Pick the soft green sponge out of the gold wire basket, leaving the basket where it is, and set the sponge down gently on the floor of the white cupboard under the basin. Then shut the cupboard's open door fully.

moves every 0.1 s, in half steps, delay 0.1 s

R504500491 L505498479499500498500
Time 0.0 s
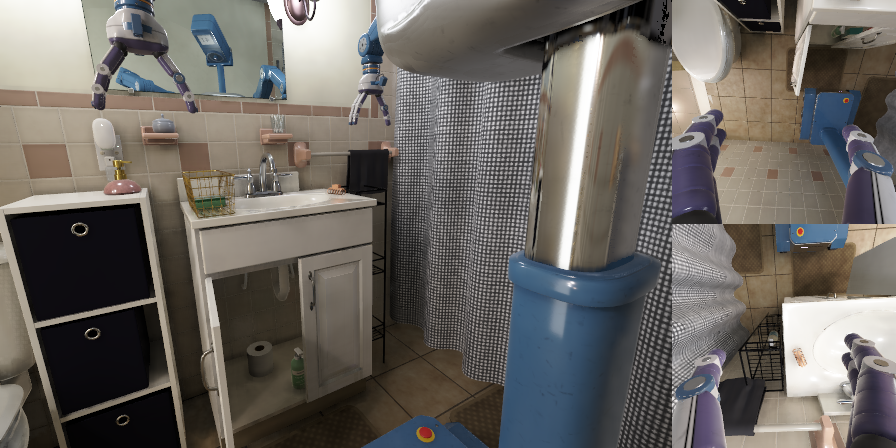C513 R534477534499600501413500451126t500425646i512574647m488574647e574384464 L417477402501600494588502548126t500575645i512426647m488426647e439397325

R521506503
R548510514
R567518522
R573526524
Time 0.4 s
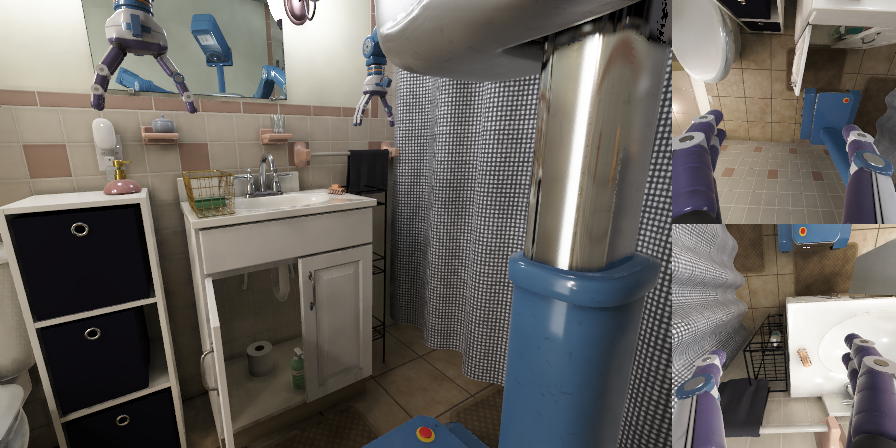C513 R540478537499600501413499451126t500425646i512574647m488574647e577384465 L416477402501600494588502548126t500575645i512426647m488426647e439396325

R572534522
R572542517 L505498479
R569548512
R569554507
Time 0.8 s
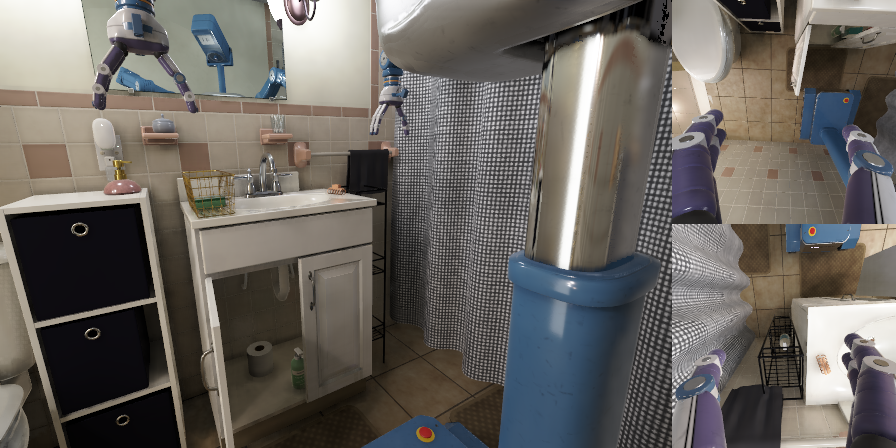C513 R554486542499600500413499451126t500425646i512574647m488574647e586387471 L417477402501600494588502548126t500575645i512426647m488426647e439396325

R569560503
R566564498
R565564491
R565564487
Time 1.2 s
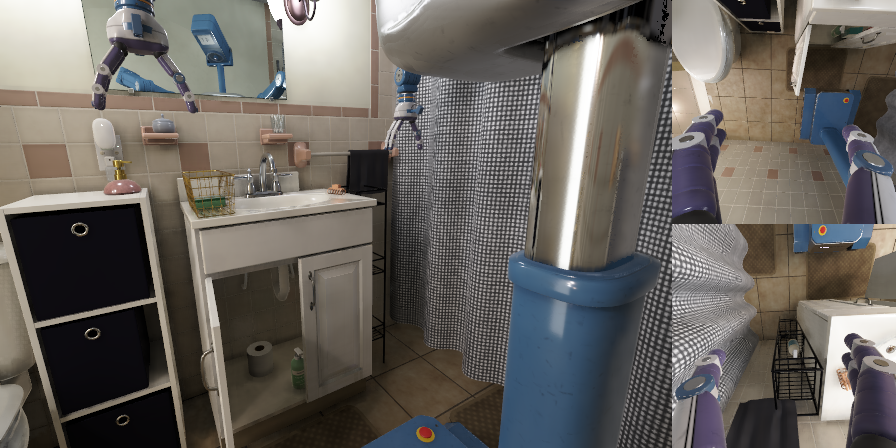C513 R568500543498600500413499451126t500425646i512574647m488574647e594392476 L417477402501600494588502548126t500575645i512426647m488426647e439396325

R562562484
R559562479
R557562475
R554556474
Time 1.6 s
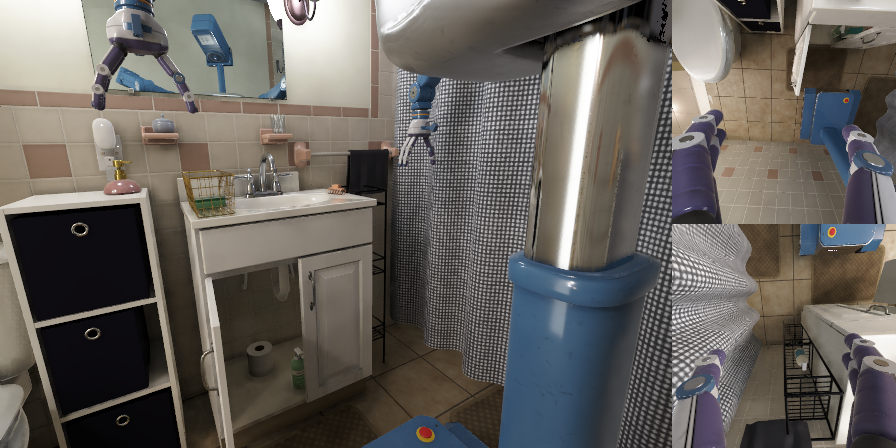C513 R579514540498600500413499451126t500425646i512574647m488574647e602398479 L416477402501600494588502548126t500575645i512426647m488426647e439396325

R553552473
R549546473
R547544469
R544538471
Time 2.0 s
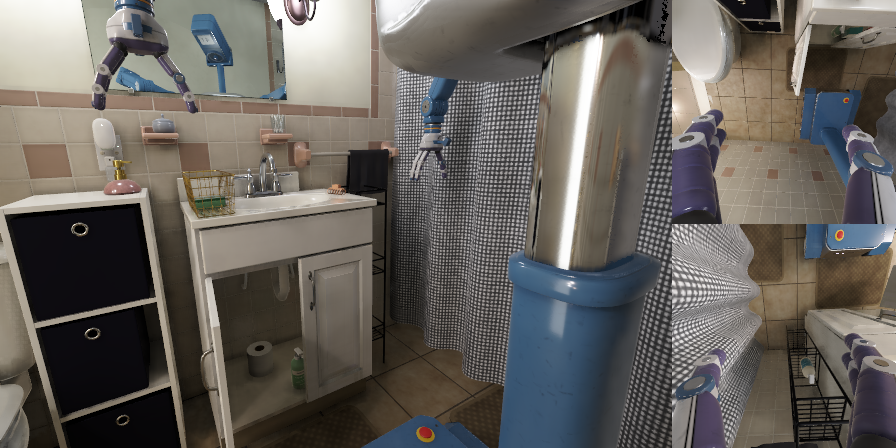C513 R589526535498600500413499451126t500425646i512574647m488574647e608403481 L416477402501600494588502548126t500575645i512426647m488426647e439396325

R543532474
R540526477
R537520481
R535512484
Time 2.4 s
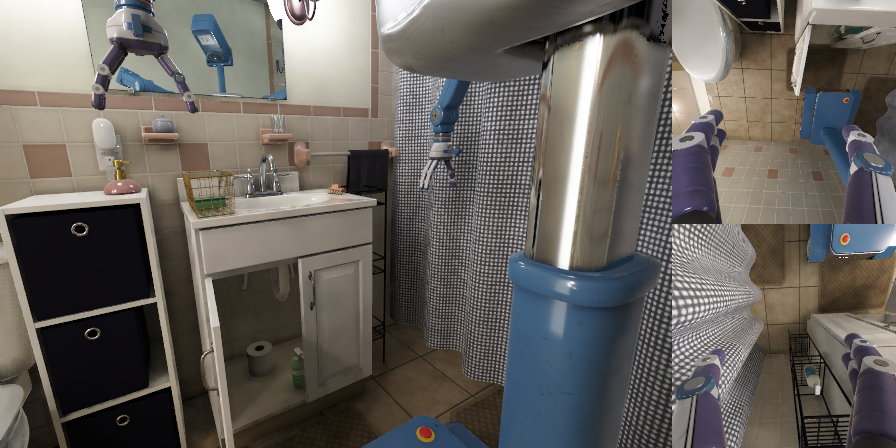C513 R596534531498600500413499451126t500425646i512574647m488574647e614407482 L417477402501600494588502548126t500575645i512426647m488426647e439396325

R527506486
hold
hold
hold
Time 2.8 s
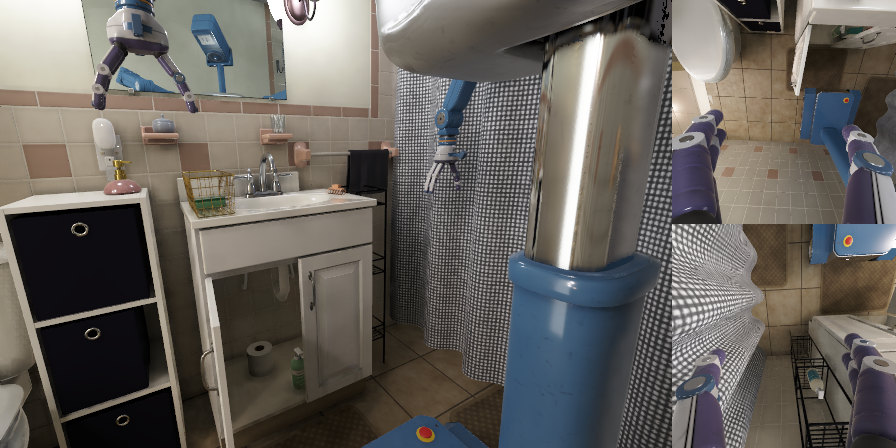C513 R599536530498600500413499451126t500425646i512574647m488574647e617408482 L417477402501600494588502548126t500575645i512426647m488426647e439396325

R508494494
hold
R512492492
hold
hold
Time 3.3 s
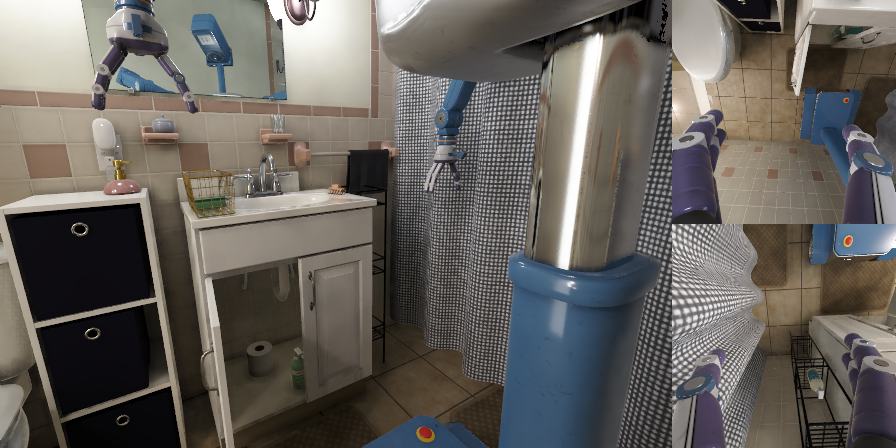C513 R599535530498600500413499451126t500425646i512574647m488574647e617408482 L416477402501600494588502548126t500575645i512426647m488426647e439396325

hold
hold
L501498484500498500500
L493496490505496504500
L480492501507496510500
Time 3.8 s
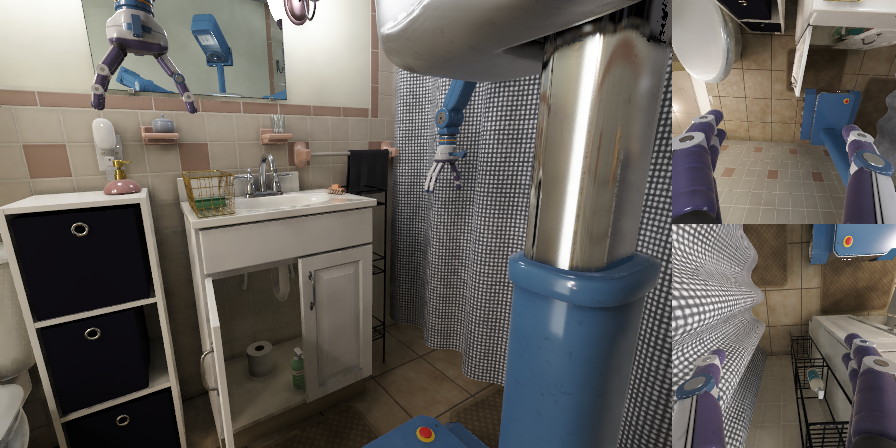C513 R600535530499600500413499451126t500425646i512574647m488574647e618408482 L416477402500600495587503549126t500575645i512426647m488426647e439396326

L466490513513494516500
L454484528518494522500
R508496494 L442478541523494527500
L433468554527496531500
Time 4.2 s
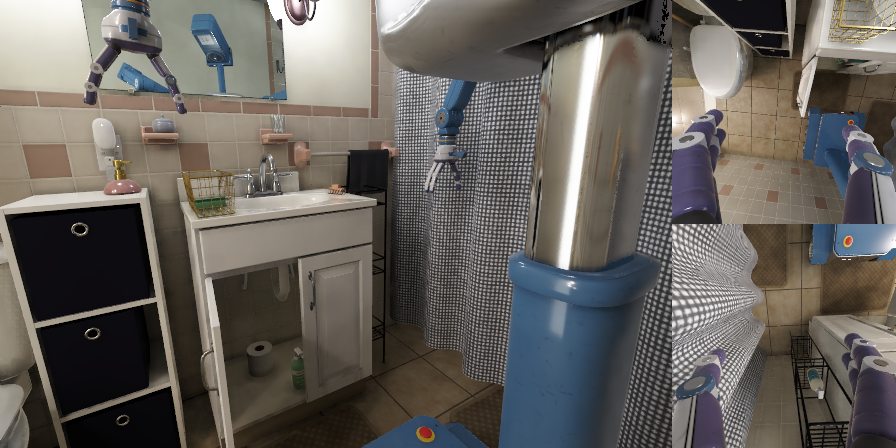C513 R600535530499600500413499451126t500425646i512574647m488574647e617408482 L406475411486599505585509553126t500575645i512426647m488426647e440391329

L431458567532498533500
L428444584539502536500
L434430599542508539500
L447418612545514540500
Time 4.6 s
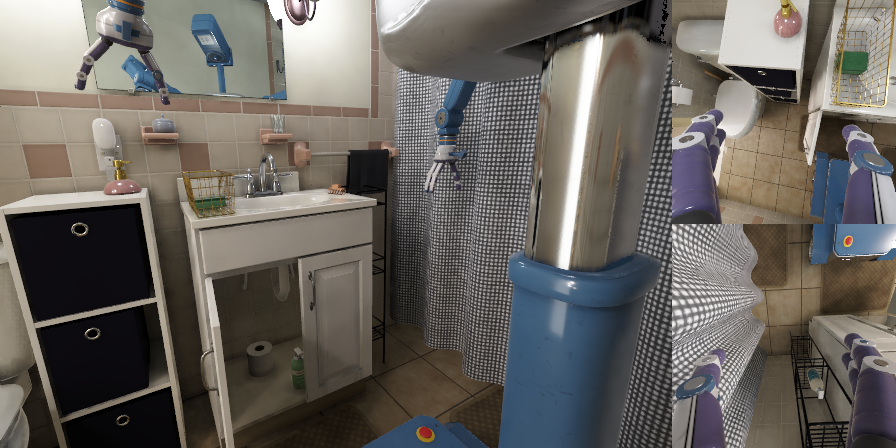C513 R599535530498600500413499451126t500425646i512574647m488574647e617408482 L392467427466591525582515556126t500575645i512426647m488426647e443383338

L466408623549522538500
L492400634549530535500
L520398640549540531500
L546394647547552530500
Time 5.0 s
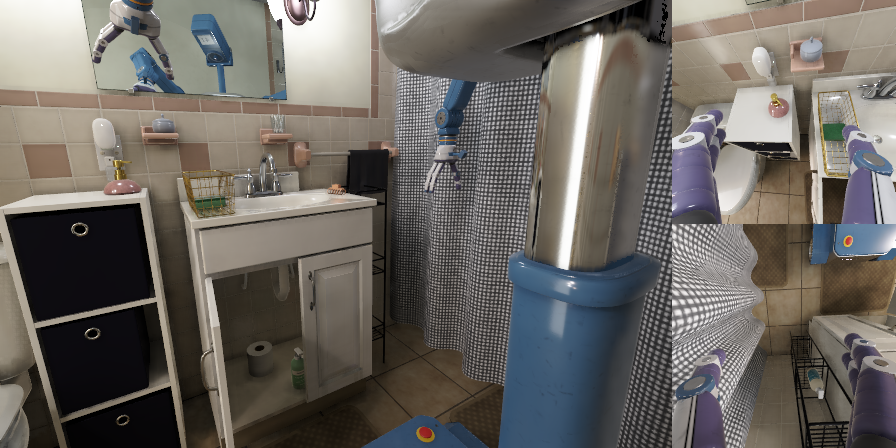C513 R599535530498600500413499451126t500425646i512574647m488574647e617408482 L383447455451566557585520549126t500575645i512426647m488426647e449374352

L565392644543560532500
L590404636534568532500
L608428615520576530500
L606458585502576530500
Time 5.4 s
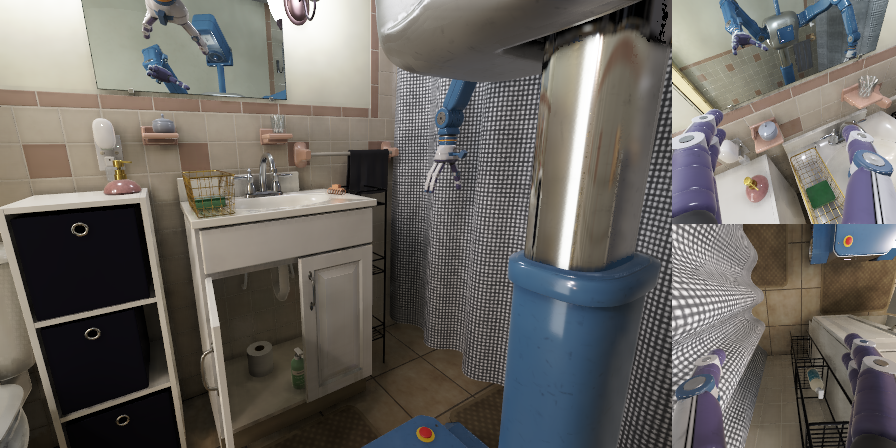C513 R599535530498600501413499451126t500425646i512574647m488574647e617408482 L395424488471536589594530518126t500575645i512426647m488426647e456371369

L585492548487566531500
L560514521475556531500
L537530501468546530500
L516536487464534530500
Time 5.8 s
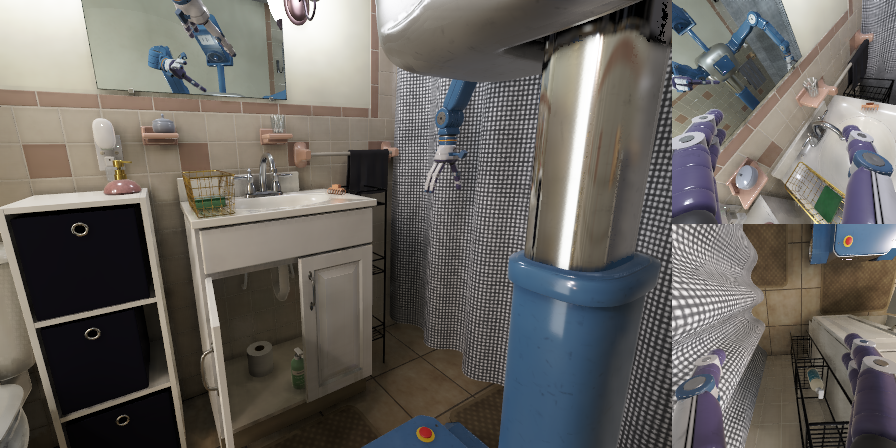C513 R600535530498600500413499451126t500425646i512574647m488574647e617408482 L415422502510544589580550466126t500575645i512426647m488426647e459373382

L506544477462524526500
L500546469460518523500
L494546462461512520500
L492544459463508519500
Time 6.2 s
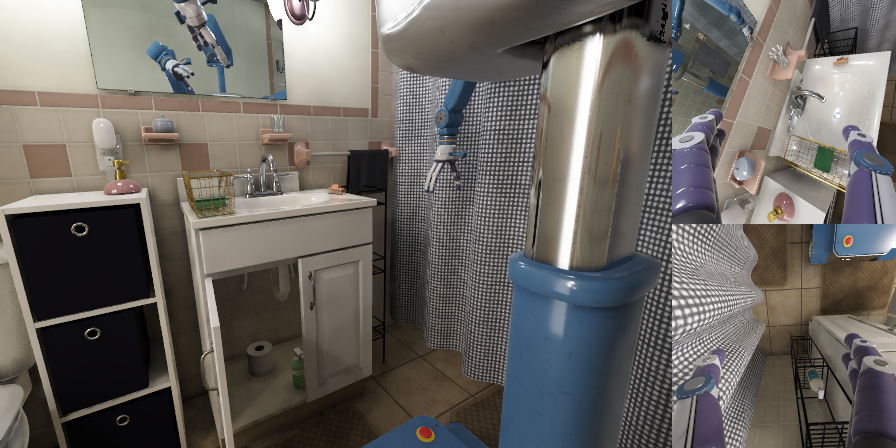C513 R600535530498600500413499451126t500425646i512574647m488574647e617408482 L415430498514569571561550439126t500575645i512426647m488426647e460378389

L494544458465504516500
L496540462471502510500
L500536464475500508500
L506532468480500506500
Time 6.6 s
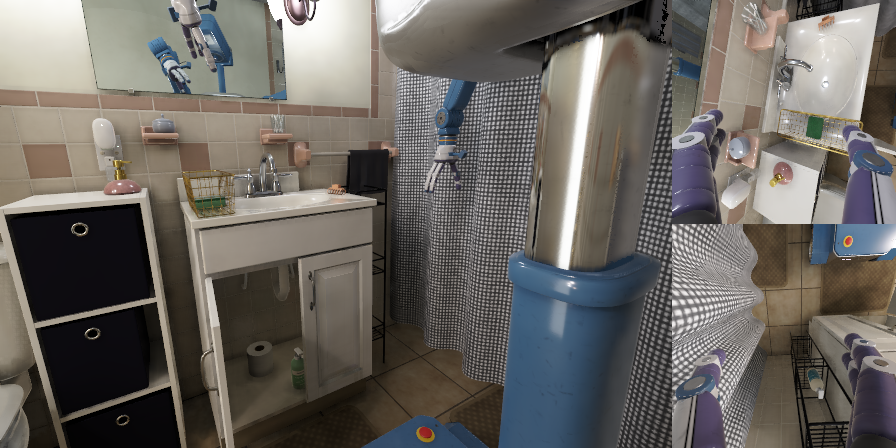C513 R600535530498600500413499451126t500425646i512574647m488574647e617408482 L410435493506583555553544428126t500575645i512426647m488426647e461380393

L510530472485500501500
hold
hold
hold
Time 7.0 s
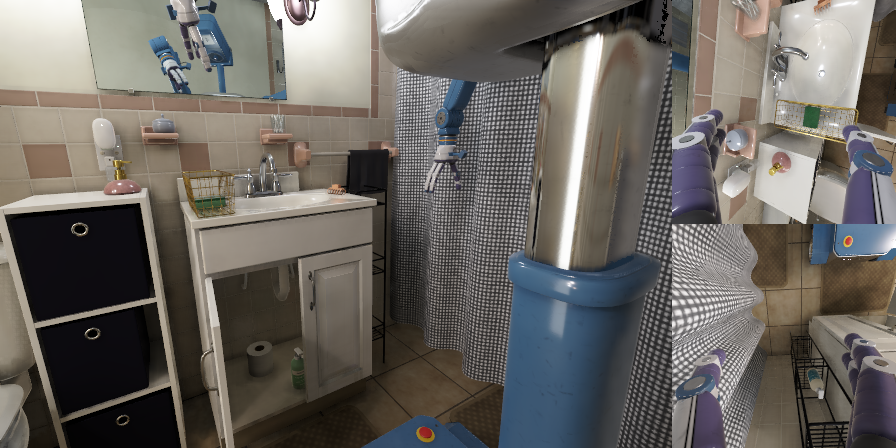C513 R599535530498600500413499451126t500425646i512574647m488574647e617408482 L408436491502587550552542425126t500575645i512426647m488426647e461381394

hold
hold
L519526479495500496500
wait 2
L518522482
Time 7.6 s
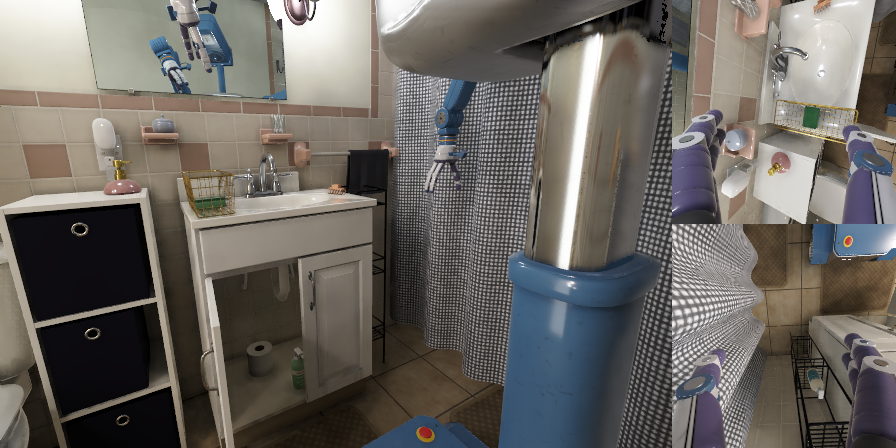C513 R600535530498600500413499451126t500425646i512574647m488574647e617408482 L409436491502586550552542425126t500575645i512426647m488426647e461380394

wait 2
R508498494 L516526483
R508506494e464536509 L516534483e485572546
R507516492e464546509 L516542483e487582545
R507524492e466554508 L516552483e487592545
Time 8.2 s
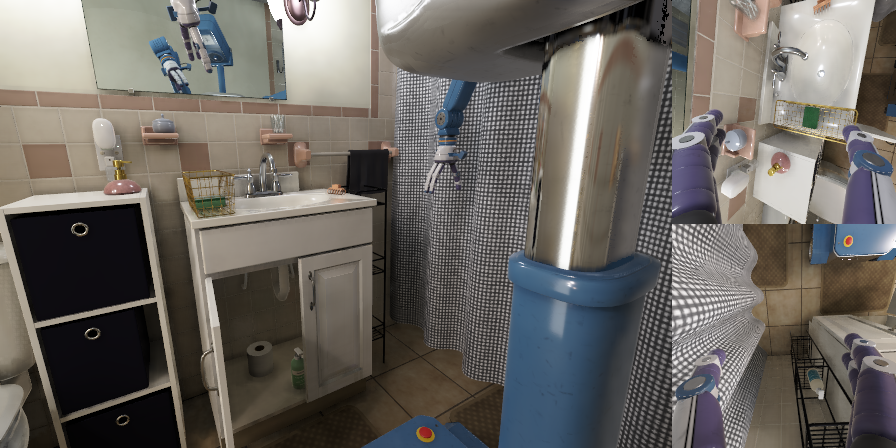C513 R600536530498600500413499451126t500425646i512574647m488574647e617409482 L409437491502586550552542425126t500575645i512426647m488426647e461381394

R508532494e464562509 L514560484e487598545
R508540494e463570510 L514566484496500497500e486600543
R508546494e461574511 L514570484e486602543
R508544494e464572509 L514566484e486604543
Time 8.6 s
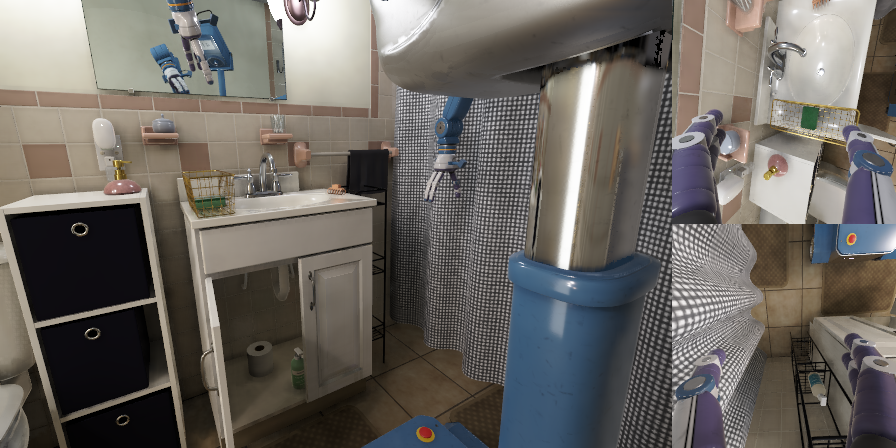C513 R599544530499600500413499451126t500425646i512574647m488574647e617417483 L409445491502586550552542425126t500575645i512426647m488426647e461388394

R508540494e466570508 L512560485e487604545
R508536494e466566508 L511554486e487602545
R508538494e466566508 L511556486e486600543
R506534495e466564508 L512552487e486596543
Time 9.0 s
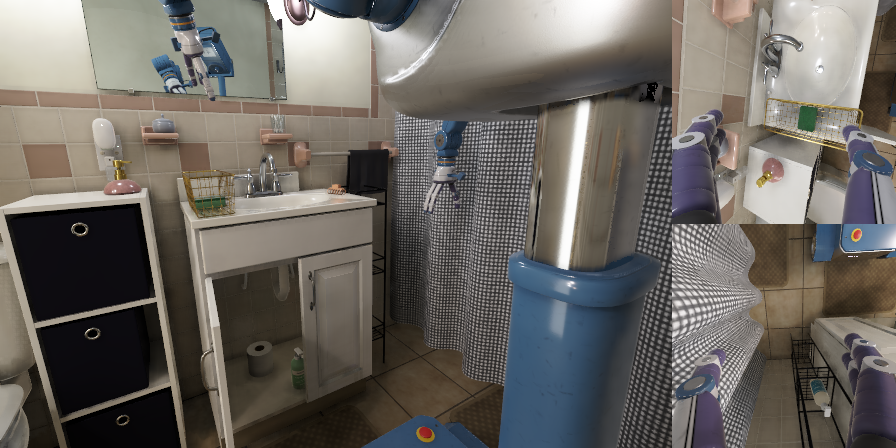C513 R600554529499600500413499451126t500425646i512574647m488574647e616427483 L409455490502587550552542425126t500575645i512426647m488426647e461398394

R508532494e468562507 L512552487e488596542
R508528494e470558507 L512546487e488594542
R508528494e470560507 L511544486499500498500e487594540
R505536493e468566507 L509548487e487598540
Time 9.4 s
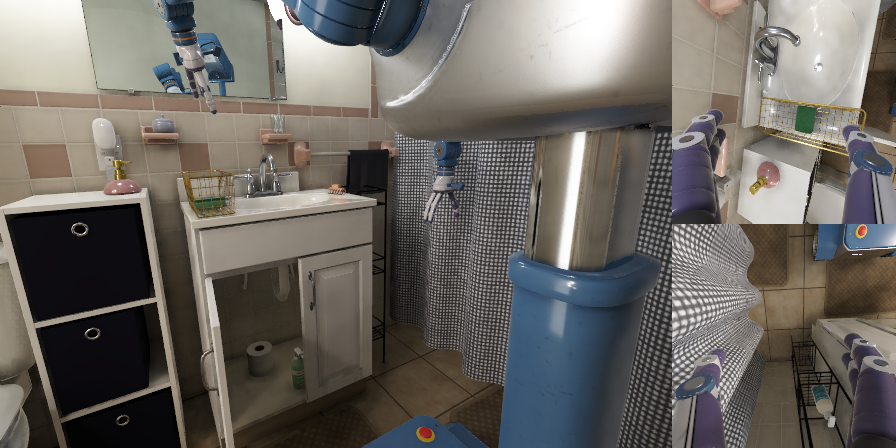C513 R600562530499600500413499451126t500425646i512574647m488574647e616435483 L409464491502587550552542425126t500575645i512426647m488426647e461406394

R505538493e468566507 L509550487e488600542
R506538495e469568509 L508552489e488600542
R506536495e471564508 L509548491e488598542
R508534494e471564508 L508546489e488596542
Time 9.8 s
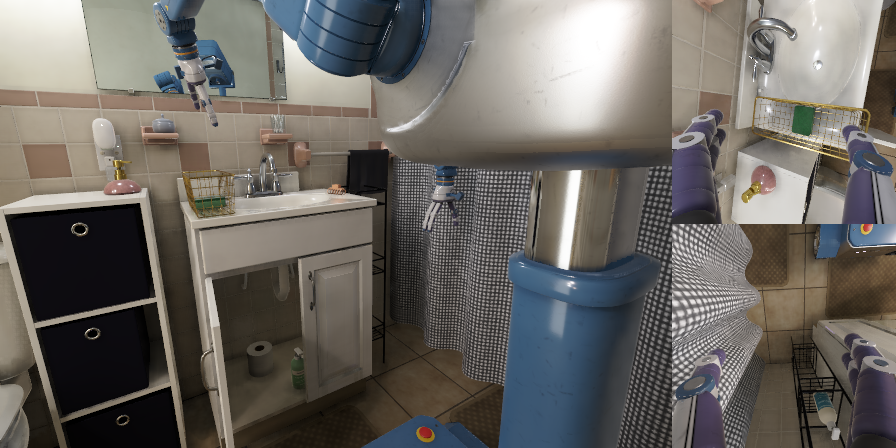C513 R599571529499600500413499451126t500425646i512574647m488574647e616444483 L409472490503586550552542425126t500575645i512426647m488426647e461415394

R508532494e471562508 L508542489500498500500e489594539
R506534495e471564508 L506542490e489596539
R506538495e471568508 L506546490e487600540
R506540495e469568509 L506548490e487600540
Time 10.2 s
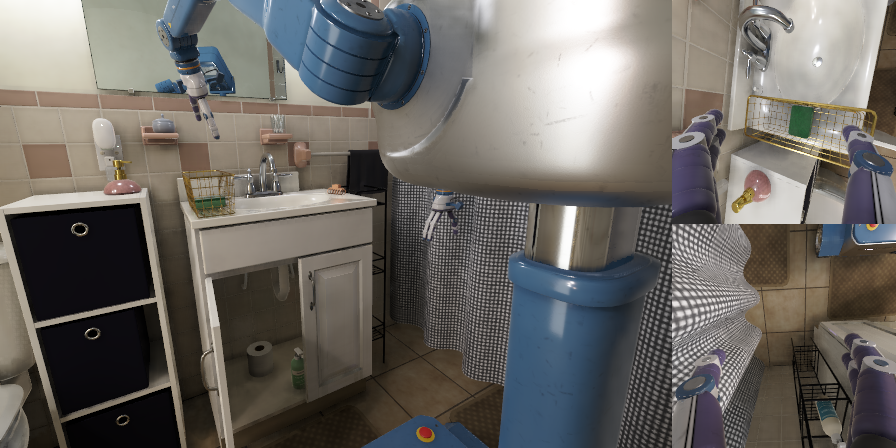C513 R600580529499600500413499451126t500425646i512574647m488574647e616452483 L409481490502586551552542426126t500575645i512426647m488426647e461424394

R506538495e471566508 L504544491e487598540
R506536495e469564509 L504542491e487596540
R506534495e471564508 L504538491e487594540
R505532493e471560508 L504534491e488590538
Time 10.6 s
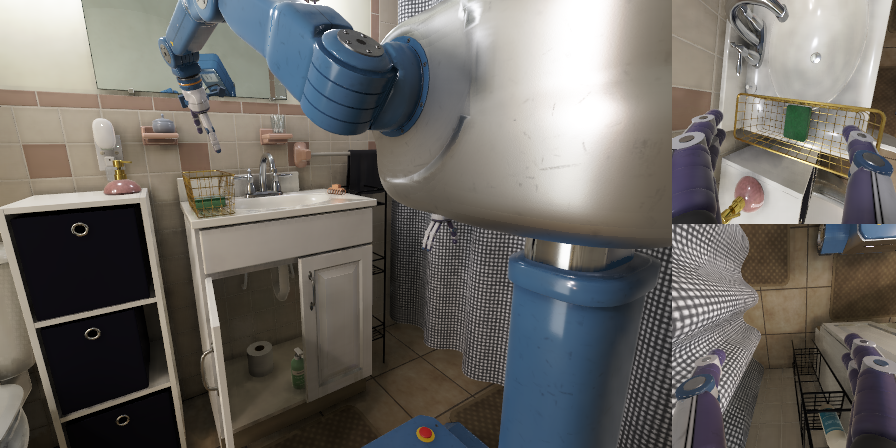C513 R600589530499600500413499451126t500425646i512574647m488574647e616462483 L409490490502586550552542426126t500575645i512426647m488426647e461433394

R505534493e471562508 L504536491e488592538
R506534495e471562508 L504538491e488592538
R506532495e472562507 L504536491e488592538
R504524495e476554506 L505528493e490592537
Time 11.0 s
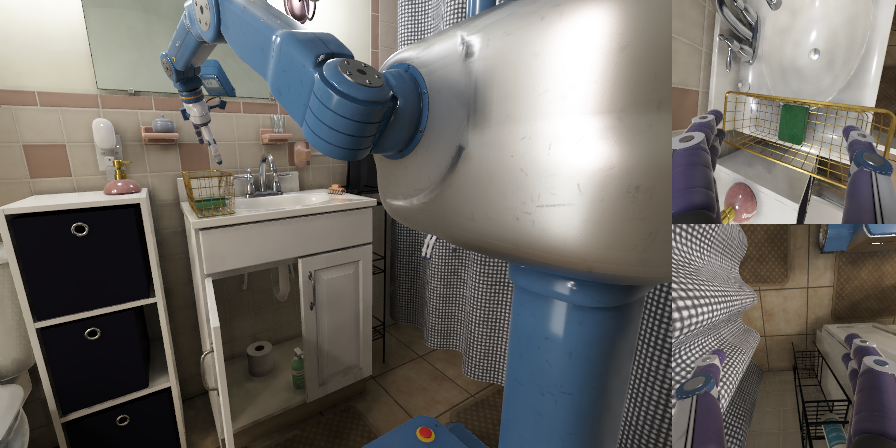C513 R600597529499600500413499451126t500425646i512574647m488574647e616470483 L409498490502587550552542426126t500575645i512426647m488426647e461441395

R504514495e476544506 L505518493501500502500e490584539
R506506495 L504510491
hold
L504500491
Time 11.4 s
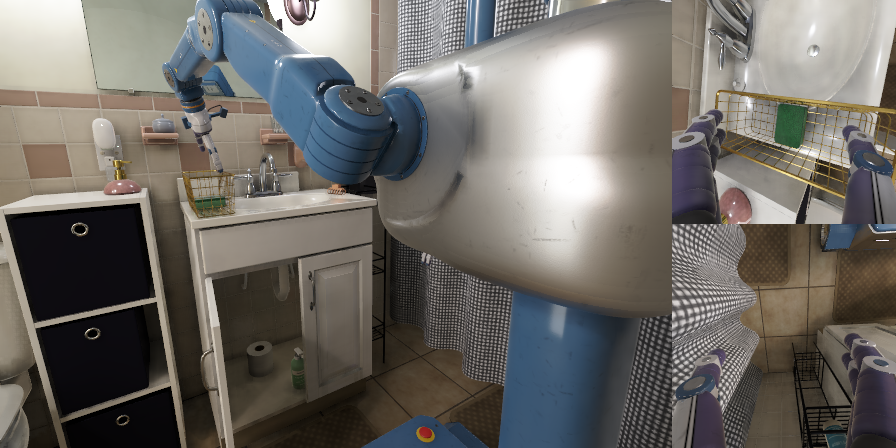C513 R599601530499600500413499451126t500425646i512574647m488574647e616475482 L409503491502586550552542425126t500575645i512426647m488426647e461448395

hold
hold
L502524495t500494500i500507500m500507500
L499548498t500493501i500501500m500502500
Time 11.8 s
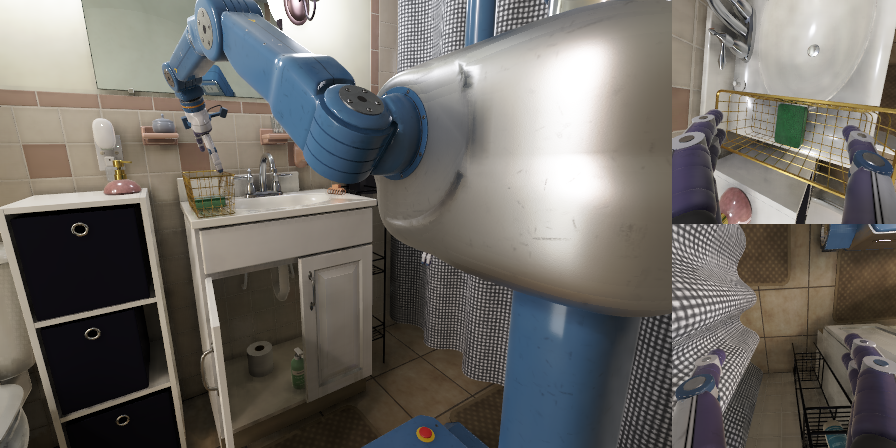C513 R600602530499600500413499451126t500425646i512574647m488574647e616475483 L409503491502586550552542426126t500575646i512426647m488426647e461447395

L496568502500498500500t500495502i500504501m500504501
L494578505t500493500i500508500m500508500
L494576505503498501500t500491499i500511500m500511500
L495570503i500510499m500510499
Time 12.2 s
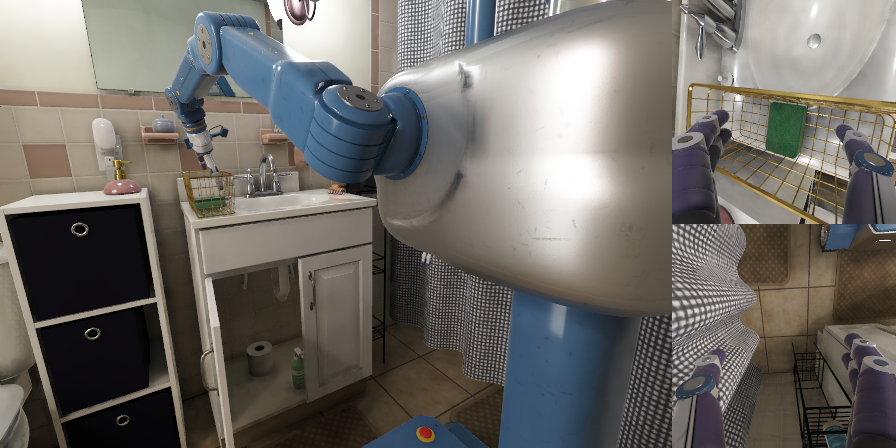C513 R600602530499600500413499451126t500425646i512574647m488574647e616475483 L408516492502587550552542426119t500568647i512432647m488432647e459452397

L498564501t500493499i500510499m500510499
L500556500t500495500i500511500m500511500
L502544499t500494500i500512500m500512500
L502536499t500494500i500512500m500512500
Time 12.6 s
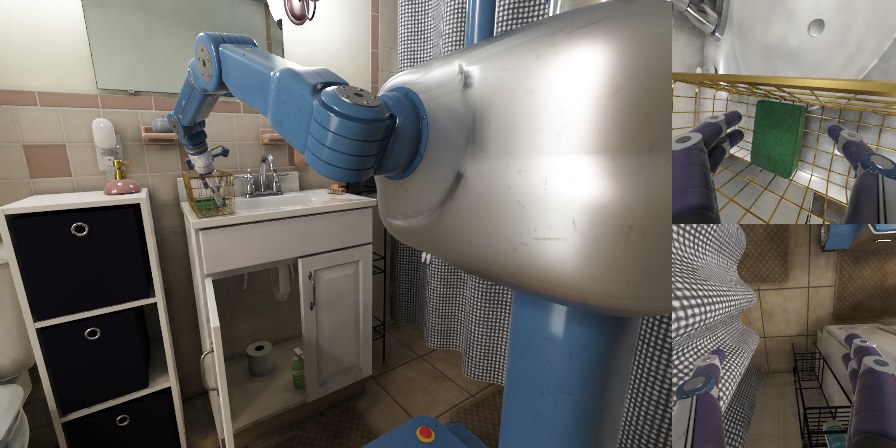C513 R599602530499600500413499451126t500425646i512574647m488574647e616475483 L406531495502586551552543426092t500557646i512448647m488448647e457459401

L504522495t500493500i500511500m500512500
L504522494t500492500i500512500m500512500
Lt500492500i500512500m500512500
L501520497t500491500i500512500m500512500
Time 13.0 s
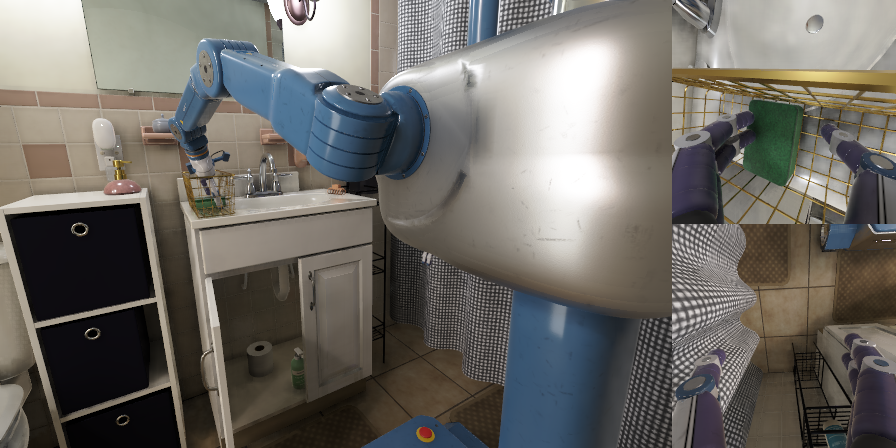C513 R600601529499600501413499451126t500425646i512574647m488574647e616475483 L406534495502586550553542426069t500548645i512462647m488462647e457462402

Lt500491501i500512500m500512500
Lt500488501i500512500m500512500
L502512495t500488501i500512500m500513500
Lt500488500i500513500m500514499
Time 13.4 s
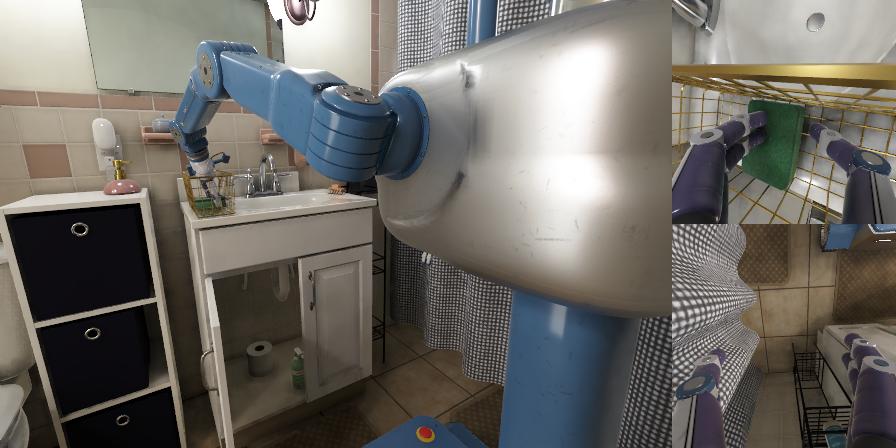C513 R600602529499600501413499451126t500425646i512574647m488574647e616475483 L406535495502586551552542426044t500534645i512475647m488472647e457462402

Lt500488500i500511500m500501499
Lt500488500i500507499
Lt500487500i500504499m500498499
Lt500497499i500506498m500506499
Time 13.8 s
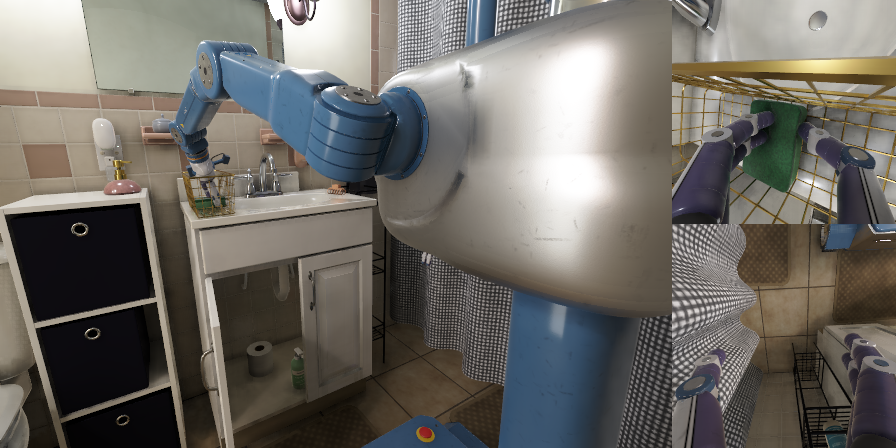C513 R600602529499600500413499451126t500425646i512574647m488574647e616475483 L405535496501586552552544427029t500523646i512481648m488473647e457462402

Lt500494497i500511497m500511498
Lt500491495i500515495m500515497
Lt500488495i500514495m500514497
Li500512496
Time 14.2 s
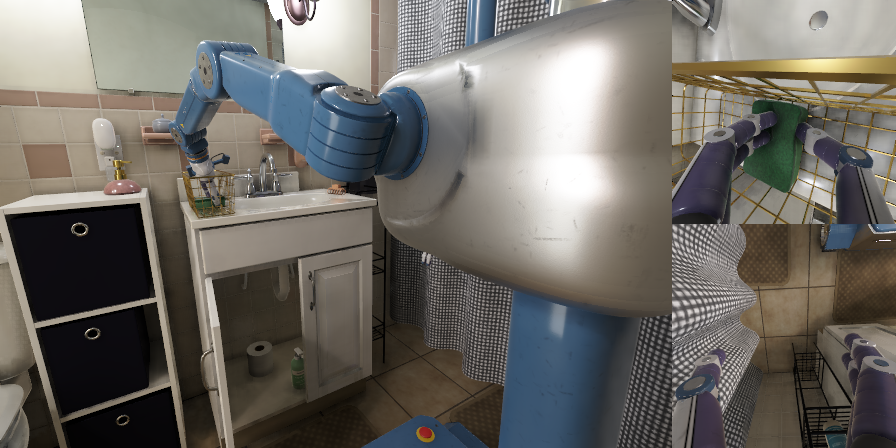C513 R600602530499600500413499451126t500425646i512574647m488574647e616475483 L405535496501586552552544427021t500520645i512485647m488478646e457462402

Lt500492497
hold
hold
L510482484
L512458476
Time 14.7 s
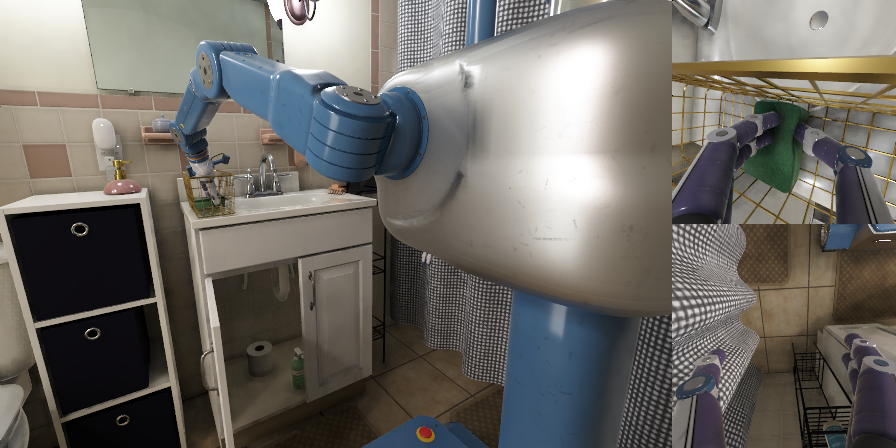C513 R600602530499600500413499451126t500425646i512574647m488574647e616475483 L405535496501586552552544427017t500518644i512488647m488481646e457462402

L514434470t500492498
L516420469i500508497
L516414469
L515414472t500492497i500508497m500507498
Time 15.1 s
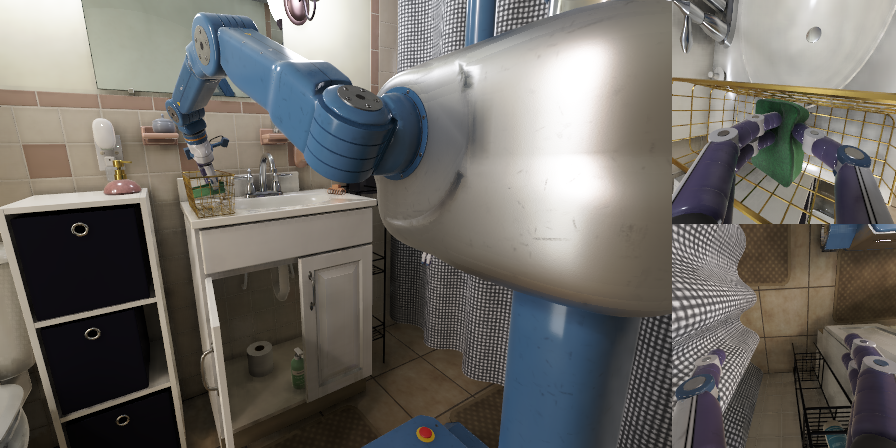C513 R600602529499600500413499451126t500425646i512574647m488574647e616475483 L407523492501586551552543427014t500517644i512489646m488483646e458453397

L513414473
L518416469497500499500t500492497i500508497
L530428453496502500500i500509497
L543444440491504500500
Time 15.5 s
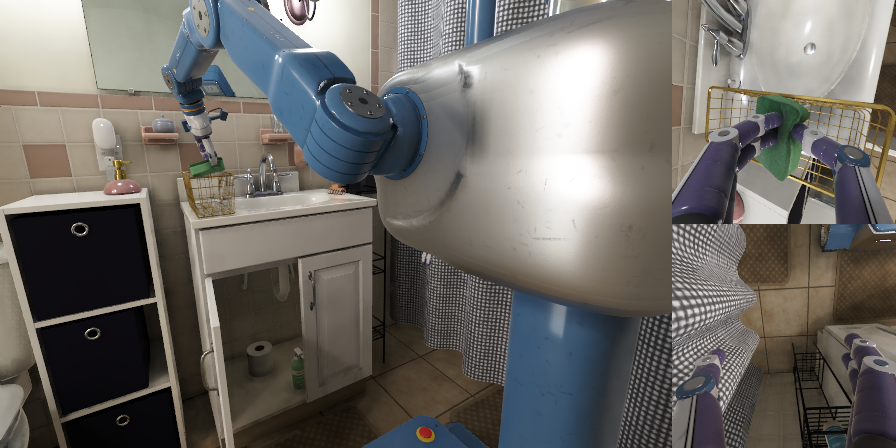C513 R599602530499600500413499451126t500425646i512574647m488574647e616475483 L411503486502586550552542426012t500517644i512490646m488486645e462444390

L555466427488506499500
L562486419486506498500
L565498413483508497500t500492498m500505499
L566502414483508497500
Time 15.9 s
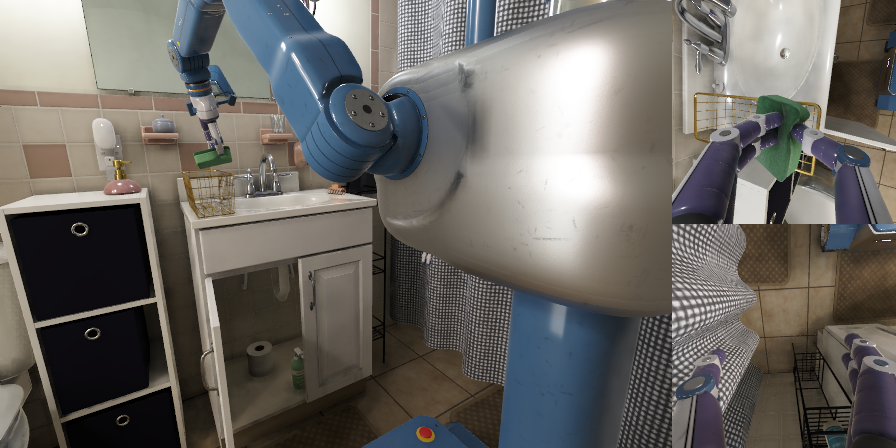C513 R600602530499600500413499451126t500425646i512574647m488574647e616475483 L423497471504590543549536420011t500517644i512490647m488486645e468431378

L565506417483508497500t500492497
L565514420483508497500t500491496i500510496m500505498
L559538432483508497500
L551564447485508497500t500491497
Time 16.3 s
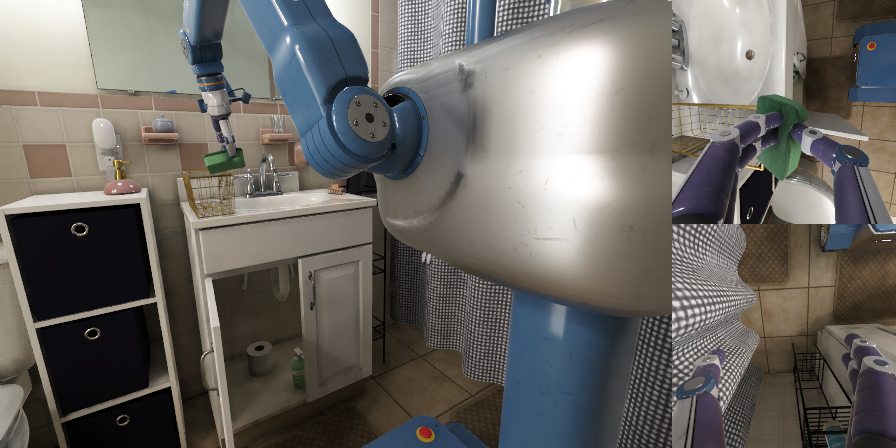C513 R600602529499600500413499451126t500425646i512574647m488574647e616475483 L435499456506594534545528415010t500516644i512490647m488486646e474424364

L535586471487506497500m500505498
L521596489490504498500
L517602498493502499500
L517602503496502500500
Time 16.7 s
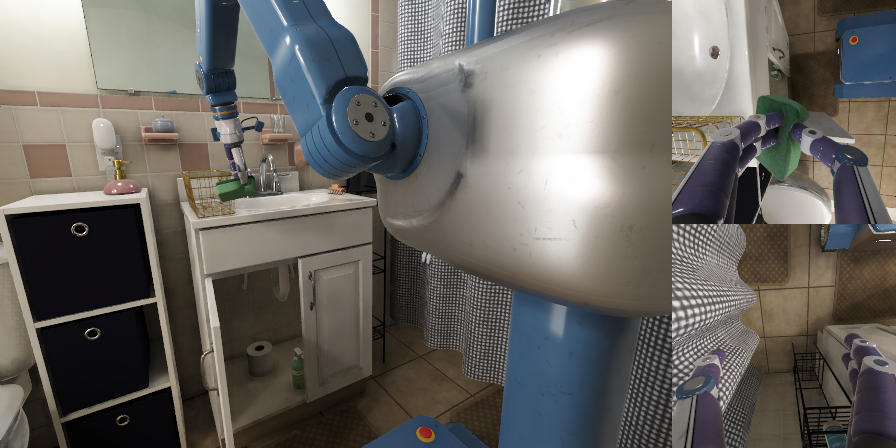C513 R600602529499600500413499451126t500425646i512574647m488574647e616475483 L443516449509597525541519411010t500515644i512491647m488487645e473424365

L517600503496502500500
L517600503496502500500
L515598503497502499500
L514600502497502499500
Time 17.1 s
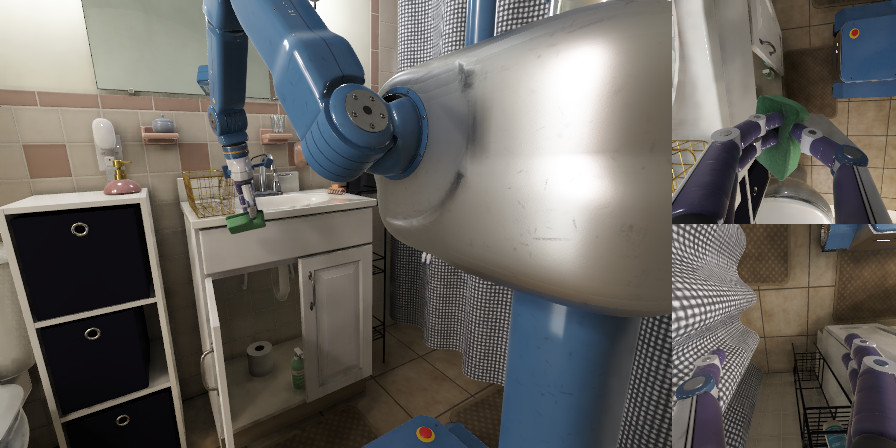C513 R600602529499600500413499451126t500425646i512574647m488574647e616475483 L446538450510597520539515409010t500515645i512491647m488487645e471430378

L514598502496502500500
L514592502
L511566499498502501500
L507542496
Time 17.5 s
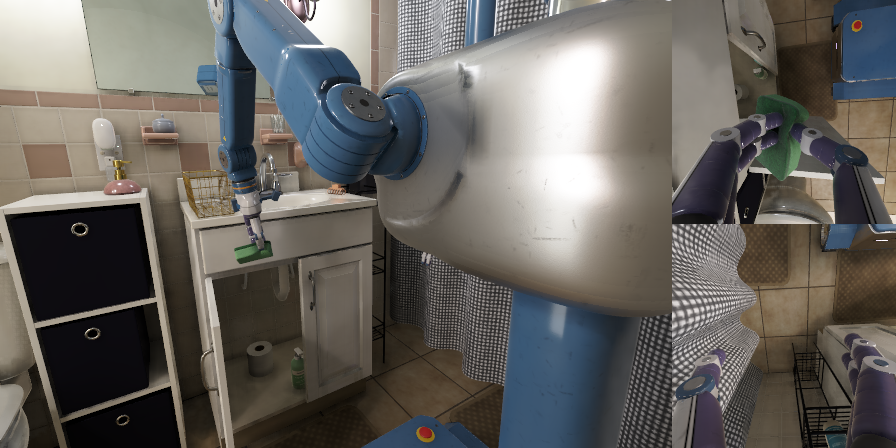C513 R600602530499600500413499451126t500425646i512574647m488574647e616475483 L450562451511598517538512408010t500515645i512491647m488487645e468439392

L503518496
hold
hold
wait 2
L501496497
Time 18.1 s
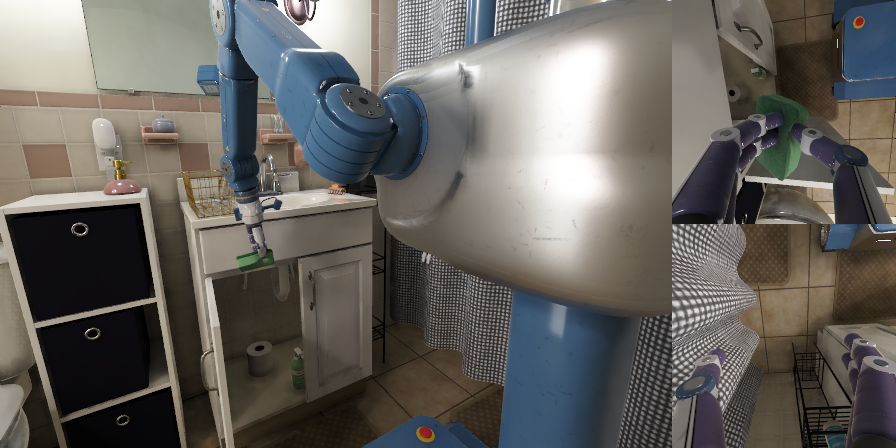C513 R600602530499600500413499451126t500425646i512574647m488574647e616475483 L450566451510598517537512408010t500515645i512491647m488487645e468442395

L498494496
hold
hold
L501498497
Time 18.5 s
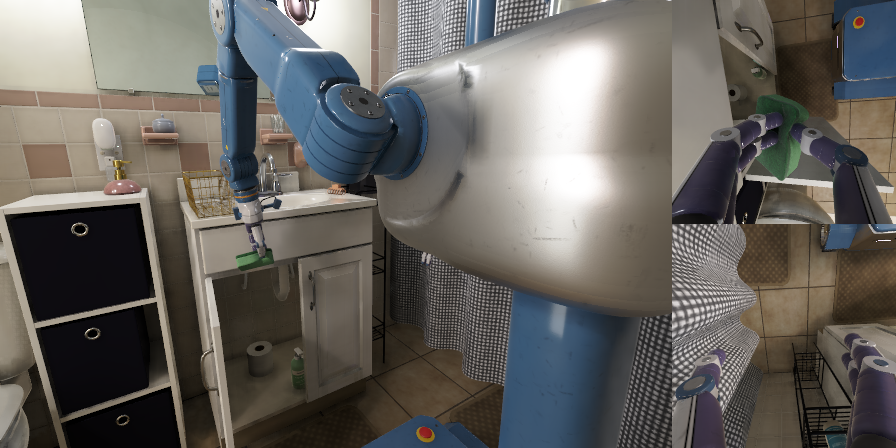C513 R600602530499600500413499451126t500425646i512574647m488574647e616475483 L450565451510598517537512408010t500515645i512491647m488487645e468442395

hold
L501500497
R506502495e472528507 L501504497e495534525
R506508495e472536507 L500510496e495540525
R506516495e472542507 L500518496e495546525
R504522495e472548507 L501524497e495554525
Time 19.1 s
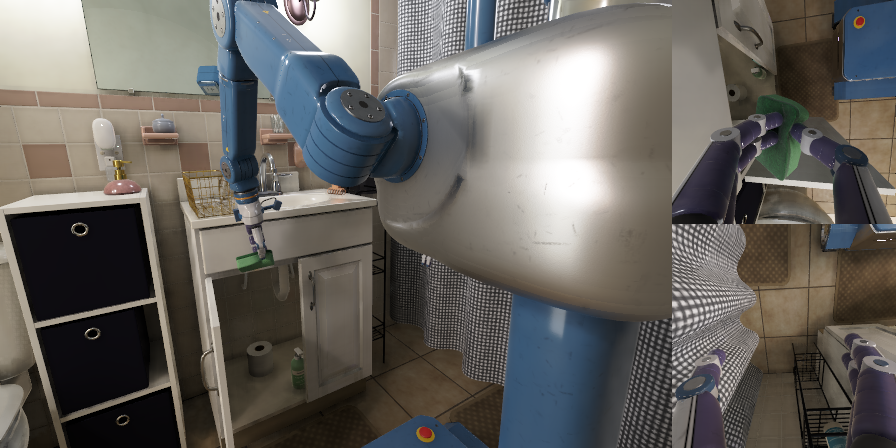C513 R600603529499600500413499451126t500425646i512574647m488574647e616476483 L450567451510598517537512408010t500515645i512491647m488487645e468443395

R504528494e472554507 L501530497e495560525
R504532495e472560507 L501536497e495564525
R506540495e471564508 L501542497e493570526
R506546495e469570509 L501548497e492574529
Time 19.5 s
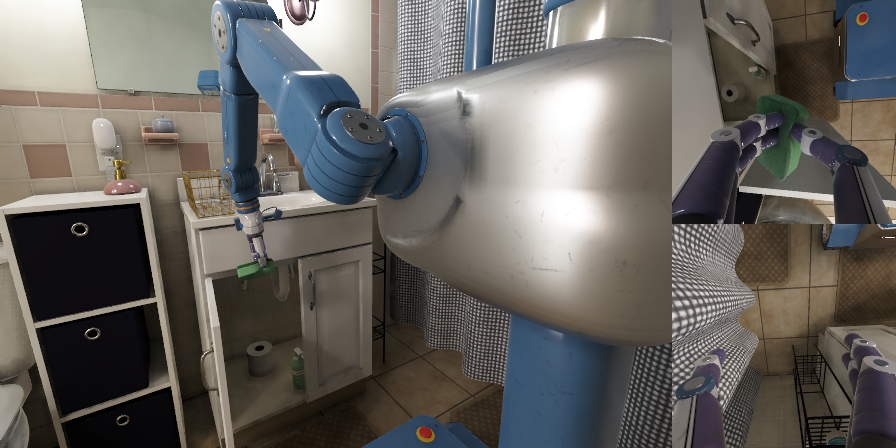C513 R599610530499600500413499451126t500425646i512574647m488574647e616483483 L450574452510598517537512408010t500515645i512491647m488487645e468450395

R504546495e469570509 L501546497e494572528
R504542495e471566508 L500544496e495570525
R504540494e472566507 L500542496e494570523
R504536494e474564506 L501538497e496568522
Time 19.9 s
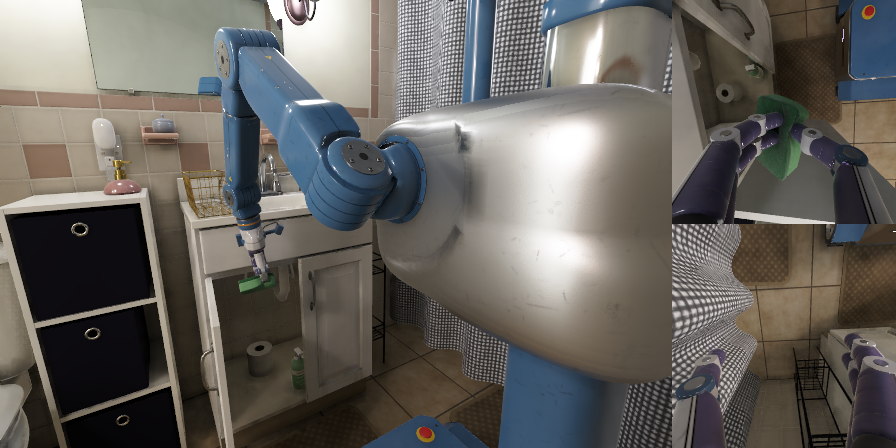C513 R600620530499600500413499451126t500425646i512574647m488574647e615493483 L450584451510598517537512408010t500515645i512491647m488487645e467460396

R504540495e474566506 L501542497e496570522
R504540495e475566508 L501542497e494570523
R504540495e475564508 L501540497e494568523
R504540495e475566508 L501542497e494570523
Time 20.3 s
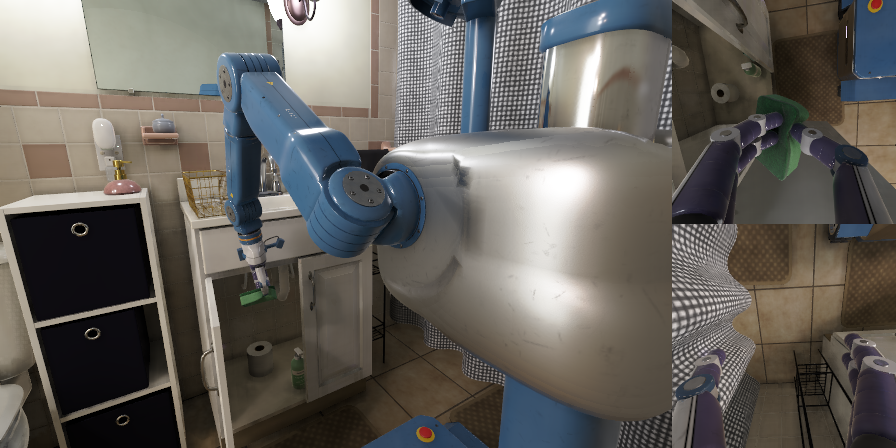C513 R599630530499600500413499451126t500425646i512574647m488574647e615503483 L450594451510598517537512408010t500515645i512491647m488487645e467470396

R504538495e477564507 L501540497e496568522
R504538495e477564507 L501542497e496568522
R504536495e477562507 L501538497e495566521
R504540495e477566507 L500542496e494568523
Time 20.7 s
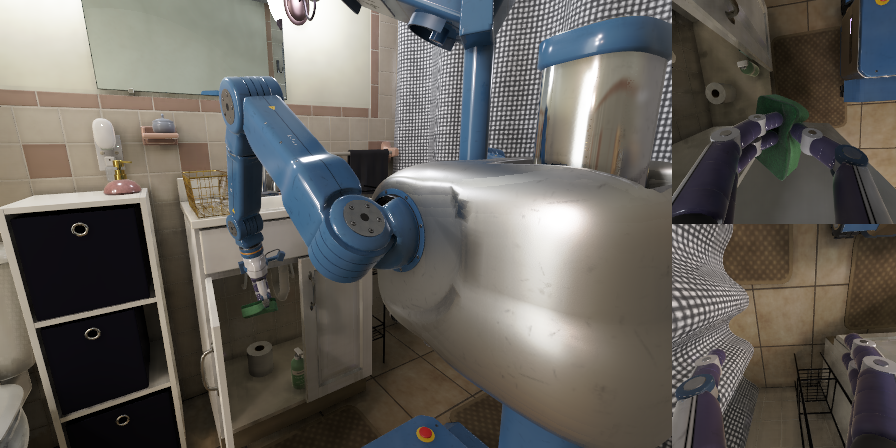C513 R600639530499600500413499451126t500425646i512574647m488574647e615512483 L450603452510598517537512408010t500515645i512491647m488487645e467479396

R504540495e477564507 L500542496e495568521
R503540496e477564507 L501542497e494568523
R503538496e477564507 L501540497e496566522
R504538495e479562506 L501538497e496566522
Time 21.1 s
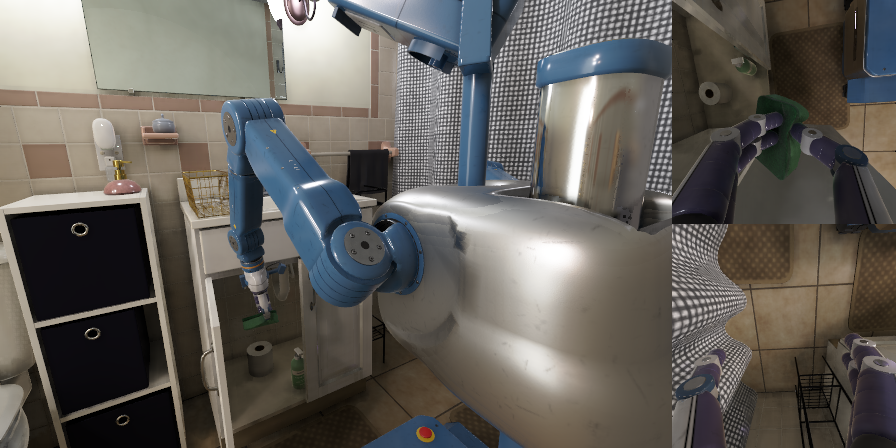C513 R600648530499600500413499451126t500425646i512574647m488574647e615522483 L450612451510598517537512408010t500515645i512491647m488487645e467489396

R504540495e479564506 L501542497e496568522
R503538496e479562506 L501540497e495566521
R503540496e477564507 L501542497e495568521
R503538496e479562506 L499540498e495566521
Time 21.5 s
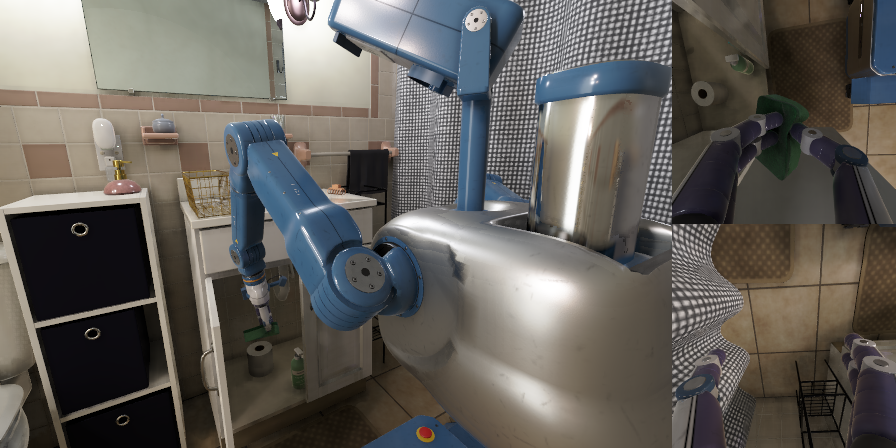C513 R600658530499600500413499451126t500425646i512574647m488574647e614531483 L450621451510598517537512408010t500515645i512491647m488487645e467498396

R504540495e479562506 L499542498e496566522
R504538495e479562506 L501540497e495564521
R503540496e479562506 L501540497e495566521
R503536496e480560506 L501538497e497564520
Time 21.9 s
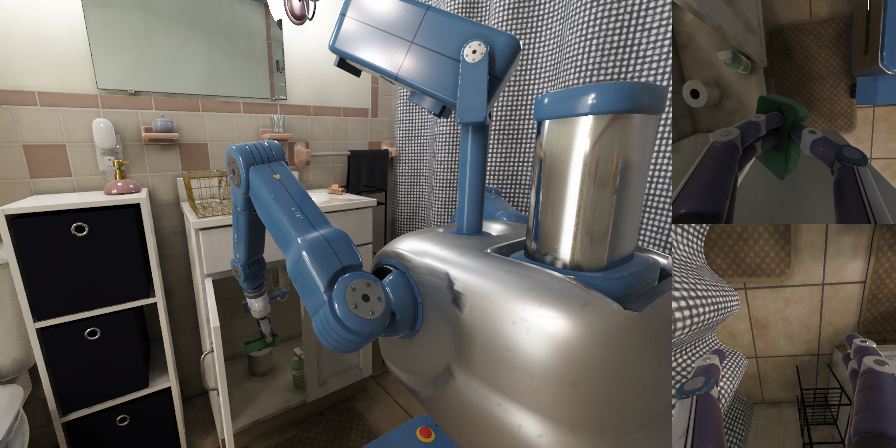C513 R600667530499600500413499451126t500425646i512574647m488574647e614540483 L450631451510598517537512408010t500515645i512491647m488487645e467507396

R504540495e480562506 L501542497e495566521
R503538496e480560506 L501538497e495564521
R503540496e479562506 L501540497e495564521
R503536496e480560506 L501540497e495564521
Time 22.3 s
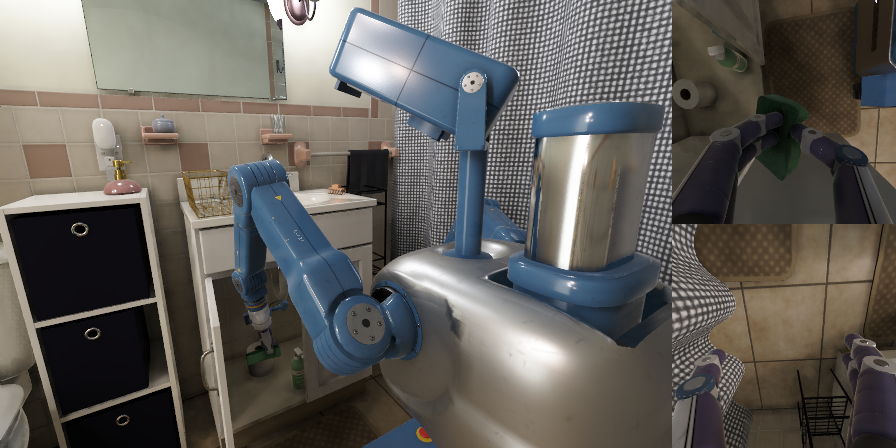C513 R600676530499600500413499451126t500425646i512574647m488574647e614550483 L450640451510598517537512408010t500515645i512491647m488487645e467517396

R503536496e482558505 L501538497e497564520
R503538496e482562505 L499540498e497564520
R503542496e480564506 L499542498e495566521
R503540496e480562506 L501542497e495564521
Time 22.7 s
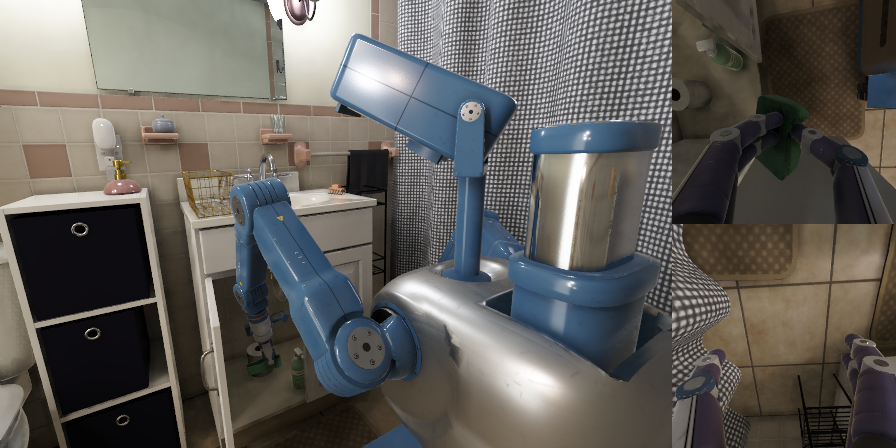C513 R599685530499600500413499451126t500425646i512574647m488574647e614559483 L450649451510598517537512408010t500515645i512491647m488487645e467526396

R503536496e482558505 L501538497e496562518
R503538496e485560505 L501538497e496564518
R503538496e485560505 L500538500e497564517
R503530496e487554505 L500532500e497560515
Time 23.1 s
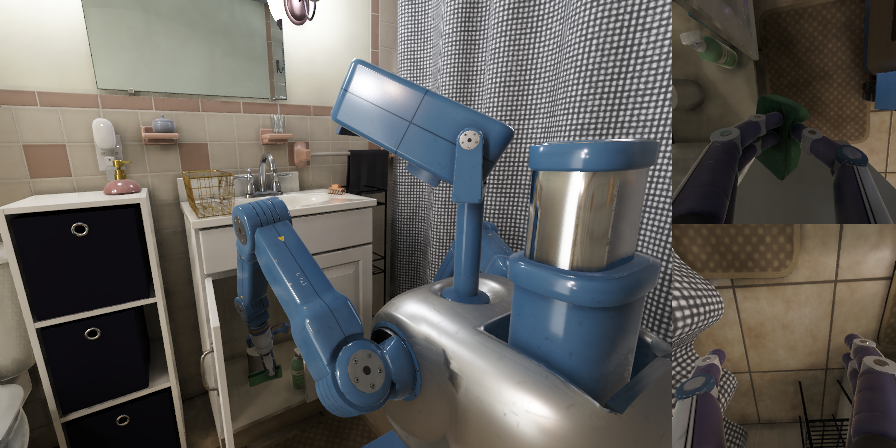C513 R599694530499600500413499451126t500425646i512574647m488574647e614568483 L450658451510598517537512408010t500515645i512491647m488487645e467535396

R503524496e487548505 L501526497e497552515
R503518496e485540505 L501518497e495542516
R503512496e483532506 L501512497e494536519
R503506496 L501508497
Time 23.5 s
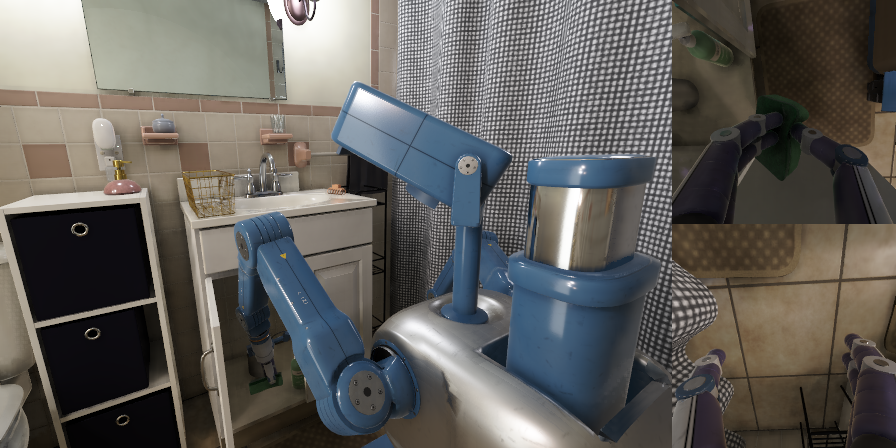C513 R599701530499600500413499451126t500425646i512574647m488574647e615574483 L450664451510598517537512408010t500515645i512491647m488487645e468542395

hold
hold
hold
hold
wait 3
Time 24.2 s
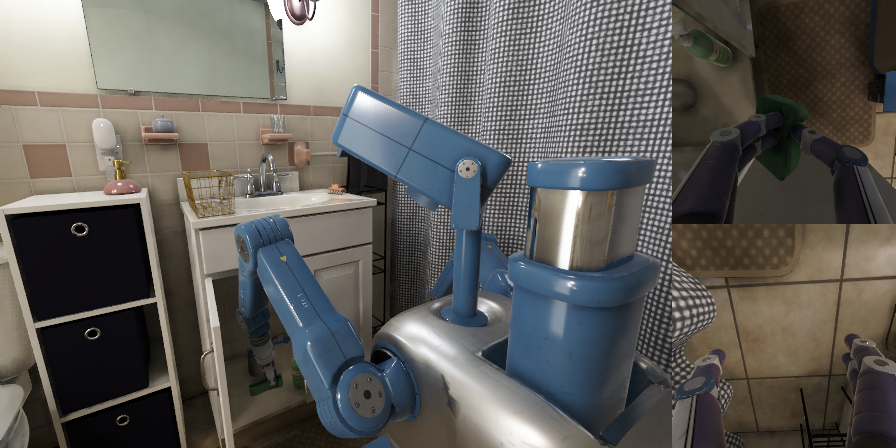C513 R599702530499600500413499451126t500425646i512574647m488574647e614576483 L450665451510598517537512408010t500515645i512491647m488487645e468543396

L495512516504500500500
L490528534509498500500
L485548555513498500500
L481558568518498500500
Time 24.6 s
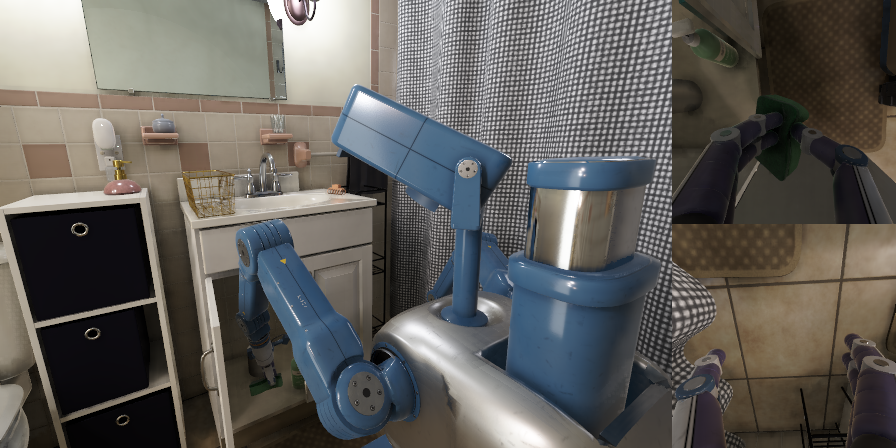C513 R599702530499600500413499451126t500425646i512574647m488574647e614576483 L449670457510597521538515409010t500515645i512491647m488487645e467546398

L479564574521496501500
L478568576522496500500
L480564575522496500500
L480566575523496502500
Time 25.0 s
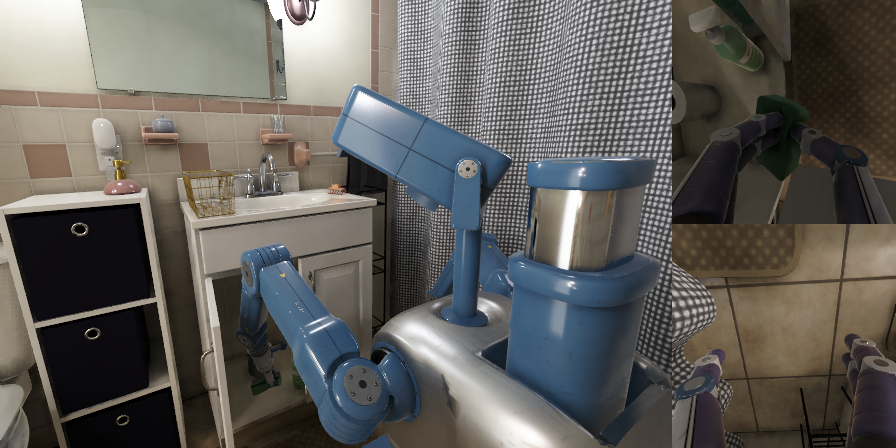C513 R600702530499600500413499451126t500425646i512574647m488574647e614576483 L444684473510594534540527412010t500515645i512491647m488487645e465561409

L482564570521496501500
L485564564519498502500
L488560551516498501500
L488558542512498501500
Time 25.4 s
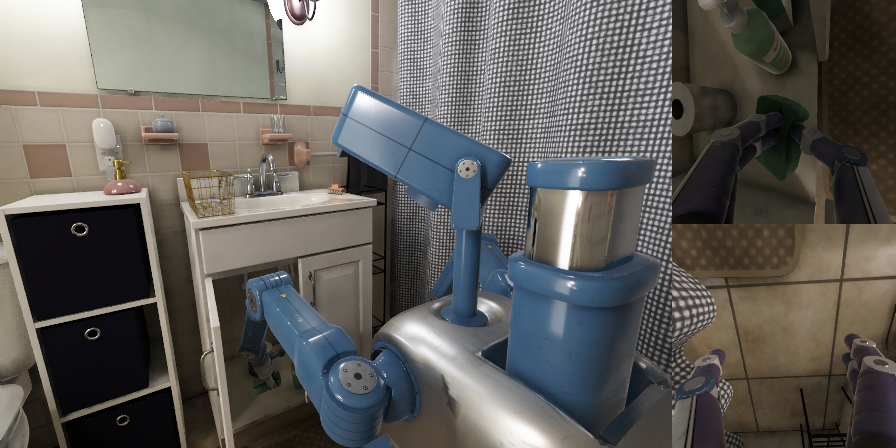C513 R599702530499600500413499451126t500425646i512574647m488574647e614576483 L441696487509589544541537417010t500515645i512491647m488487645e464581416

L490556528507498501500
L494552514
L498542505
L502528499
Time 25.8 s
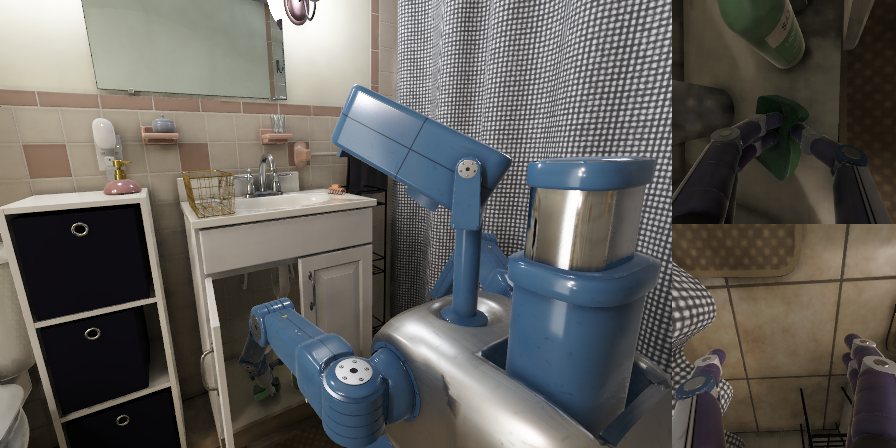C513 R599702530499600500413499451126t500425646i512574647m488574647e614576483 L438710495509587549542541419010t500515645i512491647m488487645e464599418

L504518495
L504518494
L504516494
L503514492
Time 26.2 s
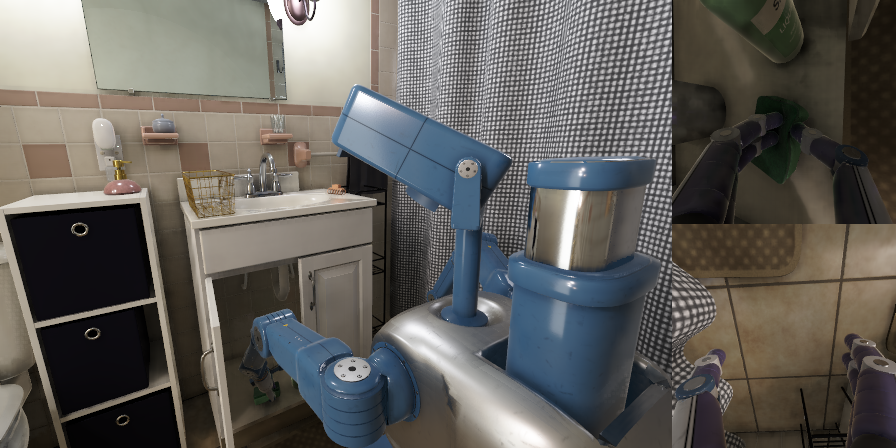C513 R600702530499600500413499451126t500425646i512574647m488574647e614576483 L438715496509587549542541419010t500515645i512491647m488487645e465606417

L504506491
Lm500505499
L504498494
hold
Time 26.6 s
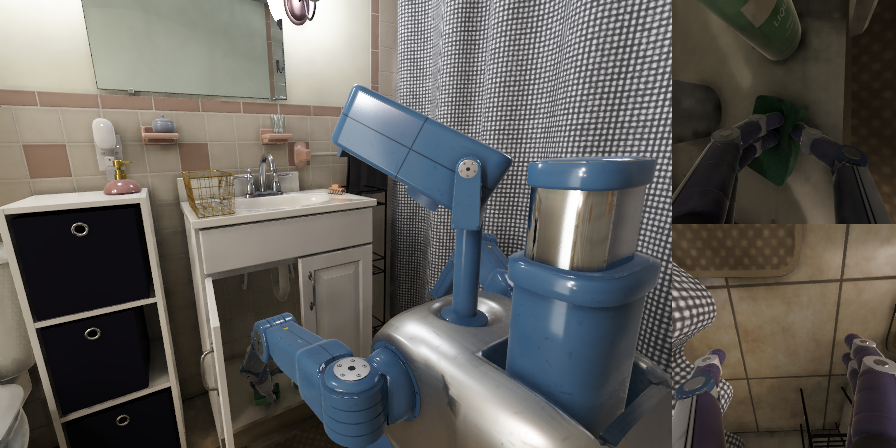C513 R600702530499600500413499451126t500425646i512574647m488574647e614576483 L438717495509587549542541419009t500516645i512491646m488487645e465609417

hold
L505496493i500509497
L505494493t500496498i500502498m500500499
L504492494t500506500i500490500m500491501
L504488494t500505501i500490500m500493501
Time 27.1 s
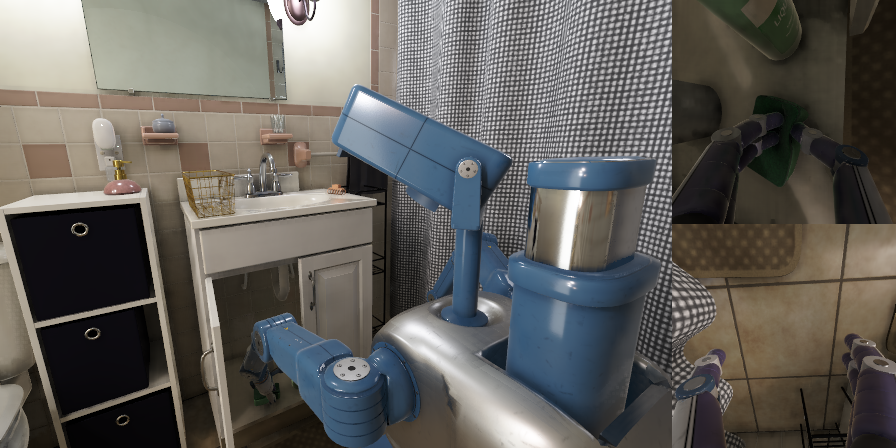C513 R600702530499600500413499451126t500425646i512574647m488574647e614576483 L438717496509587549542542419009t500516645i512491647m488487645e465609417

L505472493t500512501i500482500m500486502
L507450487t500507500i500489500m500491501
L510428479t500508500i500490500m500491500
L512418471497502499500t500503500i500496500m500496500
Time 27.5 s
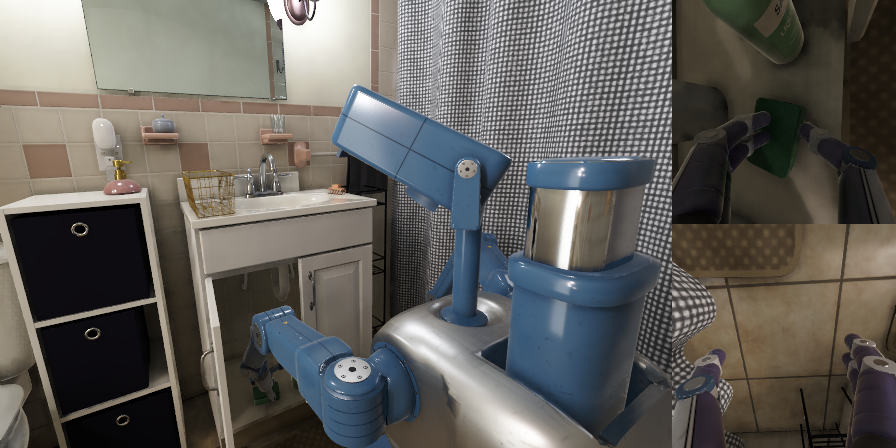C513 R599702530499600500413499451126t500425646i512574647m488574647e614576483 L438712495508587549542542419035t500527646i512475647m488475647e465602417

L515418459493502499500m500498500
L517422446488502499500
L521428435484504499500
L523430426481504498500
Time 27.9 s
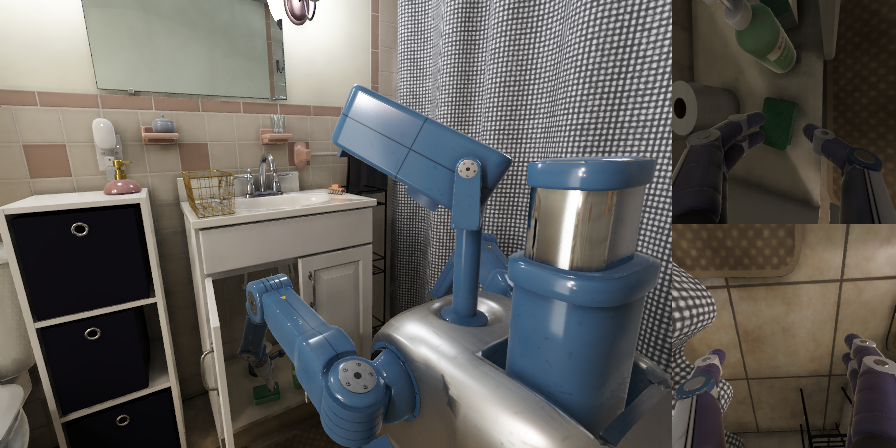C513 R600702530499600500413499451126t500425646i512574647m488574647e614576483 L440695487508589545542538418041t500530646i512471647m488471647e464580415

L523434421481504498500
L523436421479504499500m500501500
L524436420479504499500
L524436420479504497500
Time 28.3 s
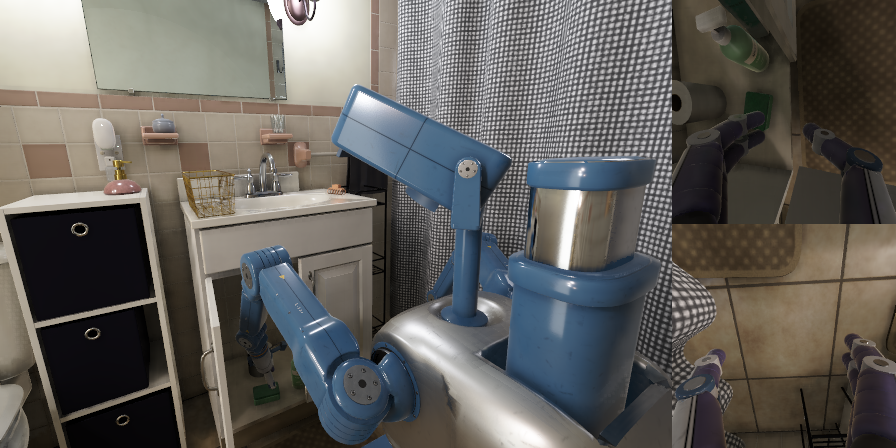C513 R600702530499600500413499451126t500425646i512574647m488574647e614576483 L444681471510594533539527412041t500530646i512471647m488471647e465561408

L522438424479502498500
L520442429479502499500
L516458447485502501500
L508474467491502500500
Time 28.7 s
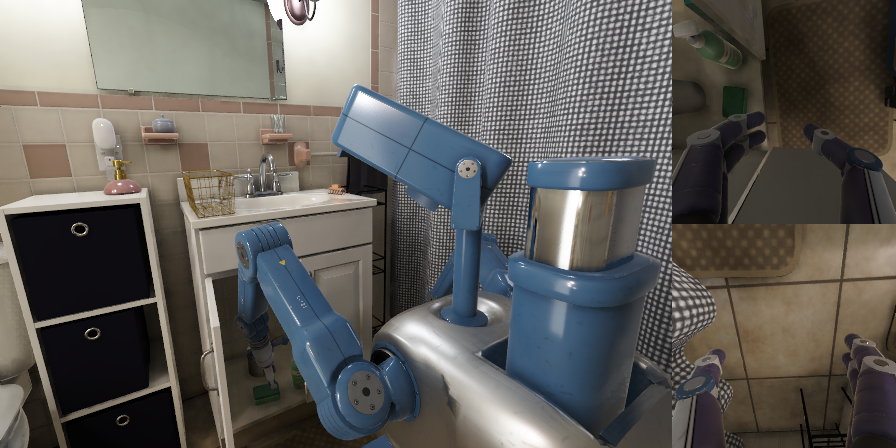C513 R600702530499600500413499451126t500425646i512574647m488574647e614576483 L449669455511597520538515409041t500530646i512471647m488472647e467546398

L503488483
L501496493497500499500
L501498497
hold
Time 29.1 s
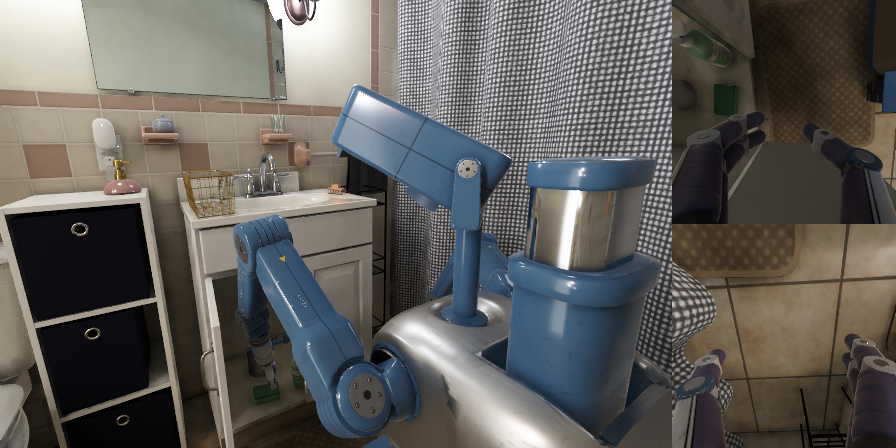C513 R600702530499600500413499451126t500425646i512574647m488574647e614576483 L450665451511598517537511408041t500530646i512471647m488472647e467543395

hold
hold
L500474496499498503500t500497500i500502500m500502500
L496446493497496504500t500494498i500504499m500504499
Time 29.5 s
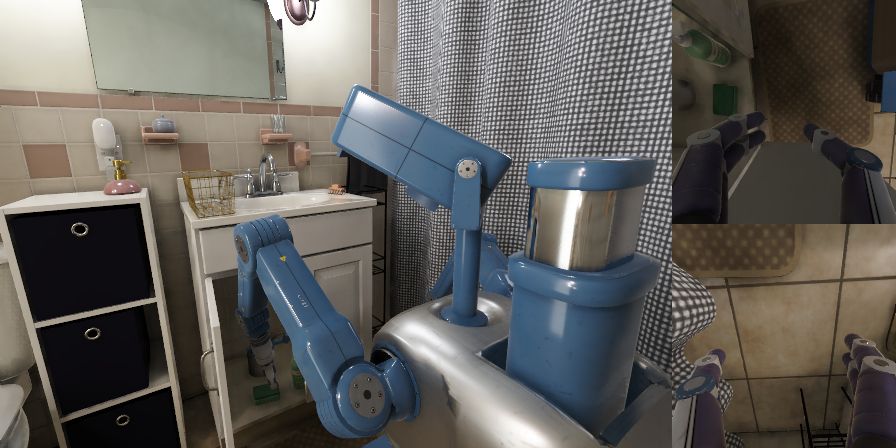C513 R600702530499600500413499451126t500425646i512574647m488574647e614576483 L450665451511598516537511408041t500530646i512471647m488472647e467543395

L495416489495494507500t500494500i500505500m500505500
L495402487493492508500t500490500i500510500m500510500
L495388485493490508500t500499500i500501500m500501500
L495388485495490507500t500494499i500505499m500505499
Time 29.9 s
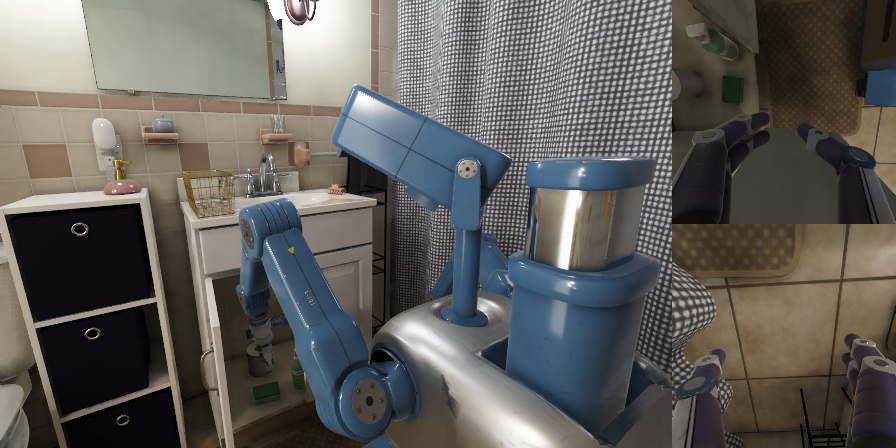C513 R599702530499600500413499451126t500425646i512574647m488574647e614576483 L449650449506599513541510409029t500523645i512476647m488477647e473534388

L493390486495492507500t500495500i500505500m500505500
L493388486492494506500t500496500i500504500m500504500
L493386486491494505500t500497501i500504501m500504501
L493388486490494503500t500496500i500504500m500505500
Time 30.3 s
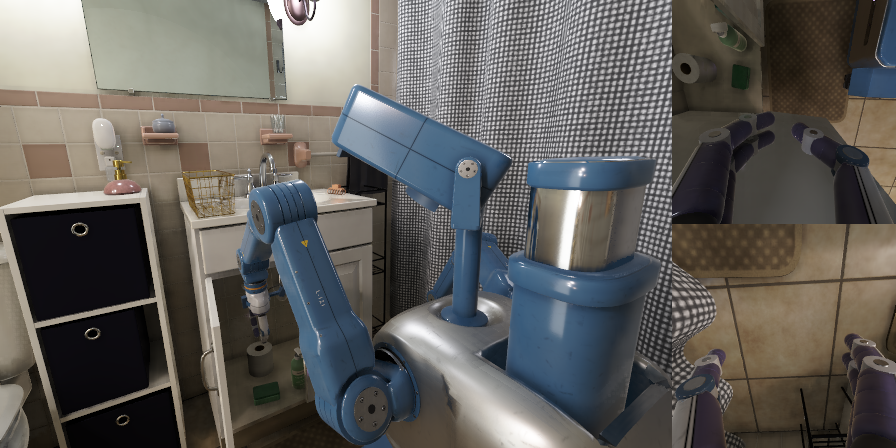C513 R600702530499600500413499451126t500425646i512574647m488574647e614576483 L447626446500600510546509411018t500517645i512482646m488483646e481524377

L492390488492496502500i500505500
L490388489491496500500t500495500i500505500m500506500
L488390490491498496500t500496500i500505500m500505500
L487388491491500496500t500496500i500505500m500505500
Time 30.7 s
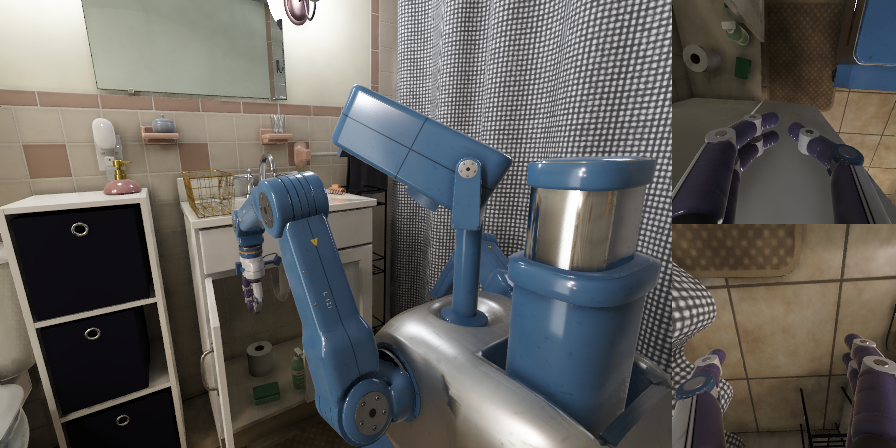C513 R600702530499600500413499451126t500425646i512574647m488574647e614576483 L445599443499600503549503413007t500512645i512487647m488488647e486521371

L478398487491500496500t500495500i500505500m500505500
L463404481i500505500m500505500
L441436467497498499500t500496500i500505500m500504500
L418464454502498504500t500497499i500503499m500503499
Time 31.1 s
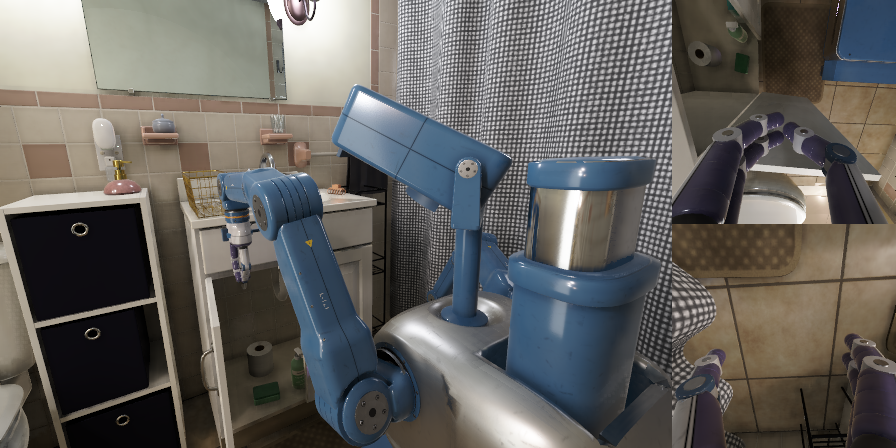C513 R600702530499600500413499451126t500425646i512574647m488574647e614576483 L439577440501600499549498413000t500507645i512493647m488494647e484521371

L404486448505498504500t500493497i500506497m500506497
L407502449507498505500t500490495i500508496m500509496
L419530456505498506500
L435556466504498507500
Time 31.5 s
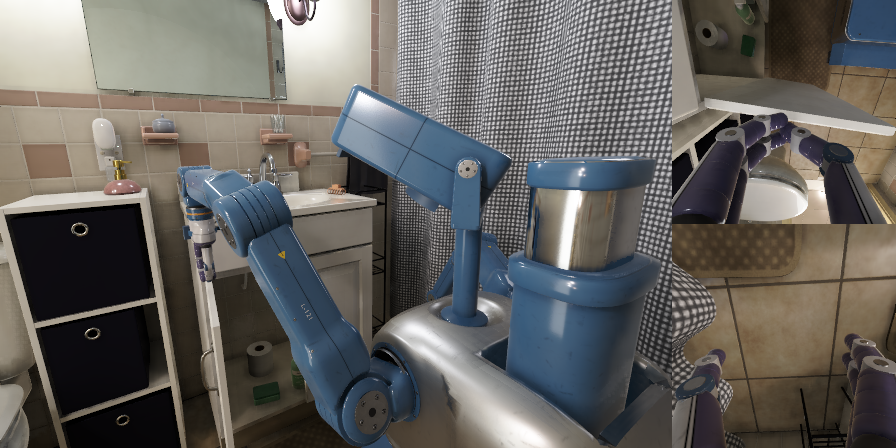C513 R600702530499600500413499451126t500425646i512574647m488574647e614576483 L419575430499600503551503414000t500504644i512496645m488497646e472525364

L460578480
L489584492
L513568504503502501500
L530544510504502498500
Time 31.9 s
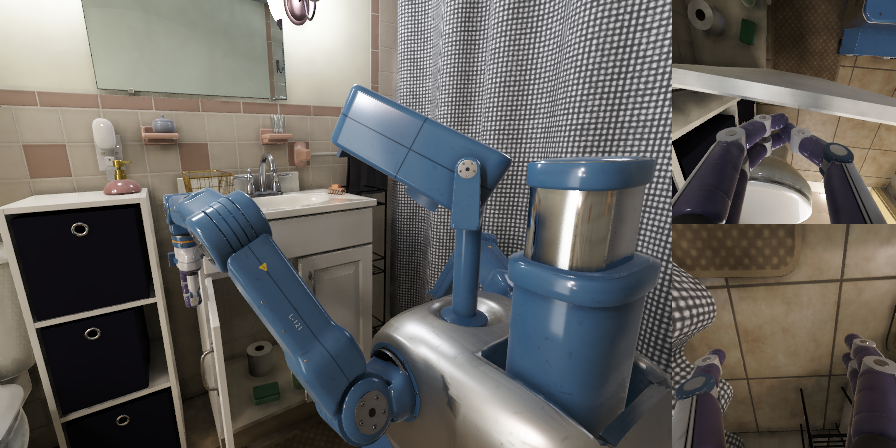C513 R599702530499600500413499451126t500425646i512574647m488574647e614576483 L412591427497600504551505414000t500504644i512497645m488497646e465528358

L538522512507504487500
L543506514511506478500
L545502518516510474500
L543498518516510474500
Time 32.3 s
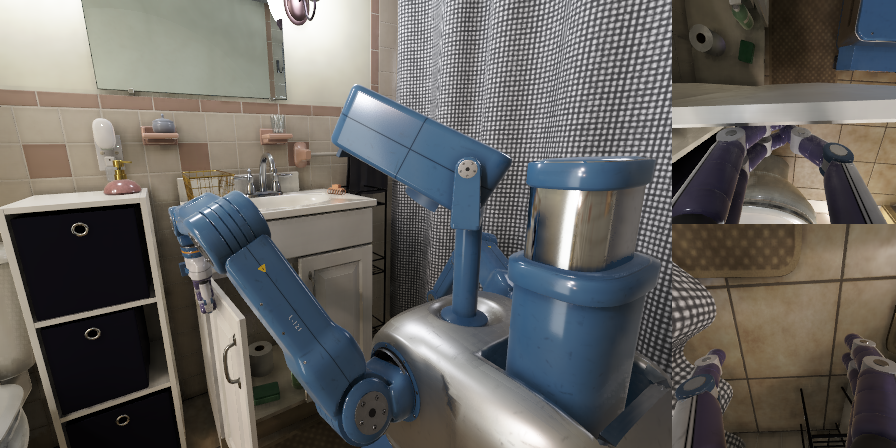C513 R600702530499600500413499451126t500425646i512574647m488574647e614576483 L421595431507599510549505413000t500504644i512497645m488497646e464528357

L540500522516510478500
L540500525516510483500
L537498528517510489500t500492496
L533498530517510494500
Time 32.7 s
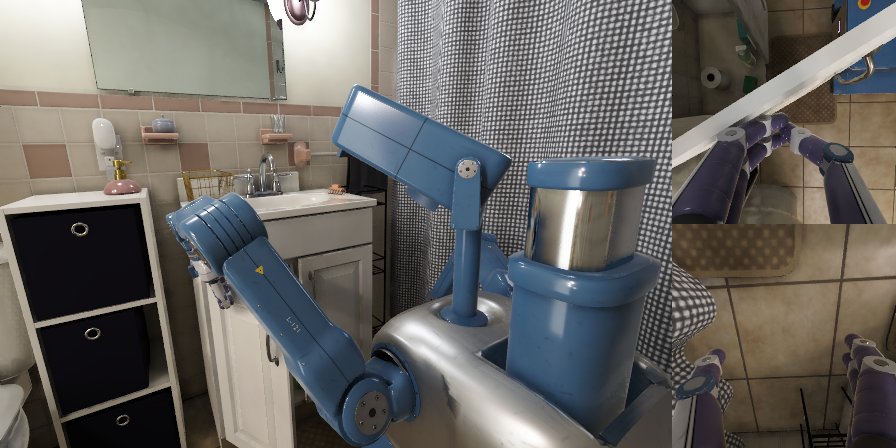C513 R600702530499600500413499451126t500425646i512574647m488574647e614576483 L429595437523595520543508410000t500504644i512497645m488497646e463529356

L529502535517510498500
L525506536517510503500
L524510537517508507500
L519514537517506511500
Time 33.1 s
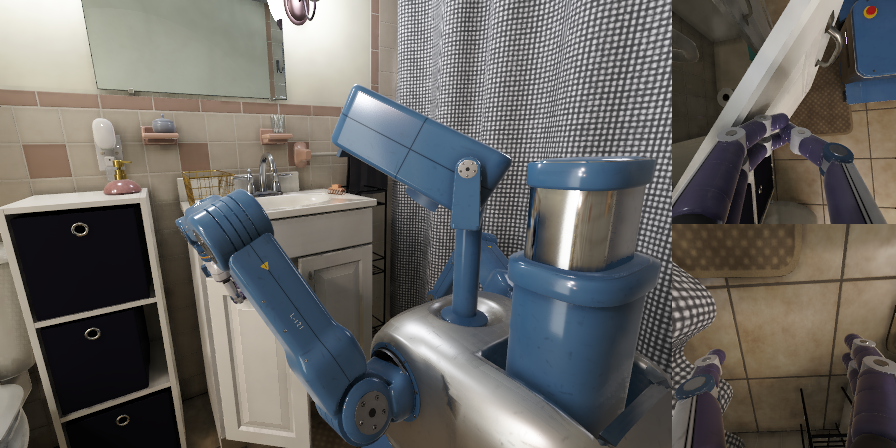C513 R599702530499600500413499451126t500425646i512574647m488574647e614576483 L435596445525592529536519409000t500504644i512497645m488497646e465528358

L515518537517506516500
L510522537518504518500
L507524537519502520500
L505524536519502520500
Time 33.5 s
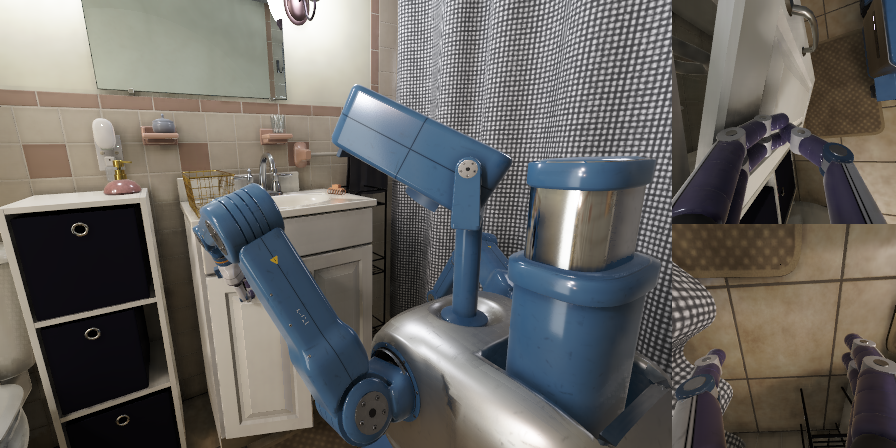C513 R600702530499600500413499451126t500425646i512574647m488574647e614576483 L438601454515590540529535411000t500504644i512497645m488497646e469526360

L502520530515502517500
L499518525512500514500
L499514521511498512500
L499512516510498511500
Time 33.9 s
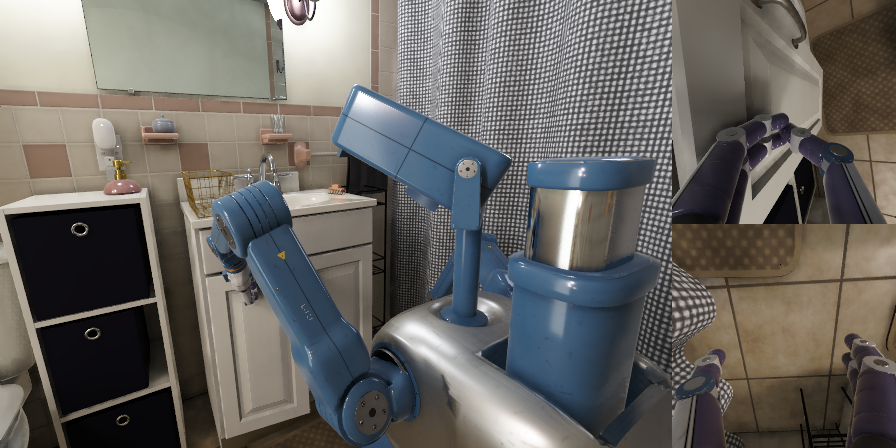C513 R599702530499600500413499451126t500425646i512574647m488574647e614576483 L438605461505587549524547415000t500504644i512497645m488497646e472525363

L499508512509500509500
L497508508505500506500
L499504503
hold
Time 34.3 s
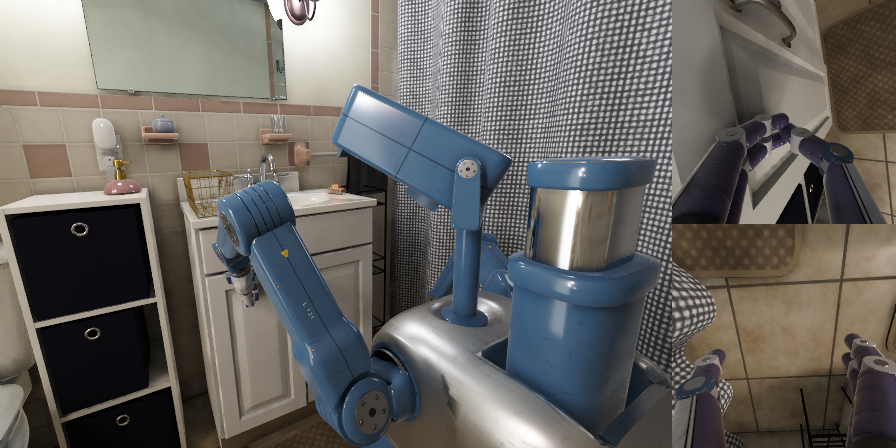C513 R600702530499600500413499451126t500425646i512574647m488574647e614576483 L437607464500585553521552417000t500504644i512497645m488497646e473524365

L501498497
hold
L502500495m500506497
L511510483496500497500t500497498i500501499m500501498
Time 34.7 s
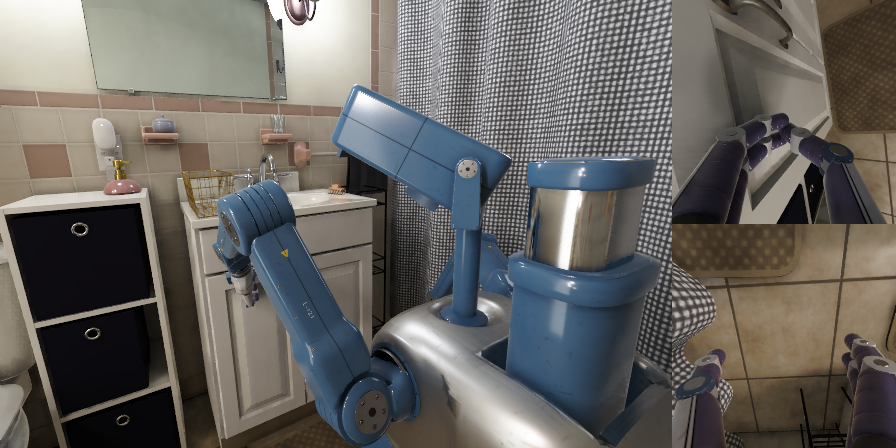C513 R600702530499600500413499451126t500425646i512574647m488574647e614576483 L437608464500585553521552417000t500504644i512497645m488497646e473524365

L519522468490502494500t500503500i500496500m500496500
L528532454484502490500t500520501i500481501m500481501
L533540445478502489500t500509501i500492501m500492501
L535542442476504488500t500517501i500484501m500484501
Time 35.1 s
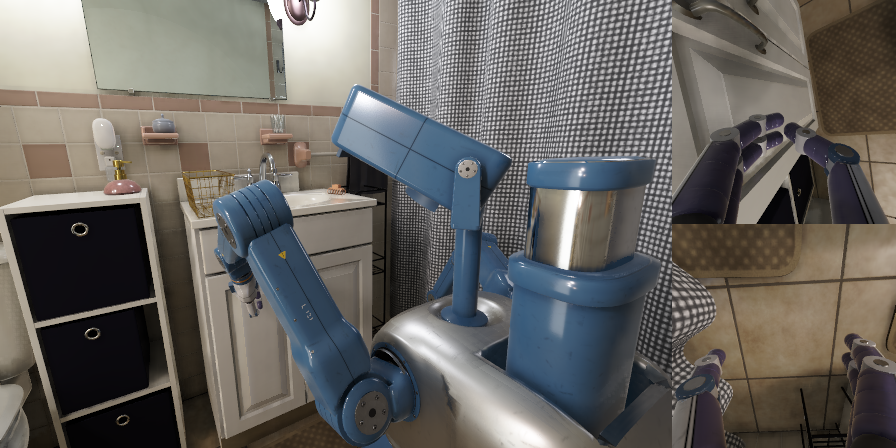C513 R600702530499600500413499451126t500425646i512574647m488574647e614576483 L442613457505589546523544413009t500513645i512488646m488488646e472524363

L535544442478504487500t500505500i500494500m500494500
L526532455484502490500t500516500i500484500m500483500
L518522469488500495500t500524500i500476500m500476500
L509508482492500497500t500526500i500474500m500474500
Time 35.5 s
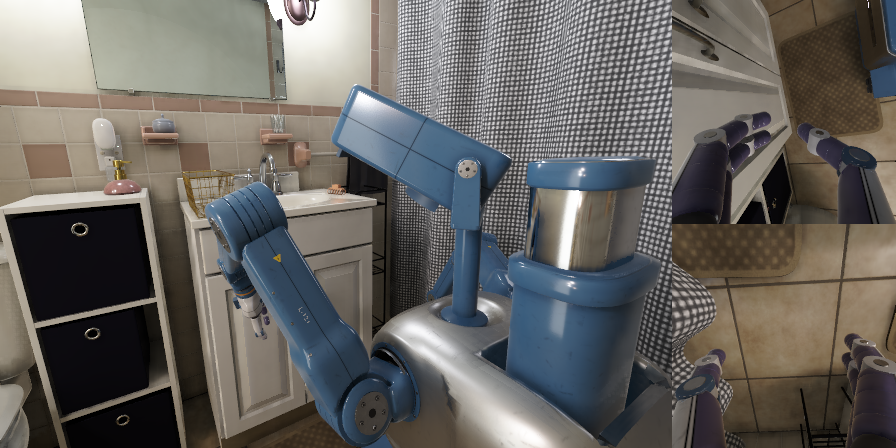C513 R599702530499600500413499451126t500425646i512574647m488574647e614576483 L448622446513593533524530407036t500527645i512475646m488474647e470525361

hold
Lt500508500
hold
hold
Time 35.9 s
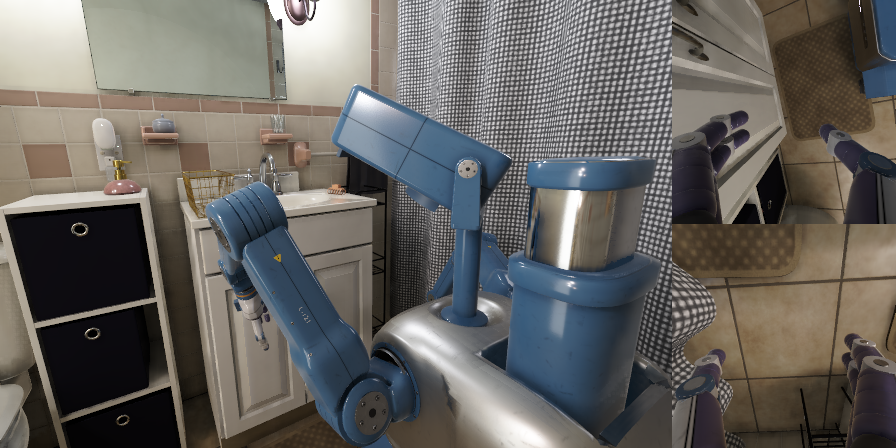C513 R600702530499600500413499451126t500425646i512574647m488574647e614576483 L449623445514594531524527407079t500549646i512453646m488453647e470525361

hold
L501500497
hold
hold
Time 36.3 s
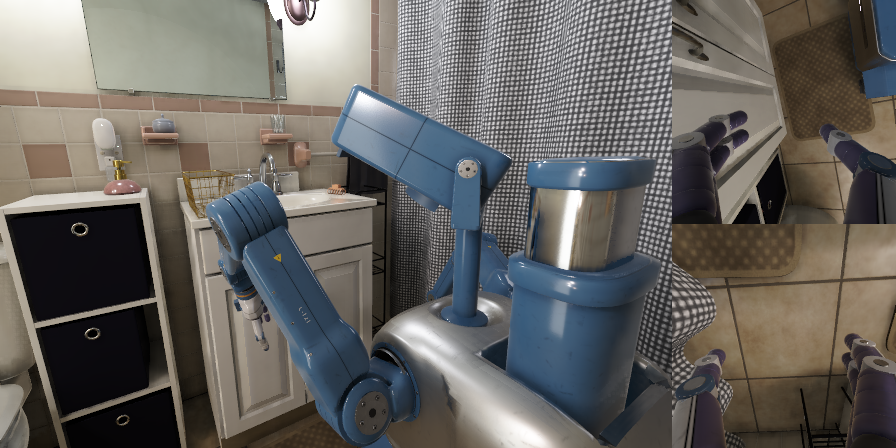C513 R600702530499600500413499451126t500425646i512574647m488574647e614576483 L449623445514594531524527407080t500549646i512452646m488452647e470525361

hold
hold
hold
hold
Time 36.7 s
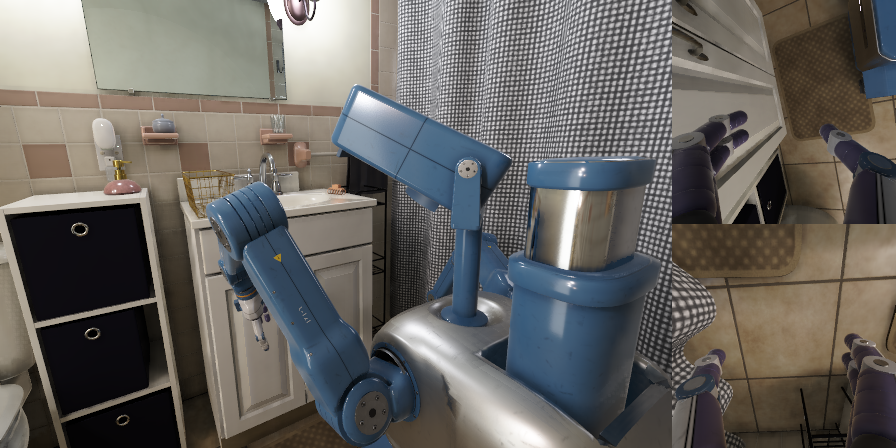C513 R600702530499600500413499451126t500425646i512574647m488574647e614576483 L449623445514594531524527407080t500549646i512452646m488452647e470525361

hold
hold
hold
hold
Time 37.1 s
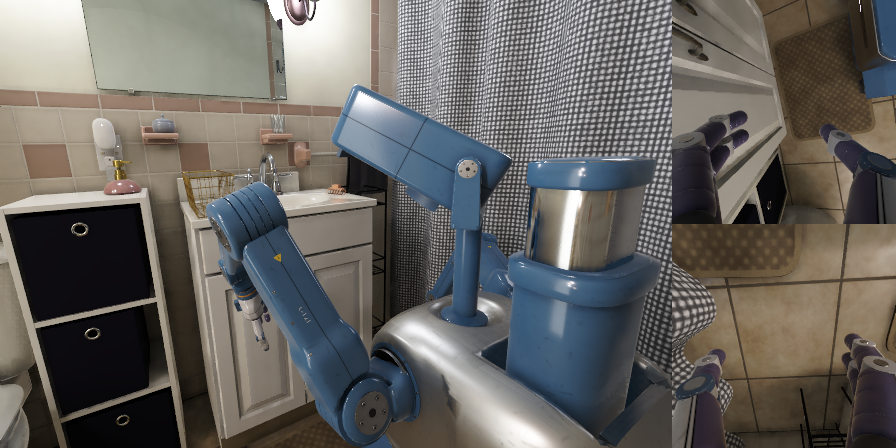C513 R600702530499600500413499451126t500425646i512574647m488574647e614576483 L449623445514594531524527407080t500549646i512452646m488452647e470525361

done
